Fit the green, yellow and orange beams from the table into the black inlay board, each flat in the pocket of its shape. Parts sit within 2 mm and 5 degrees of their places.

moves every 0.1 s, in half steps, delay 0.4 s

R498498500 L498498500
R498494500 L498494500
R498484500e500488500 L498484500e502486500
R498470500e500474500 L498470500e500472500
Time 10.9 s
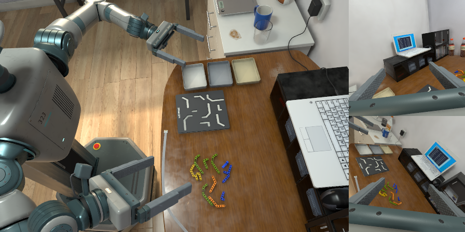C559 R482647296570552549570464438128e421670202 L501672418585507447447502415128e385684513

R498456500e498458500 L496454499e500456500
R496442499e502446500 L496442499e502444500
R496430499e508438502 L498430500e505434503
R498430500e508436502 L498430501e505434503
R498440500e504444501 L498440501e504442501
R498450500e500452500 L498450500e500450500
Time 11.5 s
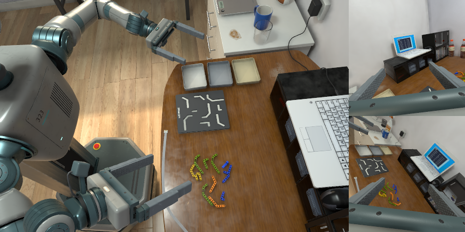C559 R482642296570552549570464438128e422663202 L501666418585507447447502415128e385678513

R498446500e500450500 L498448500e502448499
R498444500e500448500 L498444500e502448499
R498442500e502446500 L498442500e502444500
R498444500e502448500 L498442500e502446500
R498446500e500448500 L498444500e502446500
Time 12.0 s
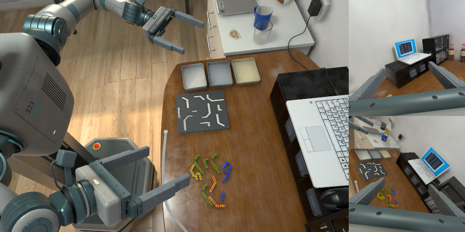C559 R482629296570552549570464438128e422651202 L501654418585507447447502415128e385665513

R498446500e500450500 L496446499e500448500
R496448499e498450500 L496448501e500450500
R496452499e498456500 L496454501e499454498
R496464499e492464498 L498464500e497464495
hold
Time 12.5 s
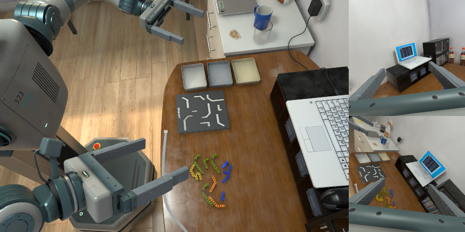C559 R482618296570552549570464438128e422639202 L501642418585507447447502415128e386653513

R498492500
hold
hold
hold
L498500501
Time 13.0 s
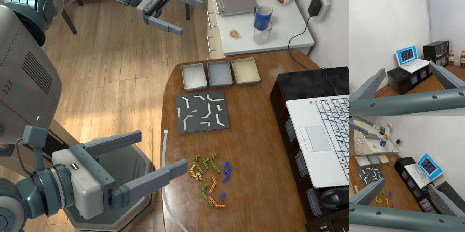C559 R482610296570552549570464438128e421633202 L501634418585507447447502415128e385647513

L500506500500498502500
L506518501499498504500
L513532499496496507500
L517548496496496509500e514538483
L521560491495496511500e518550476
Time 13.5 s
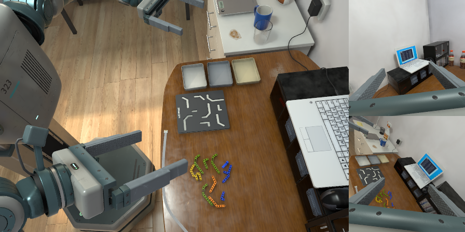C559 R482610296570552549570464438128e421633202 L501635418585507447447502415128e385647513

L523574481497498514500e524556471
L526584471496498517500e531562464
L527596457497500520500e541566459
L525602438497502522500e551568453
L522610419499506522500e558568446
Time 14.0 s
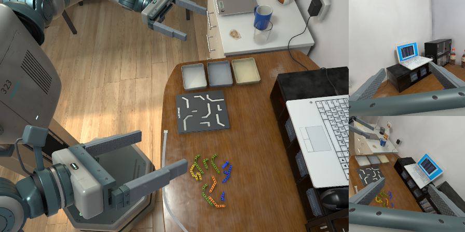C559 R482610296570552549570464438128e421632202 L504644417585511449449497414128e388655509

L516612401501510523500
L510612383503514521500
L504608367505518522500
L495604353509520521500
L487596342512524519500e596542420
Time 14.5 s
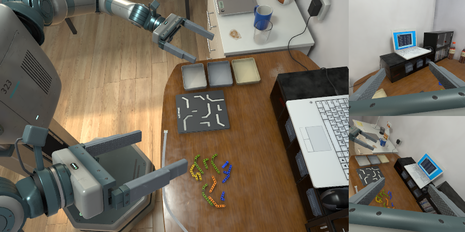C559 R482610296570552549570464438128e421632202 L510665406582522448449487415128e398670498

L476588338515528516500e600530419
L469580340517530514500e599520421
L461574346520530511500e598512419
L457566356520530509500e594504420
L454558369523530506500e588498425
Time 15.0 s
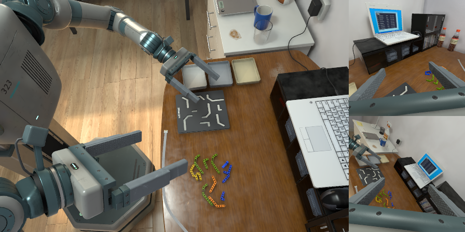C559 R482610295570552549570464438128e421632202 L511688376570536439440484421128e415682482

L454552384522528503500e581492429
L456546401522526501500e573488438
L460538418520524501500e563486445
L466532436516520500500e553486453
L473524452515516499500e542486463
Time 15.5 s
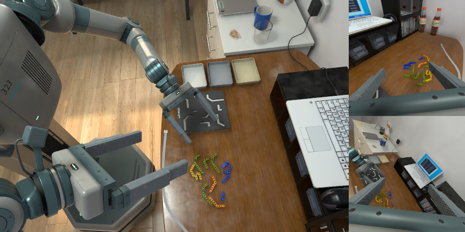C559 R482610295570552549570464438128e421632202 L503704344554550432426490434128e433684465

L479518466511512498500e531488473
L486510480
hold
L495500497500502500500
hold
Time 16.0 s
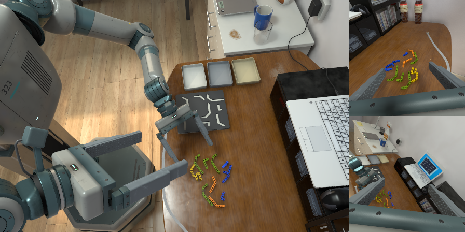C559 R482610295570552549570464438128e421632202 L496711328544559432417499445128e444682455

hold
hold
hold
hold
L497496503
hold
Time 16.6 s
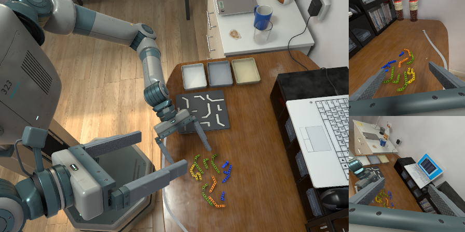C559 R482610295570552549570464438128e421632202 L494713326542560432415500447128e445682454

L497496503
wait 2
L507502504500500500460
L519510505499502498460
L536520505495502497460e514482510
L546528505493504494460e522472512
L556534507491504494460e534458512
L562536509491504494500e535458509
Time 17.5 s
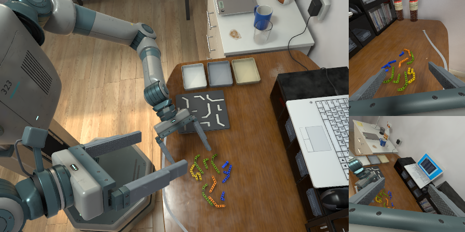C559 R482610295570552549570464438128e421632202 L496713327542560432415500447095e445681454

L558534508491502496500e534462504
L550528508493502496500e530468497
L536520505495502497500
L528514505497502497500
L514508503
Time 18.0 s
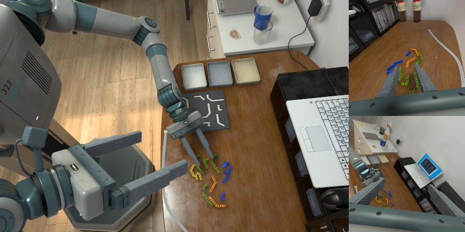C559 R482610295570552549570464438128e421632202 L507720328543554428414500449046e451674456

hold
hold
hold
L500508498500500500468
L501518496
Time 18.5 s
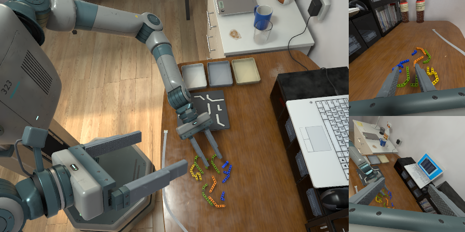C559 R482610295570552549570464438128e421632202 L513724328543552426413500450046e453671456

L499524496
L500524498
L500522500
L500518502
L498512501
L498506501
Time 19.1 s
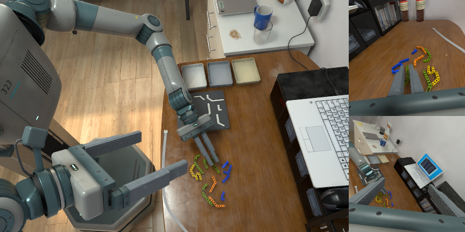C559 R482610295570552549570464438128e421632202 L513727328542552426413500451014e453673454

hold
hold
hold
L498498501500500500486
hold
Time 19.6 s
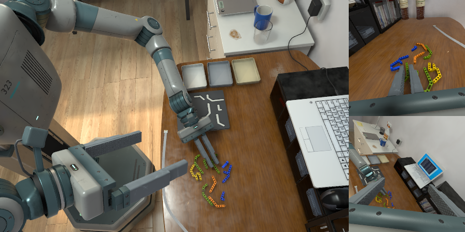C559 R482610295570552549570464438128e421632202 L514730328543552426413500450014e452674453

hold
hold
L500490502
L500478502
L500462510500496500500
L500448525500490500500
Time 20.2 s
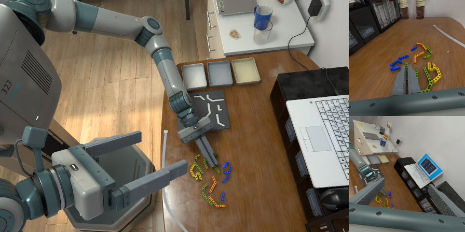C559 R482610295570552549570464438128e421632202 L513730328542552426413500450006e452674453

L504446550498480500500
L506458576498468500500e442534543
L509476597498460500500e422550543
L512488612500454498500e412556540
L512494618500450498500e411552534
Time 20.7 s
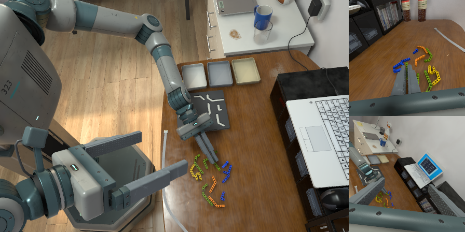C559 R482610295570552550570464438128e421632202 L514723331546552428416500446006e451673457

L512496620500448498500e415548527
L512498620500448498500e423542522
L512500620500448498500e430536516
L512500620500450498500e437532511
L512498620500450500500e443528507
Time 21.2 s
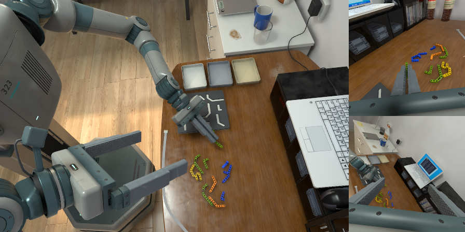C559 R482610295570552550570464438128e421632202 L516720353566552446437500422006e434682466

L512500620500450500500e450526504
L510500618500450500500e457522500
L510502612500452498500e466520496
L508504601500456498500
L506512586500462498500
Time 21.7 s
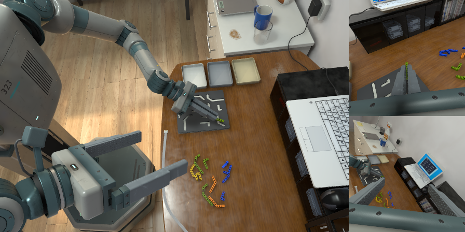C559 R482610295570552550570464438128e421632202 L519720379581552473469500405006e421689470

L505520571500468500500
L502526550500478500500
L501528531500486500500
L499524514
hold
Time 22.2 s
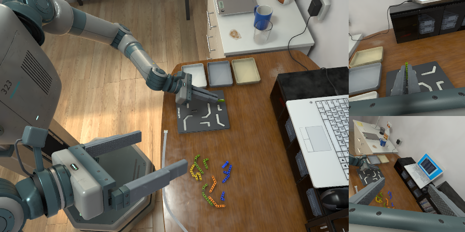C559 R482610295570552549570464438128e421632202 L521722399586551498498500400006e414692470

hold
hold
hold
L498502500
L498506500500498500500
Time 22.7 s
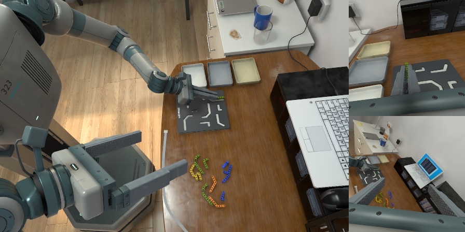C559 R482610295570552549570464438128e421632202 L521726403586551504505500400006e412694468

L498508500
L498508500
L498508500
L498508500
L498506501
L498504501
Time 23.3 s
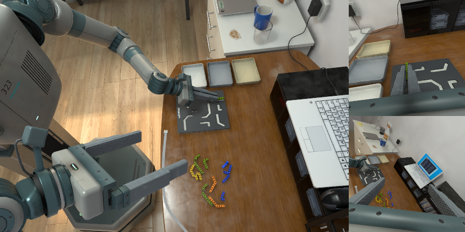C559 R482610295570552549570464438128e421632202 L521727403586551505505500400006e412694467

hold
hold
hold
L500500500500500500510
L500500500500500500508
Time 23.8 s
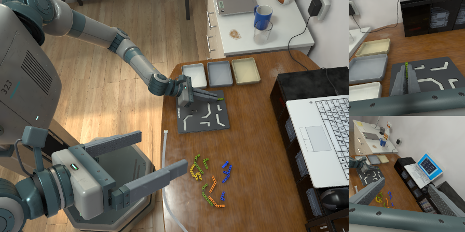C559 R482610295570552549570464438128e421632202 L521729403586552505505500400006e412695467

hold
L498498501
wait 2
L498486500
L499474498
L496460485
L492456467500496500532
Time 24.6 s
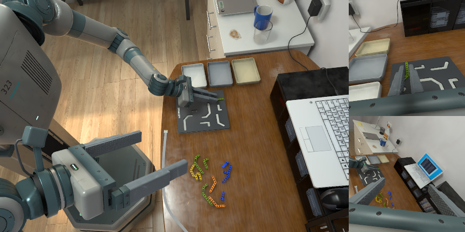C559 R482610295570552549570464438128e421632202 L521729403586552505505500400014e412695467

L486460439500492500500
R498498501 L484470416500490500500
L480482396500488500500
L477492385500486500500
L474496378500486500500
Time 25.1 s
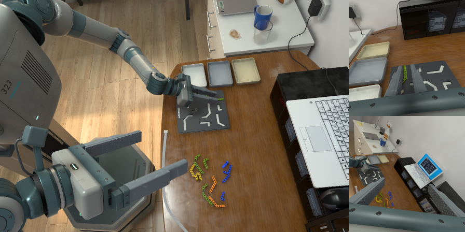C559 R482610295570552549570464438128e421632202 L520722398585552506507500400046e415696463

L475496376500486498500e512538351
L475498376500484498500e508528350
L472498378500484500500e505520351
L473498382500486500500
L474500387500488500500
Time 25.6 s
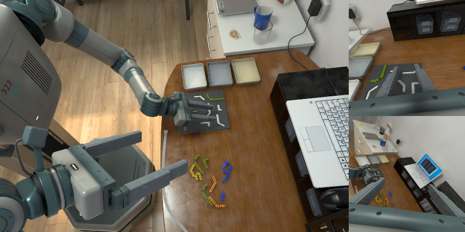C559 R482610295570552549570464438128e422632202 L516720374584552514517500401046e419705437

L478504398500488500500
L481508411500490500500
L485512428500492500500
L488512441500494500500
L490512456498496500500
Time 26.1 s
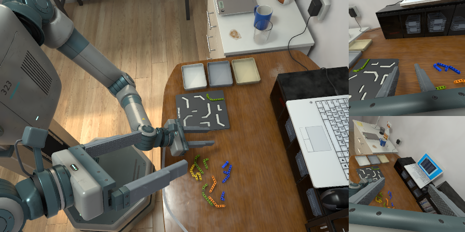C559 R482610295570552549570464438128e422632202 L511721348583551523527500404046e420707407

L491508469498496500500
L494506484
L496502493
hold
hold
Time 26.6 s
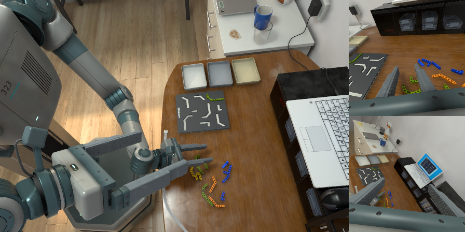C559 R482610295570552549570464438128e422632202 L508724336581551527532500405046e419706394

L501508502500502500468
L503518503
L503524503
L501524502
L500520502
L500516502
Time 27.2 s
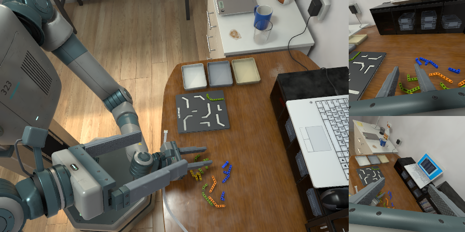C559 R482610295570552549570464438128e422632202 L508725335581551527532500405019e419706393

L500510502
L498506501
hold
hold
hold
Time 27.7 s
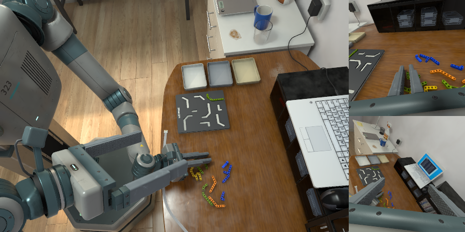C559 R482610295570552549570464438128e422632202 L509730335581551527532500405014e418706393

L500498502500500500486
hold
hold
hold
L498496501
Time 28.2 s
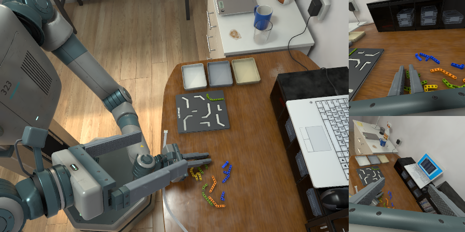C559 R482610295570552549570464438128e422632202 L509731335581551527532500405008e418706393

L498486501
L498470501500502500500
L501452506500508500500
L501444513500516500500
L503452521500526500500
L504466528500536500500
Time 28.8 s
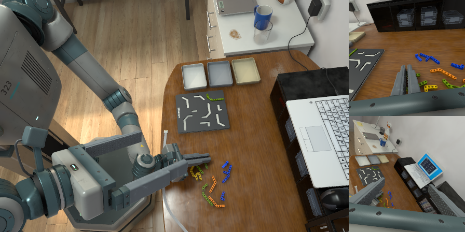C559 R482610295570552549570464438128e422632202 L509729335581551527531500405006e418706393

L503482532500544500500
L503492532500548498500
L503496532498550500500
L502496533498550500500
L500496533498550500500
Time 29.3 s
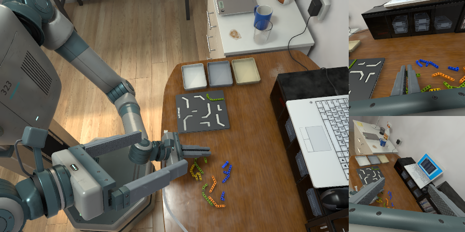C559 R482610295570552550570464438128e422632202 L509720339585552510512500401006e421707408

L500498533500550500500
L500498533500550500500
L502498533500550500500
L502500535500550500500
L502498535498550501500
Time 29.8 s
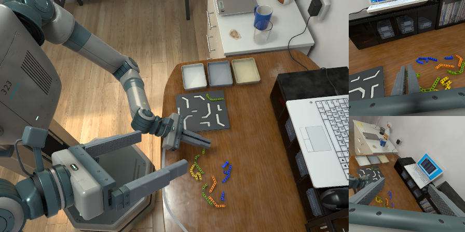C559 R482610295570552550570464438128e422632202 L510720346583551479476500403006e424702437

L502498535498550501500
L502498535500550502500
L500500535500552500500
L500500535500552500500
L502498535500552502500
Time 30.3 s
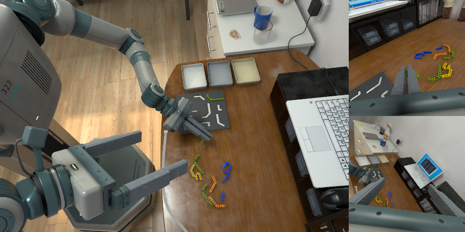C559 R482610295570552550570464438128e421632202 L510720352571551451443500418006e430687464

L502498535500550502500e577358548
L504496534500544502500
L503496530500536500500
L506496526500532500500
L504498526500532500500
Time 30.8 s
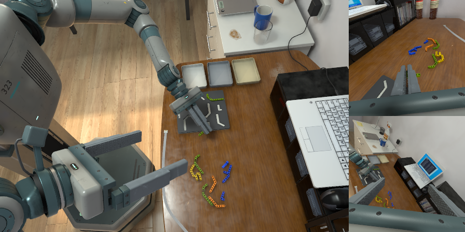C559 R482610295570552549570464438128e421632202 L510720359547551429417500445006e442663480

L505498528502536500500e598356446
L505500532502538500500e586376436
L501504531504538501500e567408438
L497510528504536501500e549448444
L496518524502532500500e535484451
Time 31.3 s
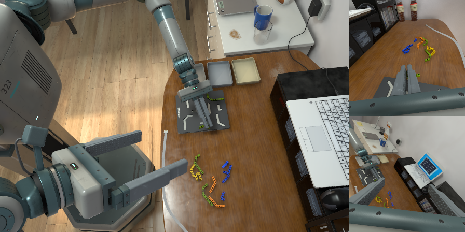C559 R482610295570552549570464438128e421632202 L511720364528550418405500467006e459634478

L496526517502524500500e521510464
L497530512502514500500e510526478
L497526503e503528488
hold
hold
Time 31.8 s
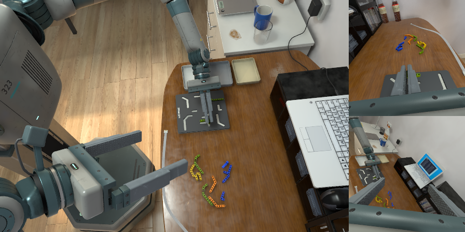C559 R482610295570552549570464438128e421632202 L512723370507551414400500492006e469623468

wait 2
L498502501
L500506502e499516498
L500508502498502500500e497520497
L498508501e494520501
L498508501e494520501
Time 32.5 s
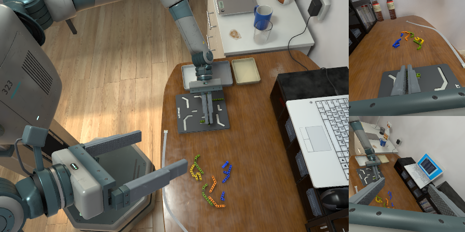C559 R482610295570552549570464438128e422632202 L511726370505552415400500494006e469627467

L500506502e493518502
L498506501e496516501
L498504501e495514503
Le495510503
hold
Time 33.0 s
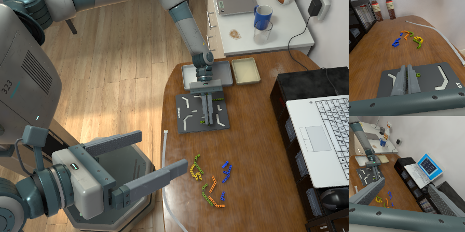C559 R482610295570552549570464438128e421632202 L512728370504551414400500495006e467630468

hold
hold
L498500500500500500510
L498500500500500500508
hold
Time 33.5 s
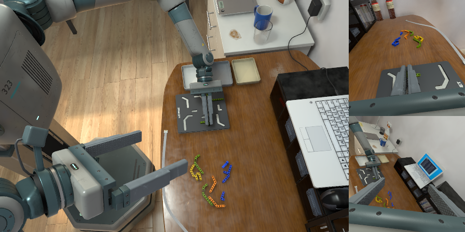C559 R482610295570552549570464438128e421632202 L511729371504551414400500495006e466632469

hold
hold
hold
hold
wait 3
L498484500
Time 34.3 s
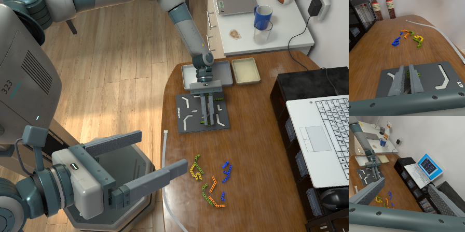C559 R482610295570552549570464438128e421632202 L511729370504551414400500495014e466632469

L497470495
L495456478
L491454454500504500532
L486460421500506500500
L482474395500508500500e538488437
L481486374500508500500e546500414
L479494365500510500500e544508406
L476496360500510500500e541514399
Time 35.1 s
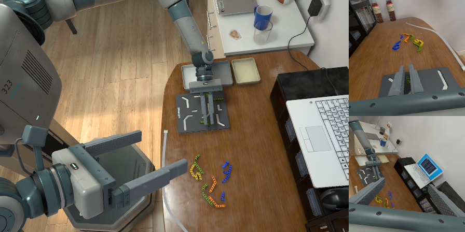C559 R482610296570552549570464438128e421632202 L511723366503551414400500496029e468627467

L476496360500510500500e539514392
L476498362500510498500
L479498367500510498500
L478502377500508500500
L481506390500508500500
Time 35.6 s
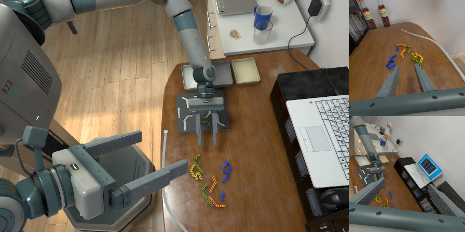C559 R482610295570552549570464438128e421632202 L507720338497551414400500503046e477628448

L485512410
L487514427500504498500
L490514448500504500500
L493510463
L496506481
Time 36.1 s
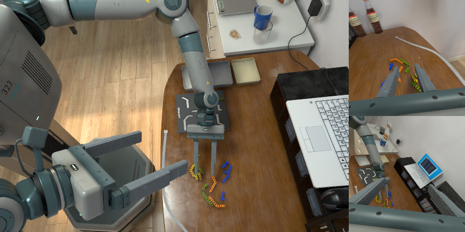C559 R482610295570552549570464438128e422632202 L503721312491552415401499510046e482632427

hold
hold
hold
hold
hold
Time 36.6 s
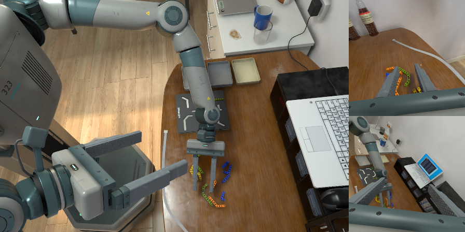C559 R482610295570552549570464438128e422632202 L501724302489552415401499513046e482634419

L497498503
hold
L499498504
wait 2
L498508500500500498468
L496516499e497514487
L497524497e496520483
L498524500e496522483
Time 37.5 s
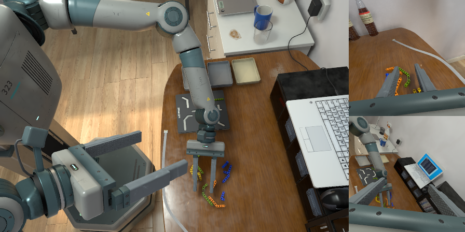C559 R482610295570552549570464438128e422632202 L501724302489552415401499512046e482635419

L498520500e495522488
L498514500e494518492
L498510501e496514493
Le498510493
L498502501
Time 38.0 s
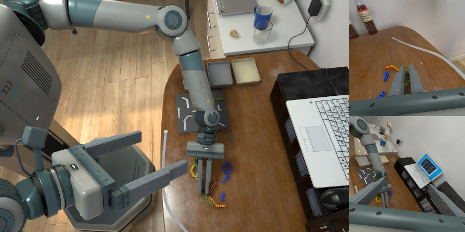C559 R482610295570552549570464438128e422632202 L501729301489552415401500512014e481638417

hold
hold
L498498501498500500486
hold
hold
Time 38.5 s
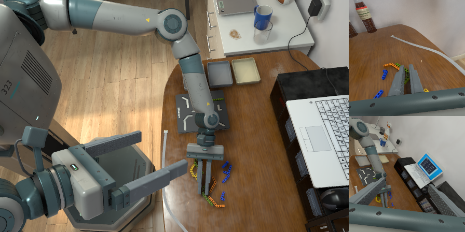C559 R482610295570552549570464438128e421632202 L501731301490552415401500512014e481639417

hold
L500492502
L500478502
L501462506500496500500
L501446515500490500500
L502446525500478502500
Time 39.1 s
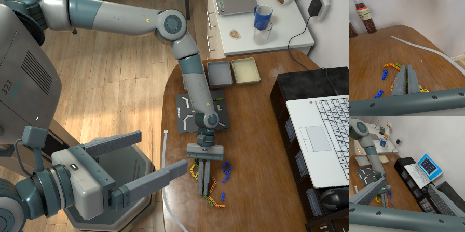C559 R482610295570552549570464438128e421632202 L501730301490551415401500512006e480640417

L505456538498468501500
L505474547496460501500
L506488553496456499500
L507494557494454499500
L509496558494452499500e422616598
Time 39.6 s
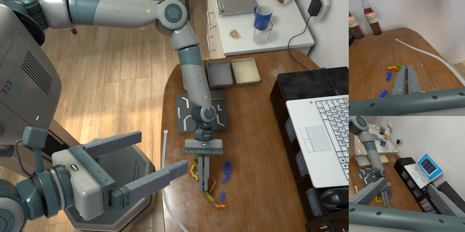C559 R482610295570552550570464438128e421632202 L502722304499552414400500501006e481635427

L508496560492452498500
L508498560493450496500
L510498562493450496500
L510498560493450494500
L510496560493450494500
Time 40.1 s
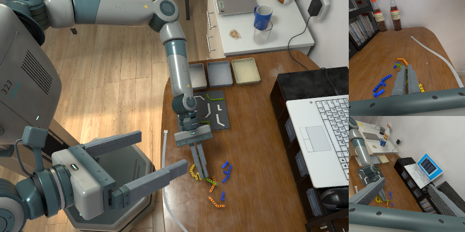C559 R482610295570552550570464438128e421632202 L504720316527549417405499469006e468654448

L508498560493450494500
L509498558493450494500
L509498558495450495500
L509496558495450495500
L507496557497450495500
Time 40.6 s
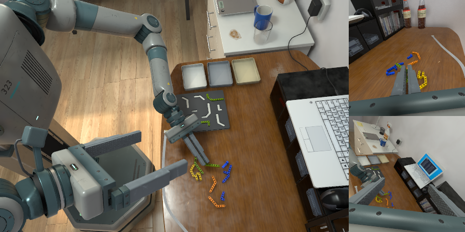C559 R482610295570552550570464438128e421632202 L506720328556545430422500437006e448677457

L505498557499448498500
L505498557499448498500
L505498555500450498500
L507498557500450500500
L507498555500450502500
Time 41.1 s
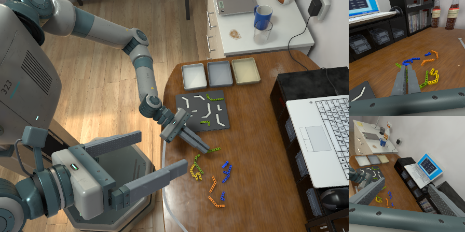C559 R482610295570552550570464438128e421632202 L508720341578542454449500414006e433691454

L507498555501450502500
L505498555501450504500
L505498555501450504500
L505498555501450506500
L505500555501450506500
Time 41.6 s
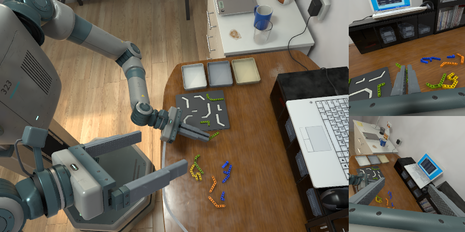C559 R482610295570552549570464438128e421632202 L509720353589542485484500401006e425700444

L507498555499452506500
L505498555499452506500
L505498555499452506500
L505498557499450506500
L507498557497450505500e505504435
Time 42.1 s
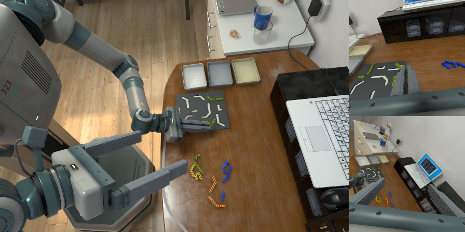C559 R482610295570552549570464438128e421632202 L511720366587546518520500402006e422704432

L505498557497452503500e497508429
L504500552497454503500e487510427
L501504548500458502500e481510427
L500510541500464502500e478508431
L500520535500472500500e476508439
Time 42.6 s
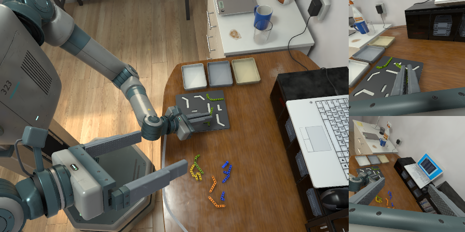C559 R482610295570552549570464438128e422632202 L513720377573550546553500415006e423706419

L500526527500480500500e473508450
L500528516e476508463
L500522508500494498500e481504475
hold
hold
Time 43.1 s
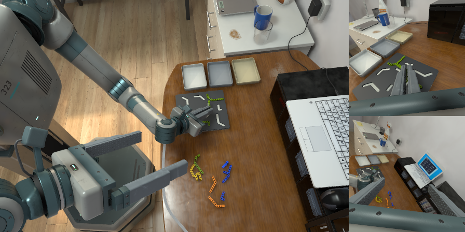C559 R482610295570552549570464438128e422632202 L513723386559552562573500431006e418708405

hold
hold
L500502502
L500506502
L498508501
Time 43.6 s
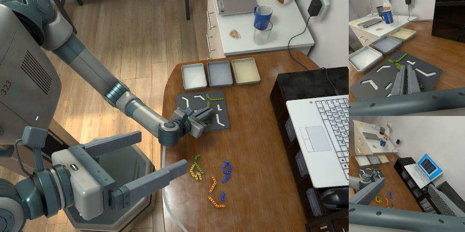C559 R482610295570552549570464438128e422632202 L513726387557551564574500433006e415708402

L498508501
L498506501
L500506502
L500506502
hold
L498502501
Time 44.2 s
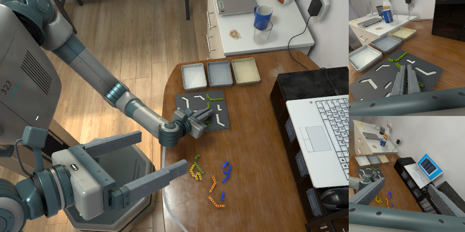C559 R482610295570552549570464438128e422632202 L513728387557551564574500433006e415708402

hold
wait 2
L500500502500500500510
L500500502500500500508
hold
hold
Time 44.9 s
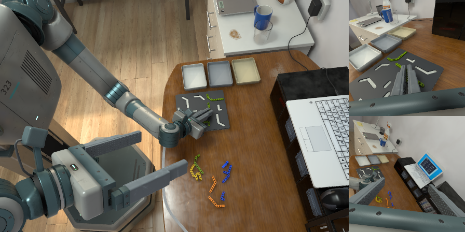C559 R482610295570552549570464438128e422632202 L513729387557551564574500433006e415709403

hold
L498498501
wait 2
L498484501
L499470498500502500500e495500486
L499456485500510500500e487504476
L498452467500518500532e482504479
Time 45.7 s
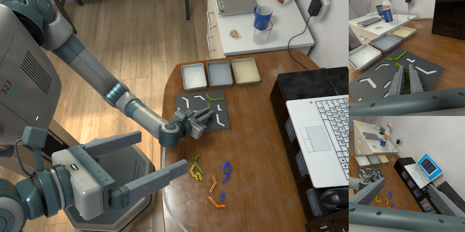C559 R482610295570552549570464438128e422632202 L513729387557551564574500433014e415709403

L496462448500528500500
L498474432500538500500
L499488419500544500500
L499494413500548498500
L498498409500550500500
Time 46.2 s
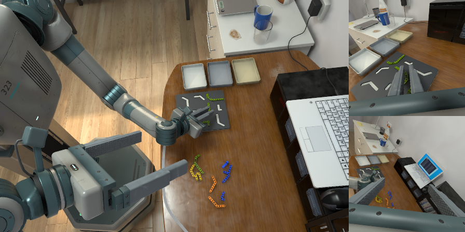C559 R482610295570552550570464438128e422632202 L513722382563552558568500427044e412709400

L498500409500550500500
L498498409498550500500
L498498409498550500500
L496498408498550500500
L498498409500550500500
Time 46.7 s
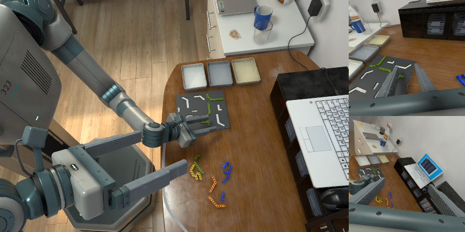C559 R482610295570552550570464438128e422632202 L513720363579552534540501408046e410710404

L498498409500550500500
L498498409500550500500
L498498409498550500500
L496498408498550500500
L496498408498550500500
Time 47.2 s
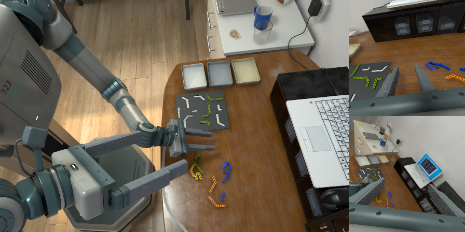C559 R482610295570552549570464438128e422632202 L513720343586552504504501400046e412710410

L495498410500550500500
L496498408500550502500e557476520
L495498410500552502500e562470517
L497498411500550502500
L496496415498548500500
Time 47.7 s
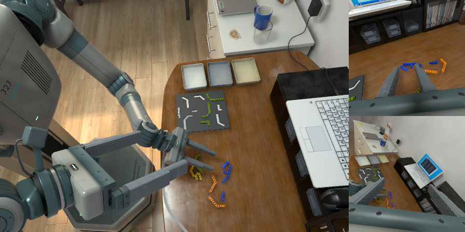C559 R482610295570552549570464438128e422632202 L512721324582551474469501405046e420707415

L495500419498546500500
L497506429498542500500
L498510442500534502500
L499514452500528502500
L498514465500520502500
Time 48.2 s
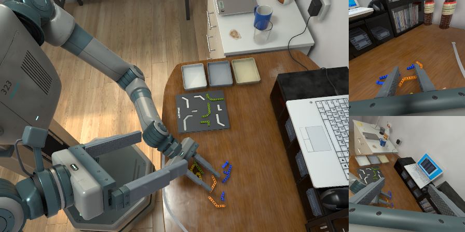C559 R482610295570552549570464438128e422632202 L511721304567551447438501422046e433700417

L499512477500516500500
L497506487
hold
hold
hold
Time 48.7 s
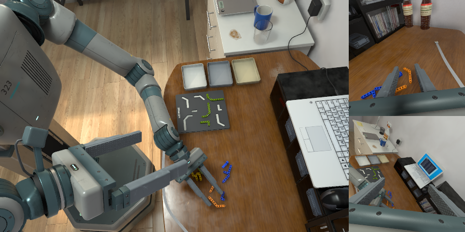C559 R482610295570552549570464438128e422632202 L511724294555552435424500435046e443694417

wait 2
L500508500500500500468
L500518498e492506490
L500524498e490508489
L500524498e490508489
L500520500
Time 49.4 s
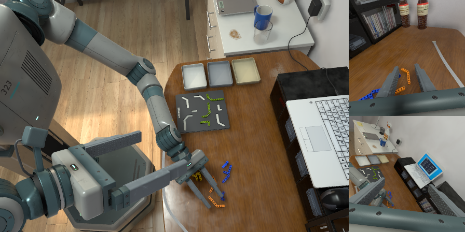C559 R482610295570552549570464438128e422632202 L511724293554552434422500437034e444693417

L500516500
L498510501
L498506501
hold
hold
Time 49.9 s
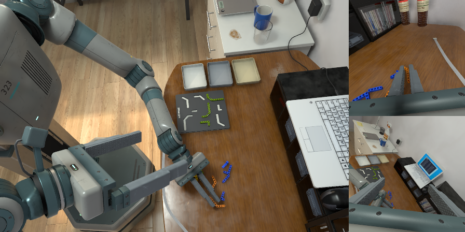C559 R482610295570552549570464438128e422632202 L512730292554552434422500437014e442695416

hold
L498498501500500500486
hold
hold
hold
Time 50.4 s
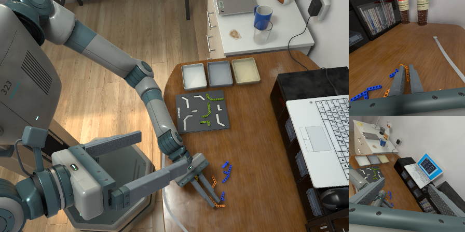C559 R482610295570552549570464438128e422632202 L512731292554552434422500437014e441695415

L500494502
L500484502
L499470504
L500456516498504500500
L502446535498508500500
L508452568497514497500e553446593
L510462595495520497500e557428627
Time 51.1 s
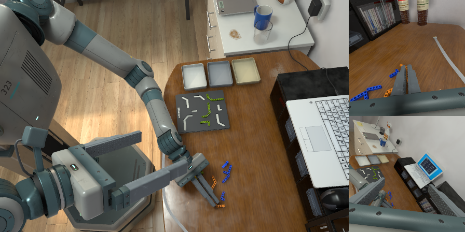C559 R482610295570552549570464438128e422632202 L512730292554552434422500437006e442694416

L512478618491526494500e558406650
L512488628487528493500e555388653
L513496633487530495500
L512498637486530497500
L513498639490530498500
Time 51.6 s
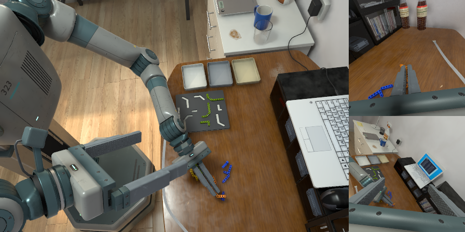C559 R482610295570552550570464438128e422632202 L513721304549549428418501443006e451684435

L515498640496530499500
L517498640504530501500
L517498642510530502500
L517498642514530503500
L515498640516530504500
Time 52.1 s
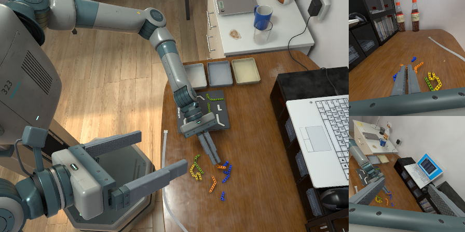C559 R482610295570552549570464438128e421632202 L516720331535541416408500462006e460657461

L514502627516528504500e523412499
L512508612514524503500e510454502
L507518590510520502500e499494504
L506526569506516501500e493520502
L502530544e494532499
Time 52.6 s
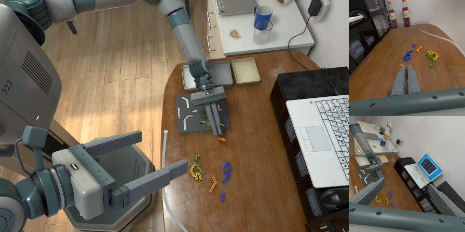C559 R482610295570552549570464438128e421632202 L519720360516547413402501482006e469629466

L500528525e495534497
Le497524497
hold
L498500501
hold
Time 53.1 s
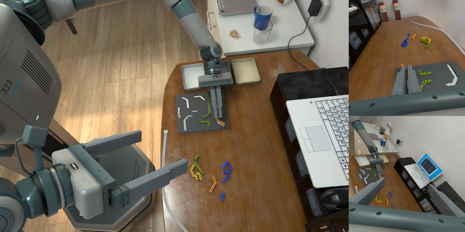C559 R482610296570552549570464438128e421632202 L521725376505551414400500494006e468630468

hold
hold
L498498500
L499498498
hold
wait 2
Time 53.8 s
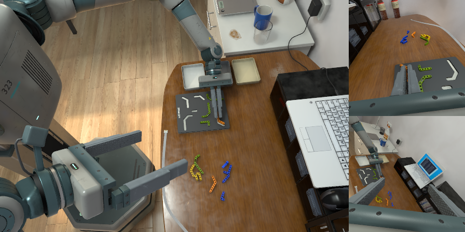C559 R482610296570552549570464438128e421632202 L521727377505552414400500494006e467632468

L500502502
L500504502
L498506501
L498506501
L498506501
L498506501
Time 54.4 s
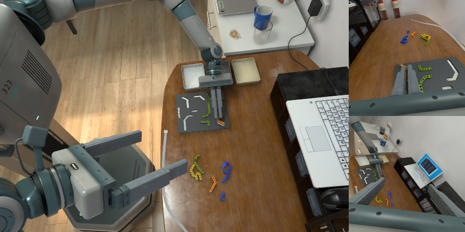C559 R482610295570552549570464438128e421632202 L521727377505552414400500494006e467632468

L498506500
hold
hold
L500500502
hold
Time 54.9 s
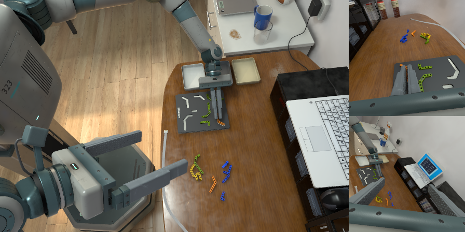C559 R482610295570552549570464438128e421632202 L521729377505552414400500494006e467634467

hold
hold
L498498500500500500510
L498498500500500500508
hold
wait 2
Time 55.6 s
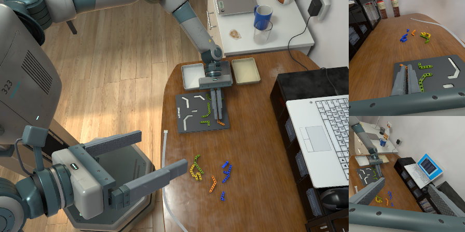C559 R482610295570552549570464438128e421632202 L521729377505552414400500494016e467634467

hold
L498486501
L499472498
L496458481502498500500
L492452459502494500532
L487460427506490501500
L485472402508484500500e524472471
L484484381510482500500e533484448
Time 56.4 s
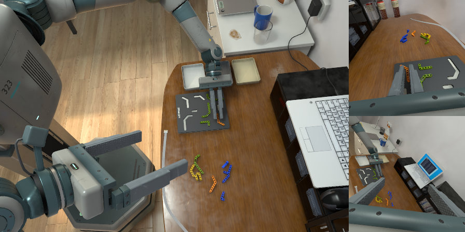C559 R482610296570552549570464438128e421632202 L521727376505552414400500494014e467631468

L482492372510480500500e533494440
L481496368510480502500
L481498368510480502500
L480498370510480502500
L479498374508480502500
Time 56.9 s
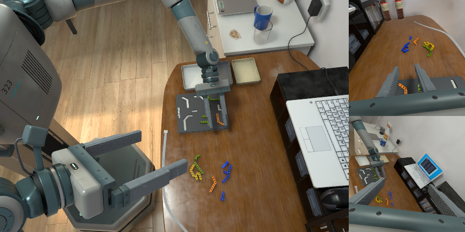C559 R482610295570552549570464438128e421632202 L519721358512556418401500485046e472626462

L481502384508482502500
L483508399508484502500
L487512417506486501500e516524419
L489516434506488501500e508530434
L491514451504492501500e504528450
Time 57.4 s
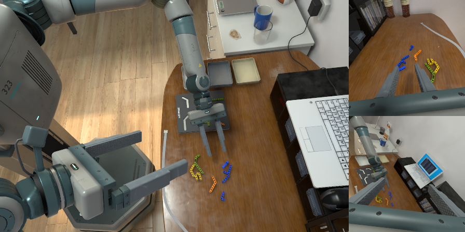C559 R482610295570552549570464438128e421632202 L515721330523562425404500471046e479628444

L494510466502494500500e503518462
L495506480
hold
hold
hold
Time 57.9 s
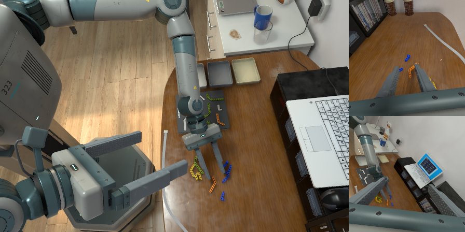C559 R482610295570552549570464438128e422632202 L513724314528565430407500462046e481633430

hold
hold
L499498504
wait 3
L500508500500502500468
L500516498500504500500
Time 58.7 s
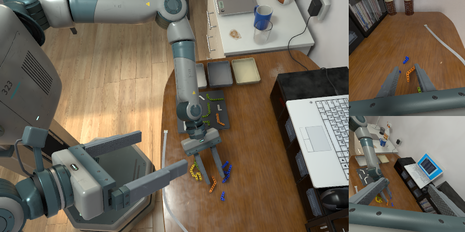C559 R482610295570552549570464438128e422632202 L513724312529566430408500461046e481633429

L500524498500506500500
L500524500
L498520500500504500500
L498516500
L498510500
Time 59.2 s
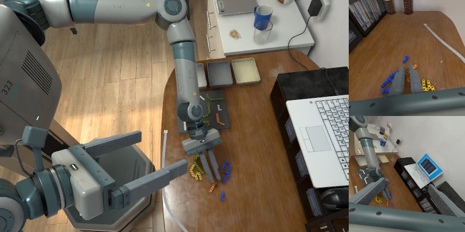C559 R482610295570552549570464438128e422632202 L513727312528566430407500463014e481634428

L498506501
L500502502
hold
hold
hold
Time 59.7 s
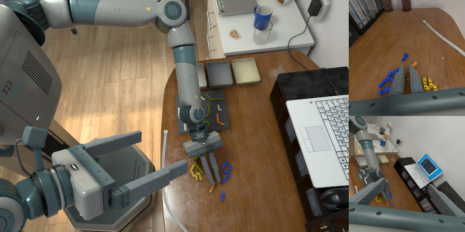C559 R482610295570552549570464438128e422632202 L513731311526566429406500465014e481636427

L498498501500500500486
hold
hold
hold
L500496502
L500484502
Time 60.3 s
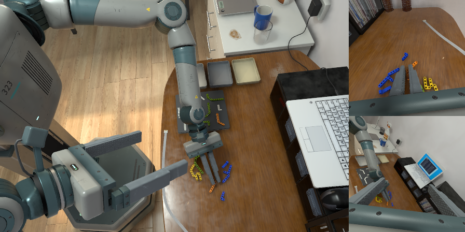C559 R482610295570552549570464438128e422632202 L513731311526566429406500465006e481637427

L499472504
L494456517500496498500
L490448534500494500500
L482452564500488500500
L476462591498484500500
L468480614498480500500e459524624
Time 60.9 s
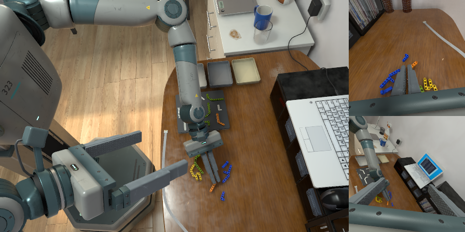C559 R482610295570552550570464438128e422632202 L513727312527566430407500464006e481634428

L467490628498476500500
L466496632500476500500
L465498634500476500500
L465498634500476500500
L465498634500474500500
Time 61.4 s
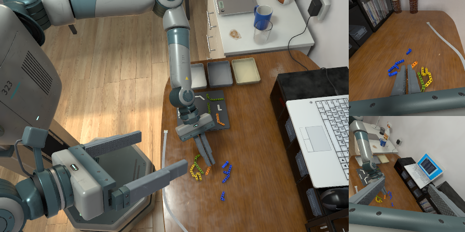C559 R482610295570552550570464438128e421632202 L509721331536566433412500453006e476634449

L463498633500474500500
L465498634500474500500
L465498636500474500500
L465500636500474500500
L466500632500476500500
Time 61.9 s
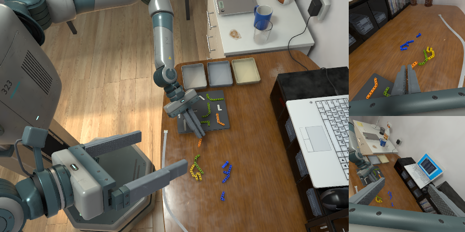C559 R482610295570552550570464438128e421632202 L502720359547566441422500437006e461638474

L465500625500476500500
L470504614500478500500
L471510600500480498500
L478518583500484498500
L482524564500488500500
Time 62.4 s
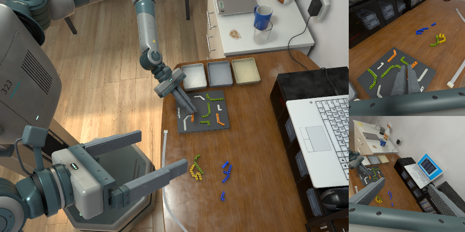C559 R482610296570552550570464438128e421632202 L494720388557566451435500424006e441637495

L491526539
L493524521500496500500
L496518507
hold
hold
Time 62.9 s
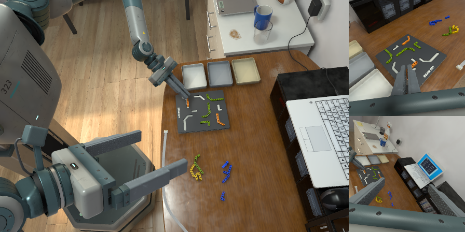C559 R482610296570552549570464438128e421632202 L490724404562566458444500417006e428637503

L498498500
hold
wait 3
L499498498
hold
hold
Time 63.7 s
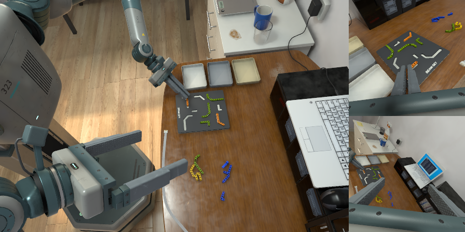C559 R482610296570552549570464438128e421632202 L490727405563566458445500417006e427639503

hold
L498502500
L498506500
L498508501
L498508501
L500506502
L500506500
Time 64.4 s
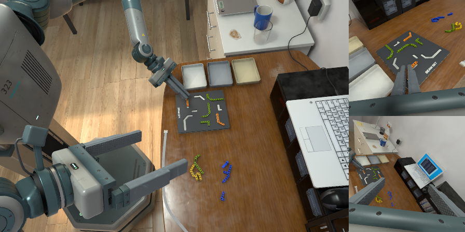C559 R482610296570552549570464438128e421632202 L490727405563566458444500417006e427639503

L500506500
hold
L498502500
hold
hold
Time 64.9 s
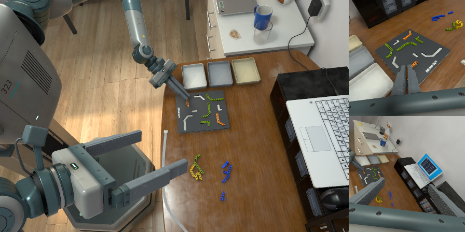C559 R482610296570552549570464438128e421632202 L490729405563566458444500417006e427640503

hold
L498500500500500500510
L498500500500500500508
hold
hold
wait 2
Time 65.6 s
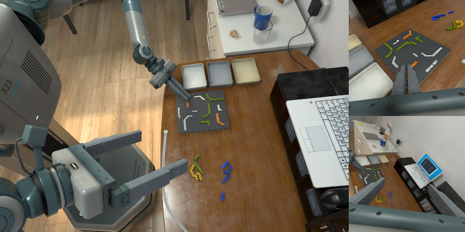C559 R482610296570552549570464438128e421632202 L490730405563566458445500417016e427641503

L498484500
L499470498
L500452490502494500500
L501442478503486505532
L501448461506476510500
L505462448508470516500
L504480441511466521500
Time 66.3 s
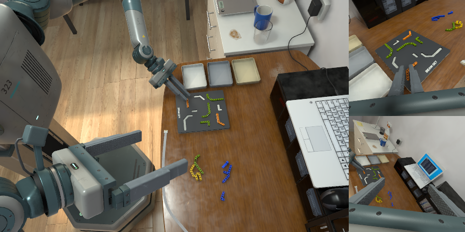C559 R482610296570552549570464438128e421632202 L490727405563566458445500417014e427639503

L503490439512464528500
L502498443511464531500
L502500443510466533500
L501500447510468535500
L501500447508468535500
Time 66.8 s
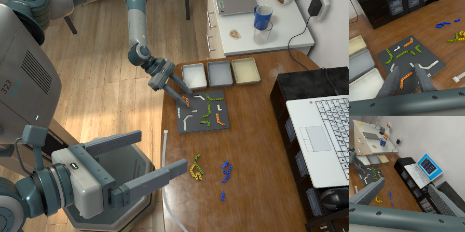C559 R482610296570552549570464438128e421632202 L491719396562574474461500408046e444641491

L503500447506468534500
L501502447504466536500
L501500445502466535500
L500500442500464533500
L501500438499462531500
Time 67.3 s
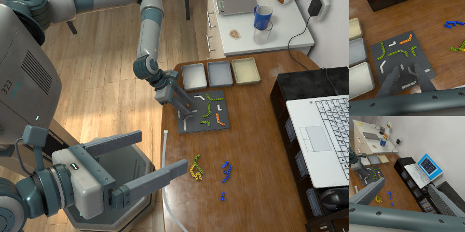C559 R482610295570552549570464438128e421632202 L492719384546589493486499401046e462642470

L500500434498460526500e535508416
L501500430498458518500
L499500428498454510500
L500498426500454502500
L500498426501454494500
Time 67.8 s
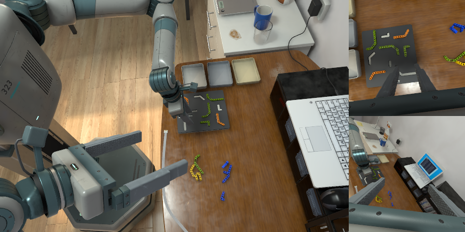C559 R482610295570552549570464438128e421632202 L492720372523597503512500401046e472644452

L499496428505454487500
L499496428509456482500
L499494430511458480500
L498496432513458481500e508500374
L498496432514458483500e511474369
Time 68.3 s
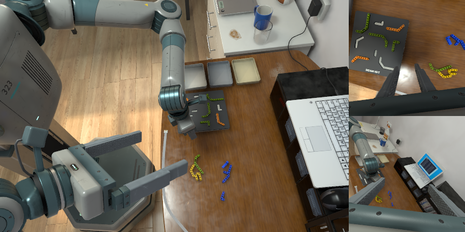C559 R482610295570552549570464438128e421632202 L493720356516598509544501410046e476648432

L498496432514458485500e512454367
L497502435511460488500e506454376
L498510442508464492500e497466392
L497520452503470495500e490490415
L499524461500474498500
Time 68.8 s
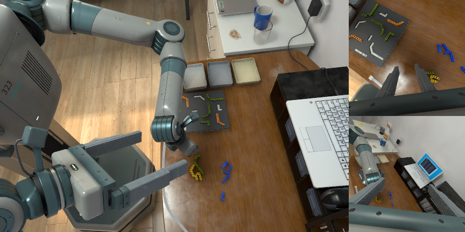C559 R482610295570552549570464438128e422632202 L493719340524594524570501429046e478646406

L497526470498480500500
L499522479498486501500
L499514487
hold
L498500500498500500500
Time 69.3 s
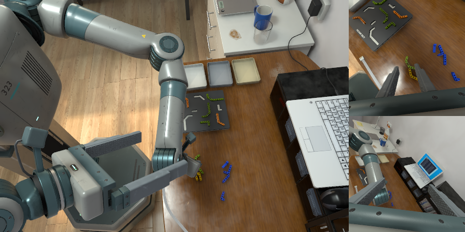C559 R482610295570552549570464438128e422632202 L493723329520592535586501448046e476644388

L498498501
hold
hold
hold
hold
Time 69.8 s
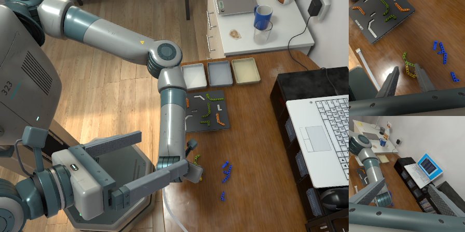C559 R482610295570552549570464438128e422632202 L493726327518592535588501452046e475645386

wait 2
L499508506500500500468
L500516508
L500524508
L501524506
L499520504
L500516502
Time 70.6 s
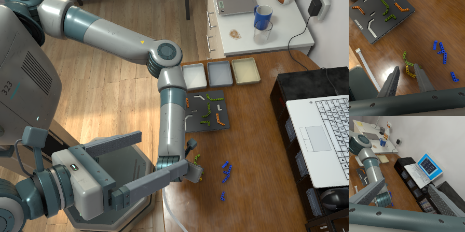C559 R482610295570552549570464438128e422632202 L493726327518592534588500452015e475646387

L498510501
L498506501
hold
L500500502
hold
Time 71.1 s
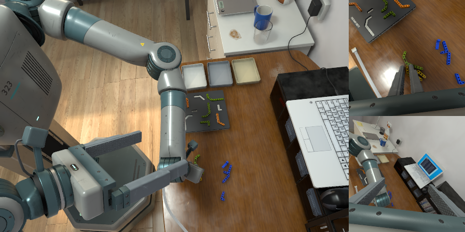C559 R482610295570552549570464438128e422632202 L493731328518592535588501452014e474648387

hold
hold
L498498501500498500486
hold
hold
hold
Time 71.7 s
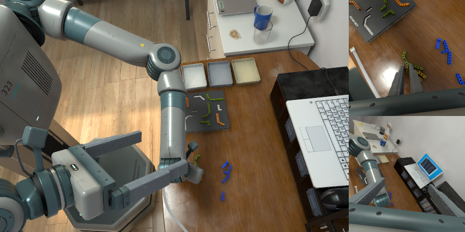C559 R482610295570552549570464438128e422632202 L493732328518592535588501452014e474648387

L500492502
L500478502
L500462508500504498500
L502446517500510500500
L505446532500520500500
L509458547500532500500
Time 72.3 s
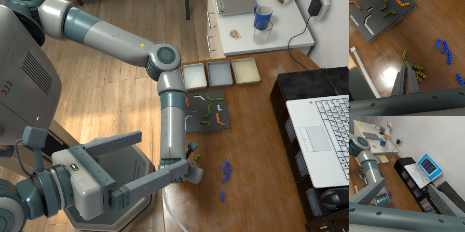C559 R482610295570552549570464438128e422632202 L493731328518592535588501453006e474648387

L510476560500540500500
L512488567500544500500
L512494569500546500500e518470587
L512496569500548502500
L512498569500548502500
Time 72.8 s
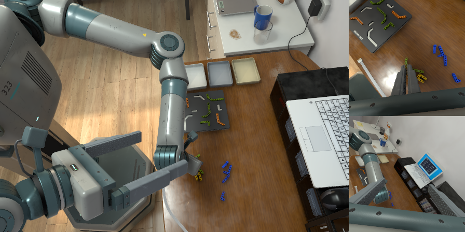C559 R482610295570552550570464438128e422632202 L494722334524592531579500439006e479642397

L512498571500548502500
L512498571500548500500
L512498571500548500500
L512498569500548500500
L510498568500548500500
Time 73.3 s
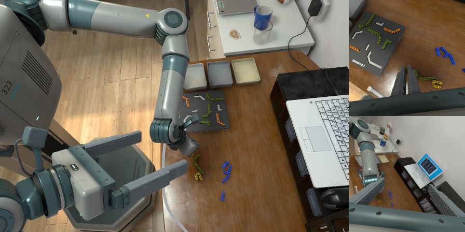C559 R482610295570552550570464438128e422632202 L498722349533592521553500415006e482636416

L510498568500548500500
L510498570500548500500
L510498570500550502500
L510498568500550500500
L510498568500548500500
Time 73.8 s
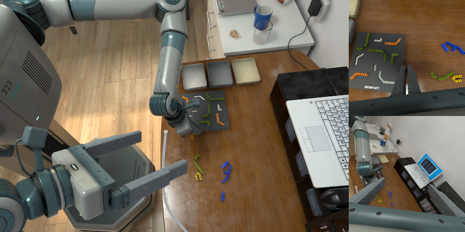C559 R482610295570552550570464438128e421632202 L500721363538592508520500402006e480630437

L508498568500548500500
L508498570500548500500e462460588
L508498570500548500500e459460585
L510498570498548500500e458454580
L508500570498548501500e457456574
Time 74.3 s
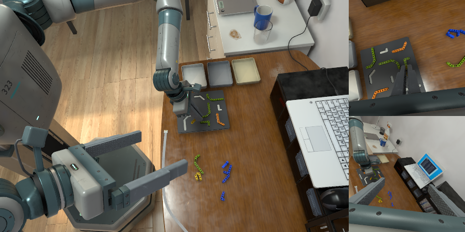C559 R482610295570552550570464438128e421632202 L503722378539592494484500401006e474623458

L508498568500548502500e457464568
L506498567500548500500e457476559
L507500564500544500500e458486554
L506504559500540500500e459492552
L504510550500536500500e468498538
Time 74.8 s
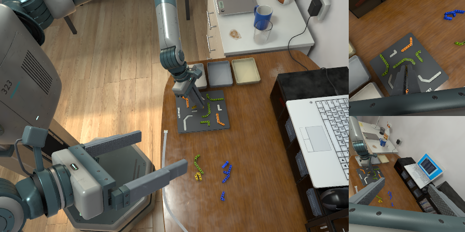C559 R482610295570552549570464438128e421632202 L505722392534592480450500413006e465614475

L505518540500530500500
L503526530500522498500
L500526516
L498522510500506500500
L497512503
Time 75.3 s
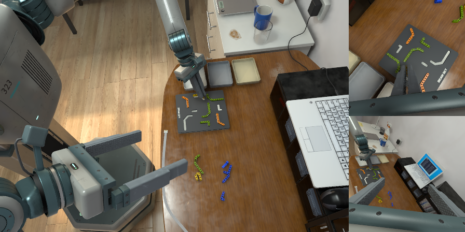C559 R482610296570552549570464438128e421632202 L506723404526592472427500431006e457612485

hold
hold
hold
hold
hold
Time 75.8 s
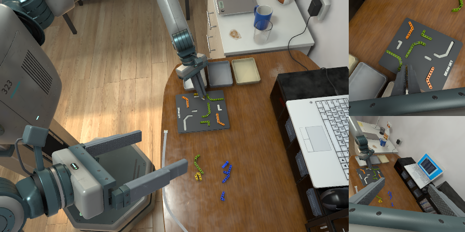C559 R482610296570552549570464438128e421632202 L507728406525592470423500436006e457613485

hold
L499498498
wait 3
L498502500
L498506500
L498508501
L498508501
L498506500
L498506500
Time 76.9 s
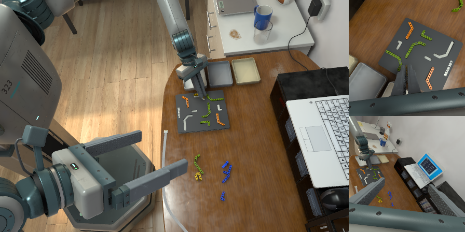C559 R482610296570552549570464438128e421632202 L507728406525592470423500436006e457614485

L498506500
hold
L498502500
hold
hold
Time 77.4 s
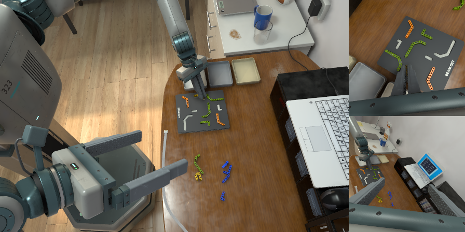C559 R482610296570552549570464438128e421632202 L507730406525592470423500436006e457615485

hold
L498500501500500500510
L498500501500500500508
hold
hold
hold
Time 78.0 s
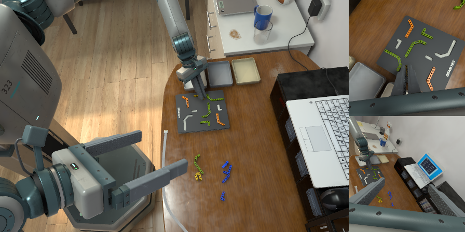C559 R482610296570552549570464438128e421632202 L507730406525592470423500436008e458615485

hold
L498484500
L499470496
L496452481499494498500
L495446460497486495540
L492454430495472495500
L491470403497462497500
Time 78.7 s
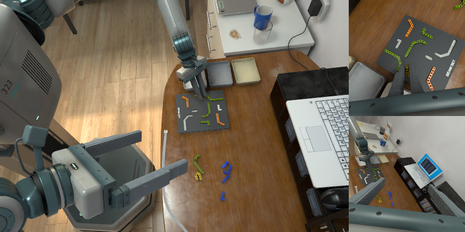C559 R482610296570552549570464438128e421632202 L507730406525592470423500436014e457614485

L489484384500456500500
L490492374503454503500
L486496371503452505500
L486498371501450502500
L486496373499452496500
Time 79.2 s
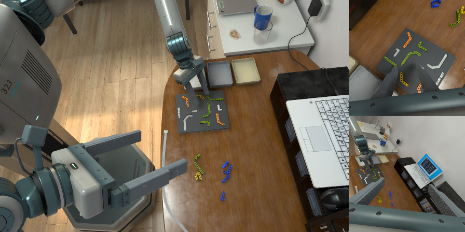C559 R481610296570552549570464438128e421632202 L506721394531591473435500424054e462618479

L484496379497454489500
L484496387493456480500
L486496396493460471500
L486496406494464466500
L487494410495466462500
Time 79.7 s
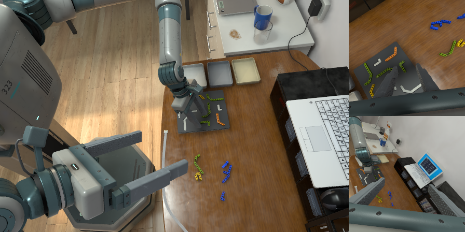C559 R482610295570552549570464438128e421632202 L503721367537592487465500406054e476629452

L487494417497468460500
L487494419497468460500
L487494419499470461500
L486496421501470461500
L486500424504472466500
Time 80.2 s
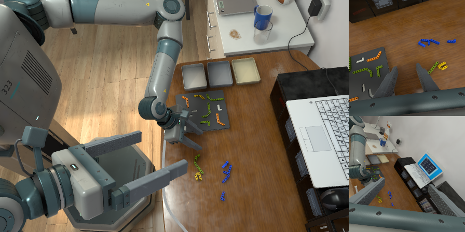C559 R482610295570552549570464438128e421632202 L501720345558581496493501400054e479643424

L485506428505472470500
L487514437504476476500
L489518446502480482500
L492518459503484488500
L493514469502488492500
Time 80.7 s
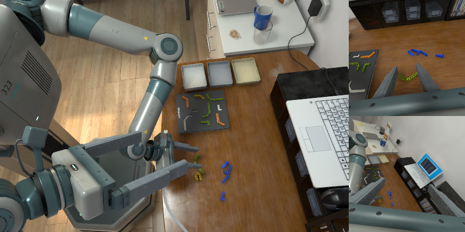C559 R482610295570552549570464438128e422632202 L498720328577563512516500401054e473655394

hold
hold
L498500500
hold
hold
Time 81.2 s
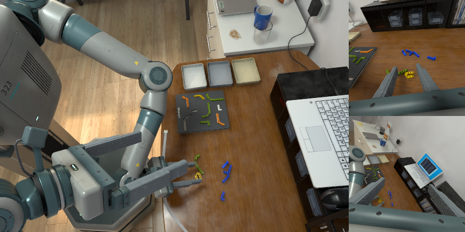C559 R482610295570552549570464438128e422632202 L497724318581554525529500404054e465661378

hold
L501508502500500500476
L503516503
L503524503
L501524502
L500520502
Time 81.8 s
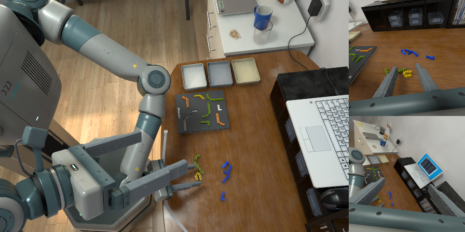C559 R482610295570552550570464438128e422632202 L497725317581553525529500404048e464661377

L500516502
L500510502
L500506502
hold
hold
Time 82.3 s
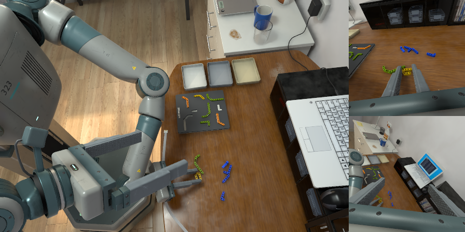C559 R482610295570552549570464438128e422632202 L497730317581553525530501404030e463664377

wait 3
L497498503
L499498504
L499498504
hold
hold
L498498501498500500470
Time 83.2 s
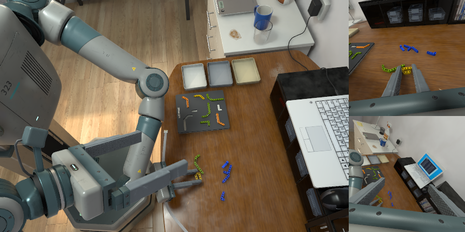C559 R482610295570552549570464438128e422632202 L497731317581553525529500404030e462664377

hold
hold
hold
L500490502
L500478502
L498460508500504500500e520474509
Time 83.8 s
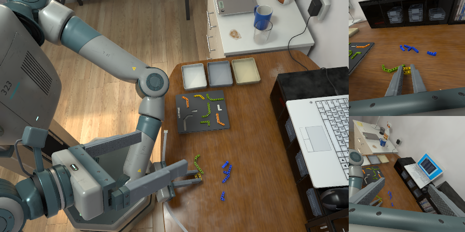C559 R482610295570552549570464438128e422632202 L497731317581553525529500404022e463664378

L498446518500512500500
L501446531500522500500
L501460546501532502500
L502476558501540504500
L501488564501544506500
L500496566500546508500
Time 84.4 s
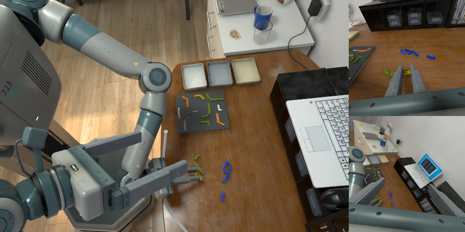C559 R482610295570552550570464438128e422632202 L497723320582554519523499403021e468659383

L500498566500546510500
L500498566502548511500
L498498565502548511500
L498500567503548511500e510436636
L498500567503548511500e495446647
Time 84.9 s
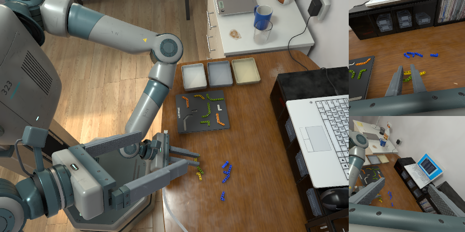C559 R482610295570552550570464438128e422632202 L498720332582557493492500400021e477649407

L498500567502550509500e480456658
L496498567501550506500e464468664
L496498567500550502500e447482666
L498496567498550500500e442476655
L498498567497550497500e434478642
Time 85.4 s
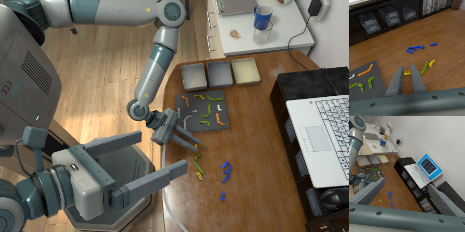C559 R482610295570552550570464438128e421632202 L498721346570564468458501409021e479636436

L498498567495550495500e428480633
L496498569493550494500e425482620
L496496569491550494500e427482606
L496496569491550494500e426492593
L496498569491550496500
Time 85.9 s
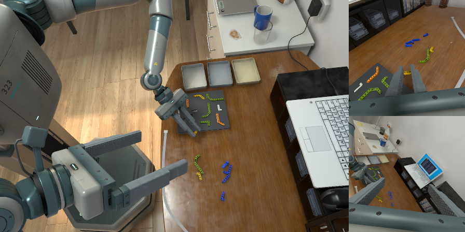C559 R482610295570552550570464438128e421632202 L498720360554563444428500431021e467631468

L496500569491548496500
L494500568490548498500
L494502566492544498500
L495504561494542499500
L495510552496536499500
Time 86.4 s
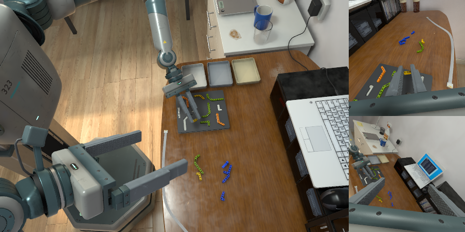C559 R482610296570552550570464438128e421632202 L498720374532557424408500461021e451631488

L496520540496530499500
L495526530498522500500
L496528516
L496522507500506500500
L498512501
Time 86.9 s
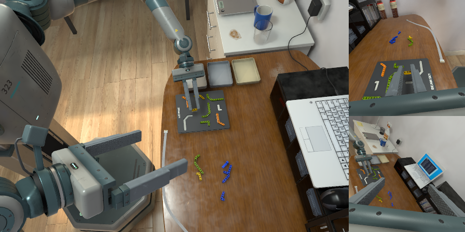C559 R482610296570552549570464438128e421632202 L497722387509553416401500489021e442638494

hold
L498500500
hold
hold
hold
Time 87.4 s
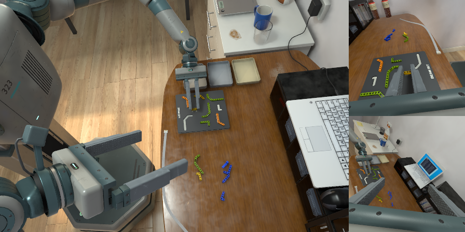C559 R482610296570552549570464438128e421632202 L497726389504553415400500495021e442641492

hold
L499498498
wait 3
L498502500
L498504500500498500500
L498508500
L500508500
L500508502
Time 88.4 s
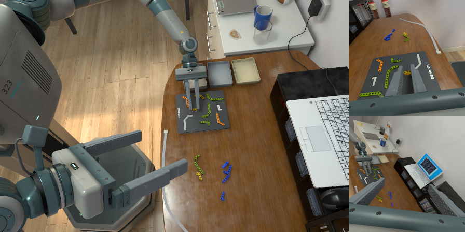C559 R482610296570552549570464438128e421632202 L497727388504553415400500495021e442641492

L498506501
L498506501
L498506500
hold
hold
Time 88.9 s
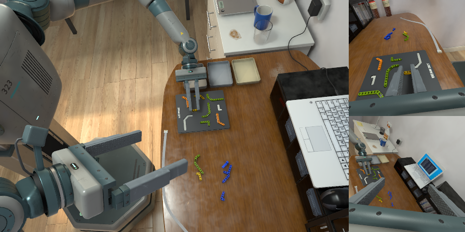C559 R482610296570552549570464438128e421632202 L497728388505553415400500494021e442643492

L498500500500500500510
L498500500500500500509
hold
hold
hold
hold
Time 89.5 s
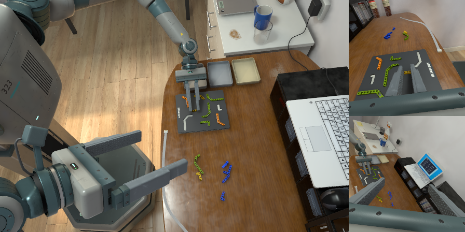C559 R482610296570552549570464438128e421632202 L497729388505553415400500494031e442643491

L498486500
L499474498500498500500
L500458484500494500500
L499454463500490500516
L498460434500484500500
L498470409500478500500
L498484388500472500500
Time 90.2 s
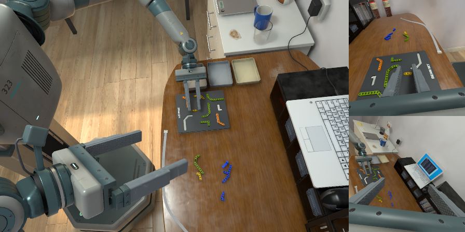C559 R482610296570552549570464438128e421632202 L497726388506553415400500493030e442641492

L499490376500468500500
L499496370500466500500
L498496372500466500500
L497498376500468498500e585502389
L498500382500470498500
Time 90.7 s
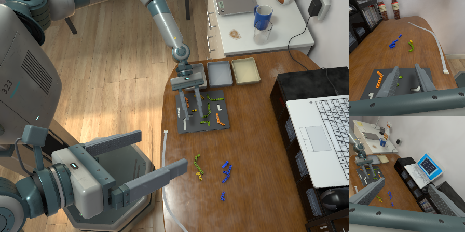C559 R482610296570552549570464438128e421632202 L497721368520553418403500476046e450638486

L497504394502472499500
L498510407502474500500
L498512423500478500500
L499514438500482500500
L499512454500488500500
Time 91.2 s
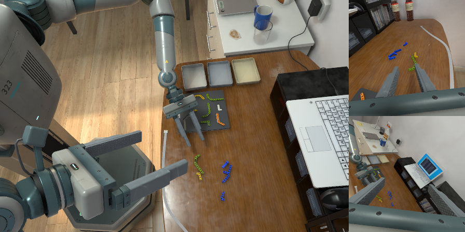C559 R482610295570552549570464438128e421632202 L497721342538553424411500455046e468638464

L497510468500492500500
L498504483
hold
hold
hold
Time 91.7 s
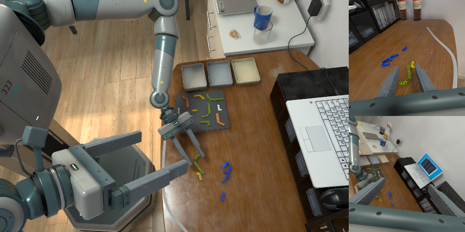C559 R482610295570552549570464438128e421632202 L497724329547553430417500444046e472644449

hold
hold
L500500502
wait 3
L498508501500498500468
L500516500
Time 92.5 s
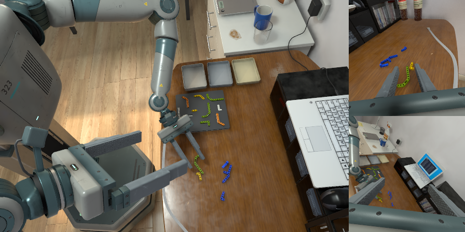C559 R482610295570552549570464438128e421632202 L497724328548553430417500444046e473645448

L500522498
L500522498
L498520500
L498516501
L498512501
hold
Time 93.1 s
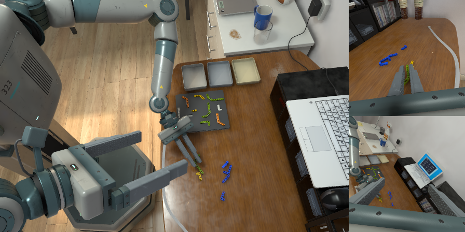C559 R482610295570552549570464438128e421632202 L498727328548553431418500443014e472648447

hold
L500500502
hold
hold
hold
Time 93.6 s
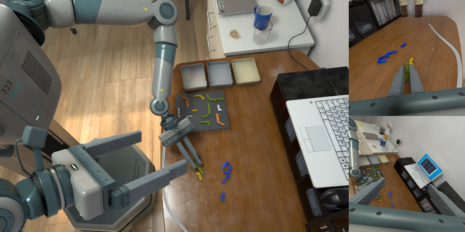C559 R482610295570552549570464438128e421632202 L498731327548553431418500443014e471650446

L498498501500500500486
hold
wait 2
L500496502
L500484502
L499472504
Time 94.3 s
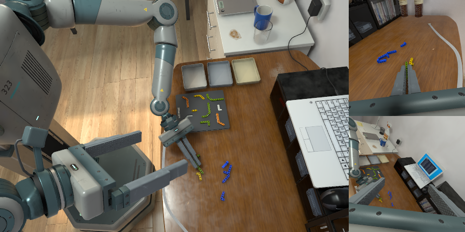C559 R482610295570552549570464438128e421632202 L497731327548554431418500443006e471650446

L496456516499504498500
L490448534498512500500
L482452566500522500500
L477462593500530500500
L472478615500538500500
L468490624498542500500
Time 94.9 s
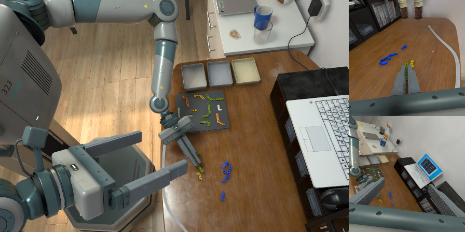C559 R482610295570552550570464438128e421632202 L497725329547553429417500445006e472645450

L466496630500544500500
L467502628500544500500
L471506619500540500500
L472512606500536500500
L477518587500528500500
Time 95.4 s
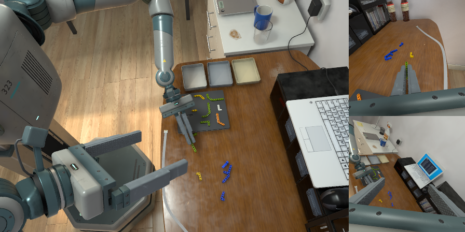C559 R482610295570552550570464438128e421632202 L492720352528553420405500468006e461636475

L482524566500520500500
L488526540500512500500
L493526521500506500500
hold
L498508501
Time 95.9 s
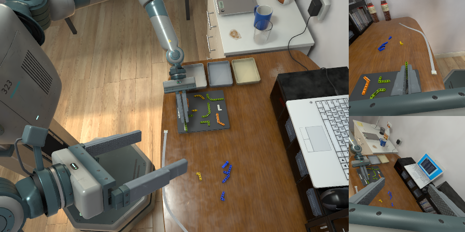C559 R482610296570552549570464438128e421632202 L487723373507553415400500492006e445640491

L500500500500500500500
hold
hold
hold
hold
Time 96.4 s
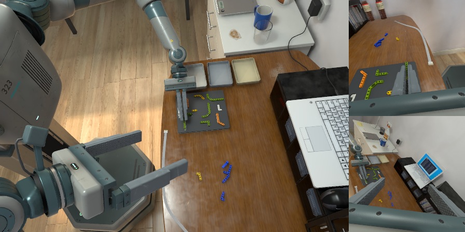C559 R482610296570552549570464438128e421632202 L486727376505553415400500494006e443643491

hold
L500498498
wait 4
L498502501
L498506501
L498508501
L498506501
L498506501
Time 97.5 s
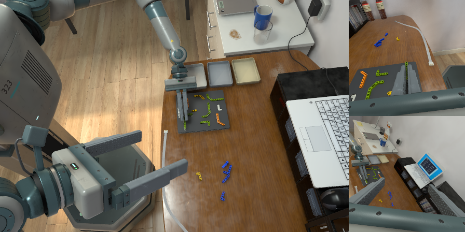C559 R482610296570552549570464438128e421632202 L486727376505553415400500494006e443643491

L498506501
L498506500
L498504500
L498502500
hold
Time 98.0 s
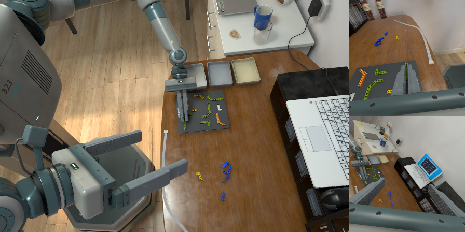C559 R482610296570552549570464438128e421632202 L486728376505553415400500494006e443644490

hold
L498498501500500500510
L498498501500500500508
hold
hold
hold
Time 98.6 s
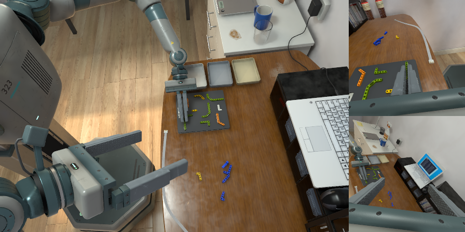C559 R482610296570552549570464438128e421632202 L486729376505553415400500494009e443645490

hold
L498488500
L499474496
L502460484502500500500
L507454465502498500532
L516460436504496499500
L519472412506492499500
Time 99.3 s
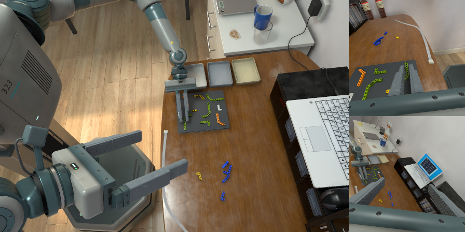C559 R482610296570552549570464438128e421632202 L486728376505553415400500494014e443644491

L523484390508492500500
L525492381510490500500
L526496377510490500500
L526496377510490500500
L527498379510488500500
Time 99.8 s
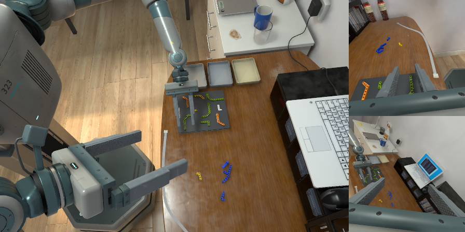C559 R482610296570552549570464438128e421632202 L489721362508556417400500491046e456635482

L526500385510490500500
L523504397510490500500e557464358
L520508408508492500500e541478376
L516512426506492501500
L513514439506494501500
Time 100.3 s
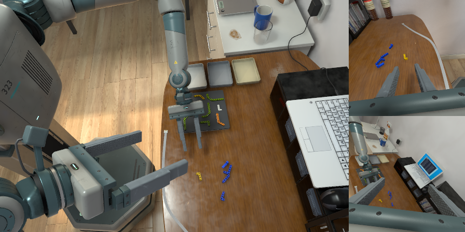C559 R482610295570552549570464438128e421632202 L495721335513561422401500483046e477623451

L508512457
L506510468
L502506482502498499500
hold
hold
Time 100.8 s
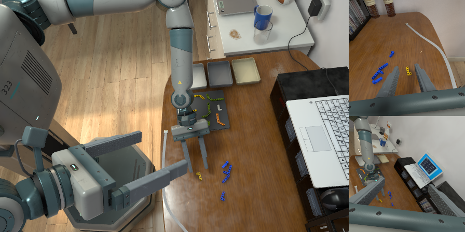C559 R482610295570552549570464438128e421632202 L499724319516565426402500479046e483620430

hold
hold
hold
L497498503
hold
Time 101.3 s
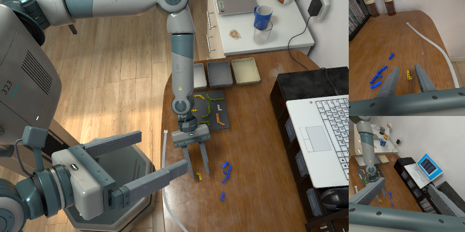C559 R482610295570552549570464438128e421632202 L499725317517566427403500478046e484620426

hold
L499498504
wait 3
L498508500498500500468
L499516498
L499524496
L500522498500500500500
L499520498
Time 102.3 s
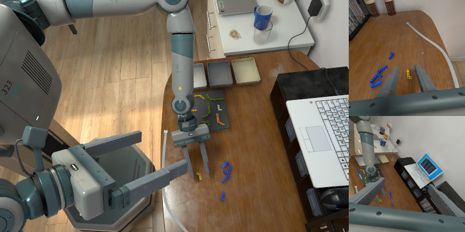C559 R482610295570552549570464438128e421632202 L499725317517566427403500478045e484620427

L498516500
L498510501
L498506501
hold
hold
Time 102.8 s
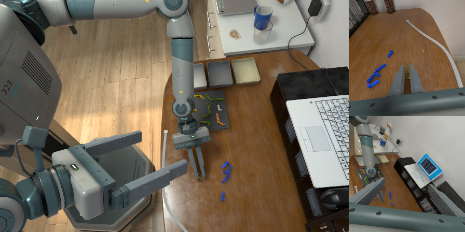C559 R482610295570552549570464438128e421632202 L500730316517566427403500478014e483625426

hold
L500498502500500500486
hold
hold
hold
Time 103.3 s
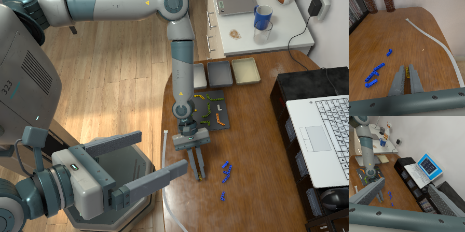C559 R482610295570552549570464438128e421632202 L500731316517566427403500478014e483626426

L498496501
L498484501
L499470504500498500500
L502452509500492500500
L503444515500484500500
L506452524500474500500
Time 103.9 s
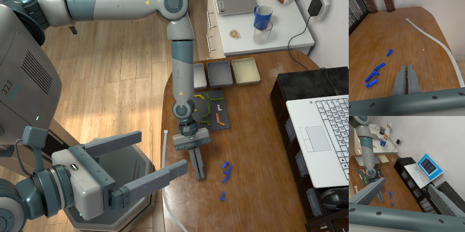C559 R482610295570552549570464438128e421632202 L500730316517566427403500478006e483626426

L510468533502464500500
L515482541502458500500e501484506
L516492545502454500500e498508518
L515498547504452501500e494534525
L515500547503450503500e491548529
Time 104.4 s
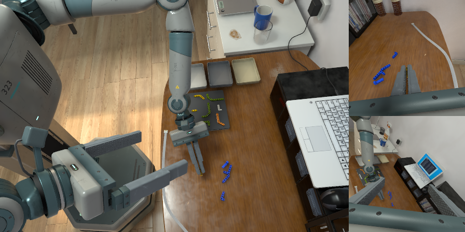C559 R482610295570552550570464438128e421632202 L501721320526566430406500465006e484615426

L513498546505450503500e489556530
L513500546505452503500e490550524
L513500546505452505500e494536509
L515500547505452505500
L515498547505450505500
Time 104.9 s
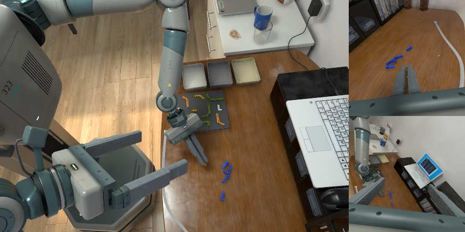C559 R482610295570552550570464438128e422632202 L505721329548568445424500435006e483620431

L513498546505450505500
L513498546503450505500
L513498546503452505500
L513498546501452504500
L513498548501452504500
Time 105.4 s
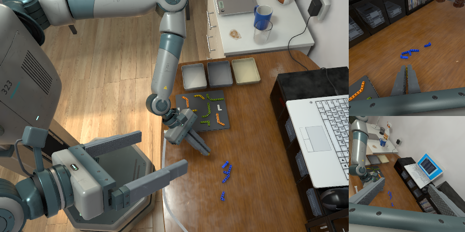C559 R482610295570552549570464438128e421632202 L508721339561572467452500412006e482626431

L513500548501450502500
L514500551501448502500
L518498562501434502500
L521498575502422500500
L517498574502424499500
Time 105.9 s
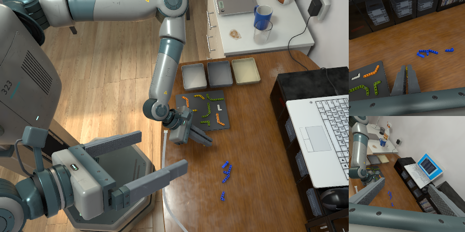C559 R482610295570552549570464438128e421632202 L511721348566575490486499401006e482630428

L513498565503436497500e500514467
L510498554501446494500e501506471
L511496548501450494500
L509496546503450495500
L509496546503450495500
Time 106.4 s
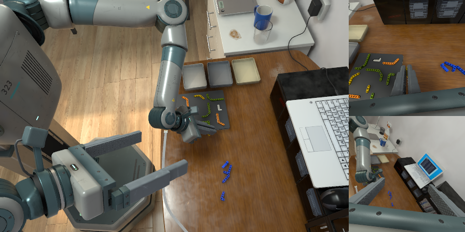C559 R482610295570552549570464438128e421632202 L515721362561575524536500407006e481635423

L509498546505452495500
L509498547505452495500
L509498547505452495500e498512473
L508496545505452495500e504490468
L508498545505452495500e508476459
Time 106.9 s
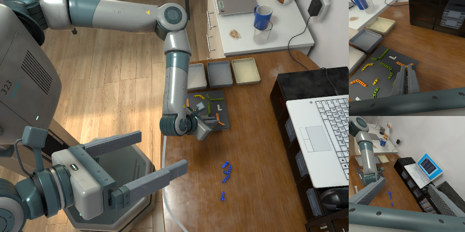C559 R482610295570552549570464438128e421632202 L518721372551572546567500426006e481638419

L508496543505452495500e508476461
L509496546505452497500e504486466
L508496545504452499500e502490467
L509496546504452499500e499498471
L508498543502454499500e498508475
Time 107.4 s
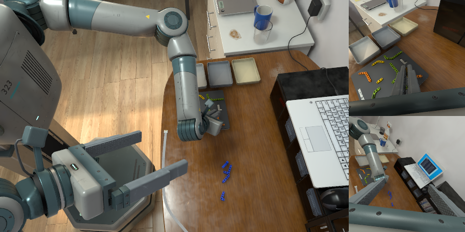C559 R482610295570552549570464438128e421632202 L520721381534568565589500454006e482636412

L507502539502458499500e495516478
L506506534502462499500e492520482
L505516530502468499500e492524475
L503524523500474498500
L500528516500484500500
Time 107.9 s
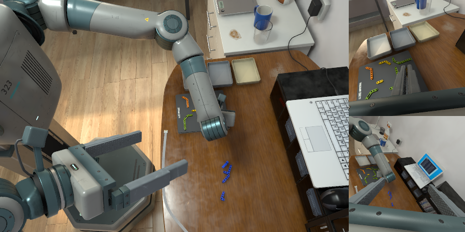C559 R482610295570552549570464438128e421632202 L522721390509566574599501487006e481636407

L500524510
L499516504
hold
hold
hold
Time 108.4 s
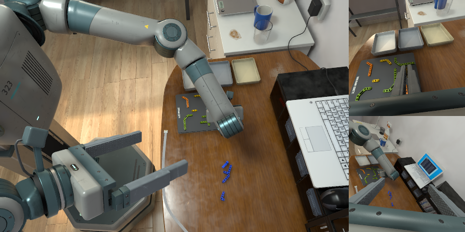C559 R482610295570552549570464438128e422632202 L523725395496565576600501505006e480641404

L498502501
L498506501
L498508501
L498508501
L498506501
L498506501
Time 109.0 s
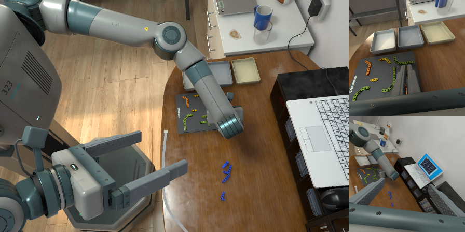C559 R482610295570552549570464438128e422632202 L523727395496566575600501505006e479642403

L498506501
L498506501
hold
hold
hold
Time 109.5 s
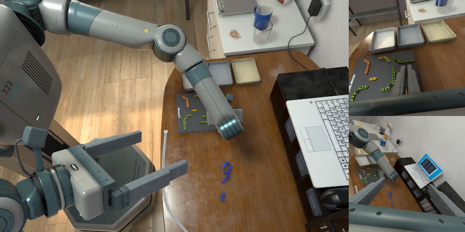C559 R482610295570552549570464438128e422632202 L523729395496565576600500505006e479643402

hold
L499498504500500498510
L500498502500500500508
hold
L498498501
hold
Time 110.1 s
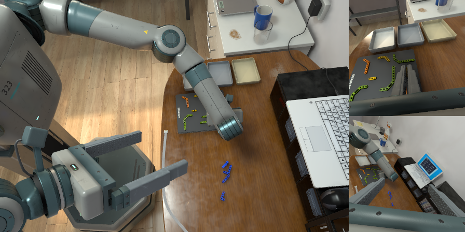C559 R482610295570552549570464438128e422632202 L523730394496565576600500505007e479644402

hold
L497484503
L498468501
L498444501
L495426497498500500540e519444517
L490402489499498498540e525410508
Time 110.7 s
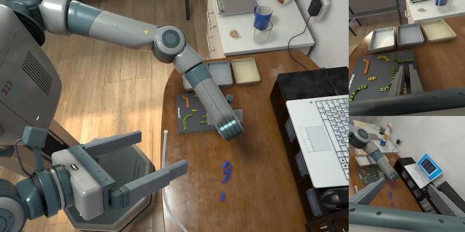C559 R482610295570552549570464438128e422632202 L523729395496565576600501505014e479644402

L480388479500498500540e524388496
L465390458500498500540e519384474
L447406438501498502540e508406457
L438438425502498500536e500446449
L435468420e493468436
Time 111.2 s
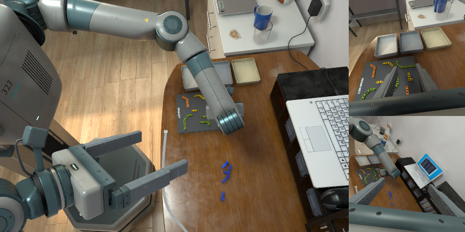C559 R482610295570552550570464438128e421632202 L522713393497566575600499505063e483629406

L441488428e491482436
L451494439500500502500e490484438
L462498454e492500455
L471498466e494502468
Le496506483
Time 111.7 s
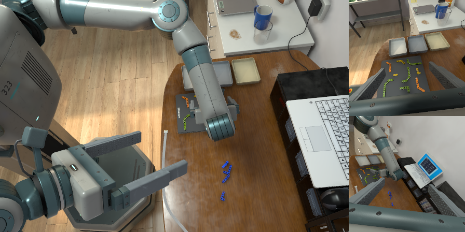C559 R482610295570552549570464438128e421632202 L511701378497565576600499505128e484615396

hold
hold
L496498501
hold
hold
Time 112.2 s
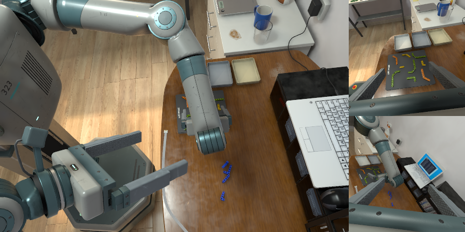C559 R482610295570552549570464438128e422632202 L506701371496565576600500505128e483614390

hold
hold
hold
hold
hold
hold
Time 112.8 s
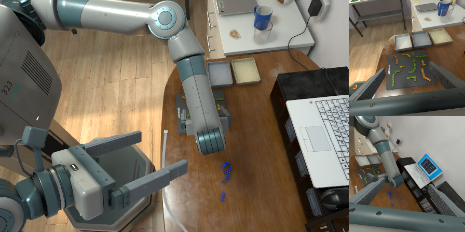C559 R482610295570552549570464438128e422632202 L505701371496565575600500505128e483614390

hold
hold
hold
hold
hold
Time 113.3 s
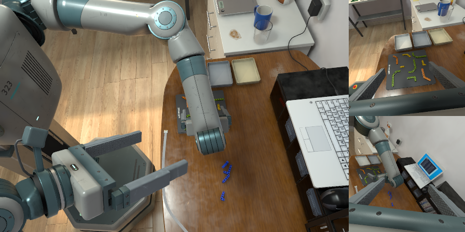C559 R482610295570552549570464438128e422632202 L505701371496565575600500505128e483614390

done
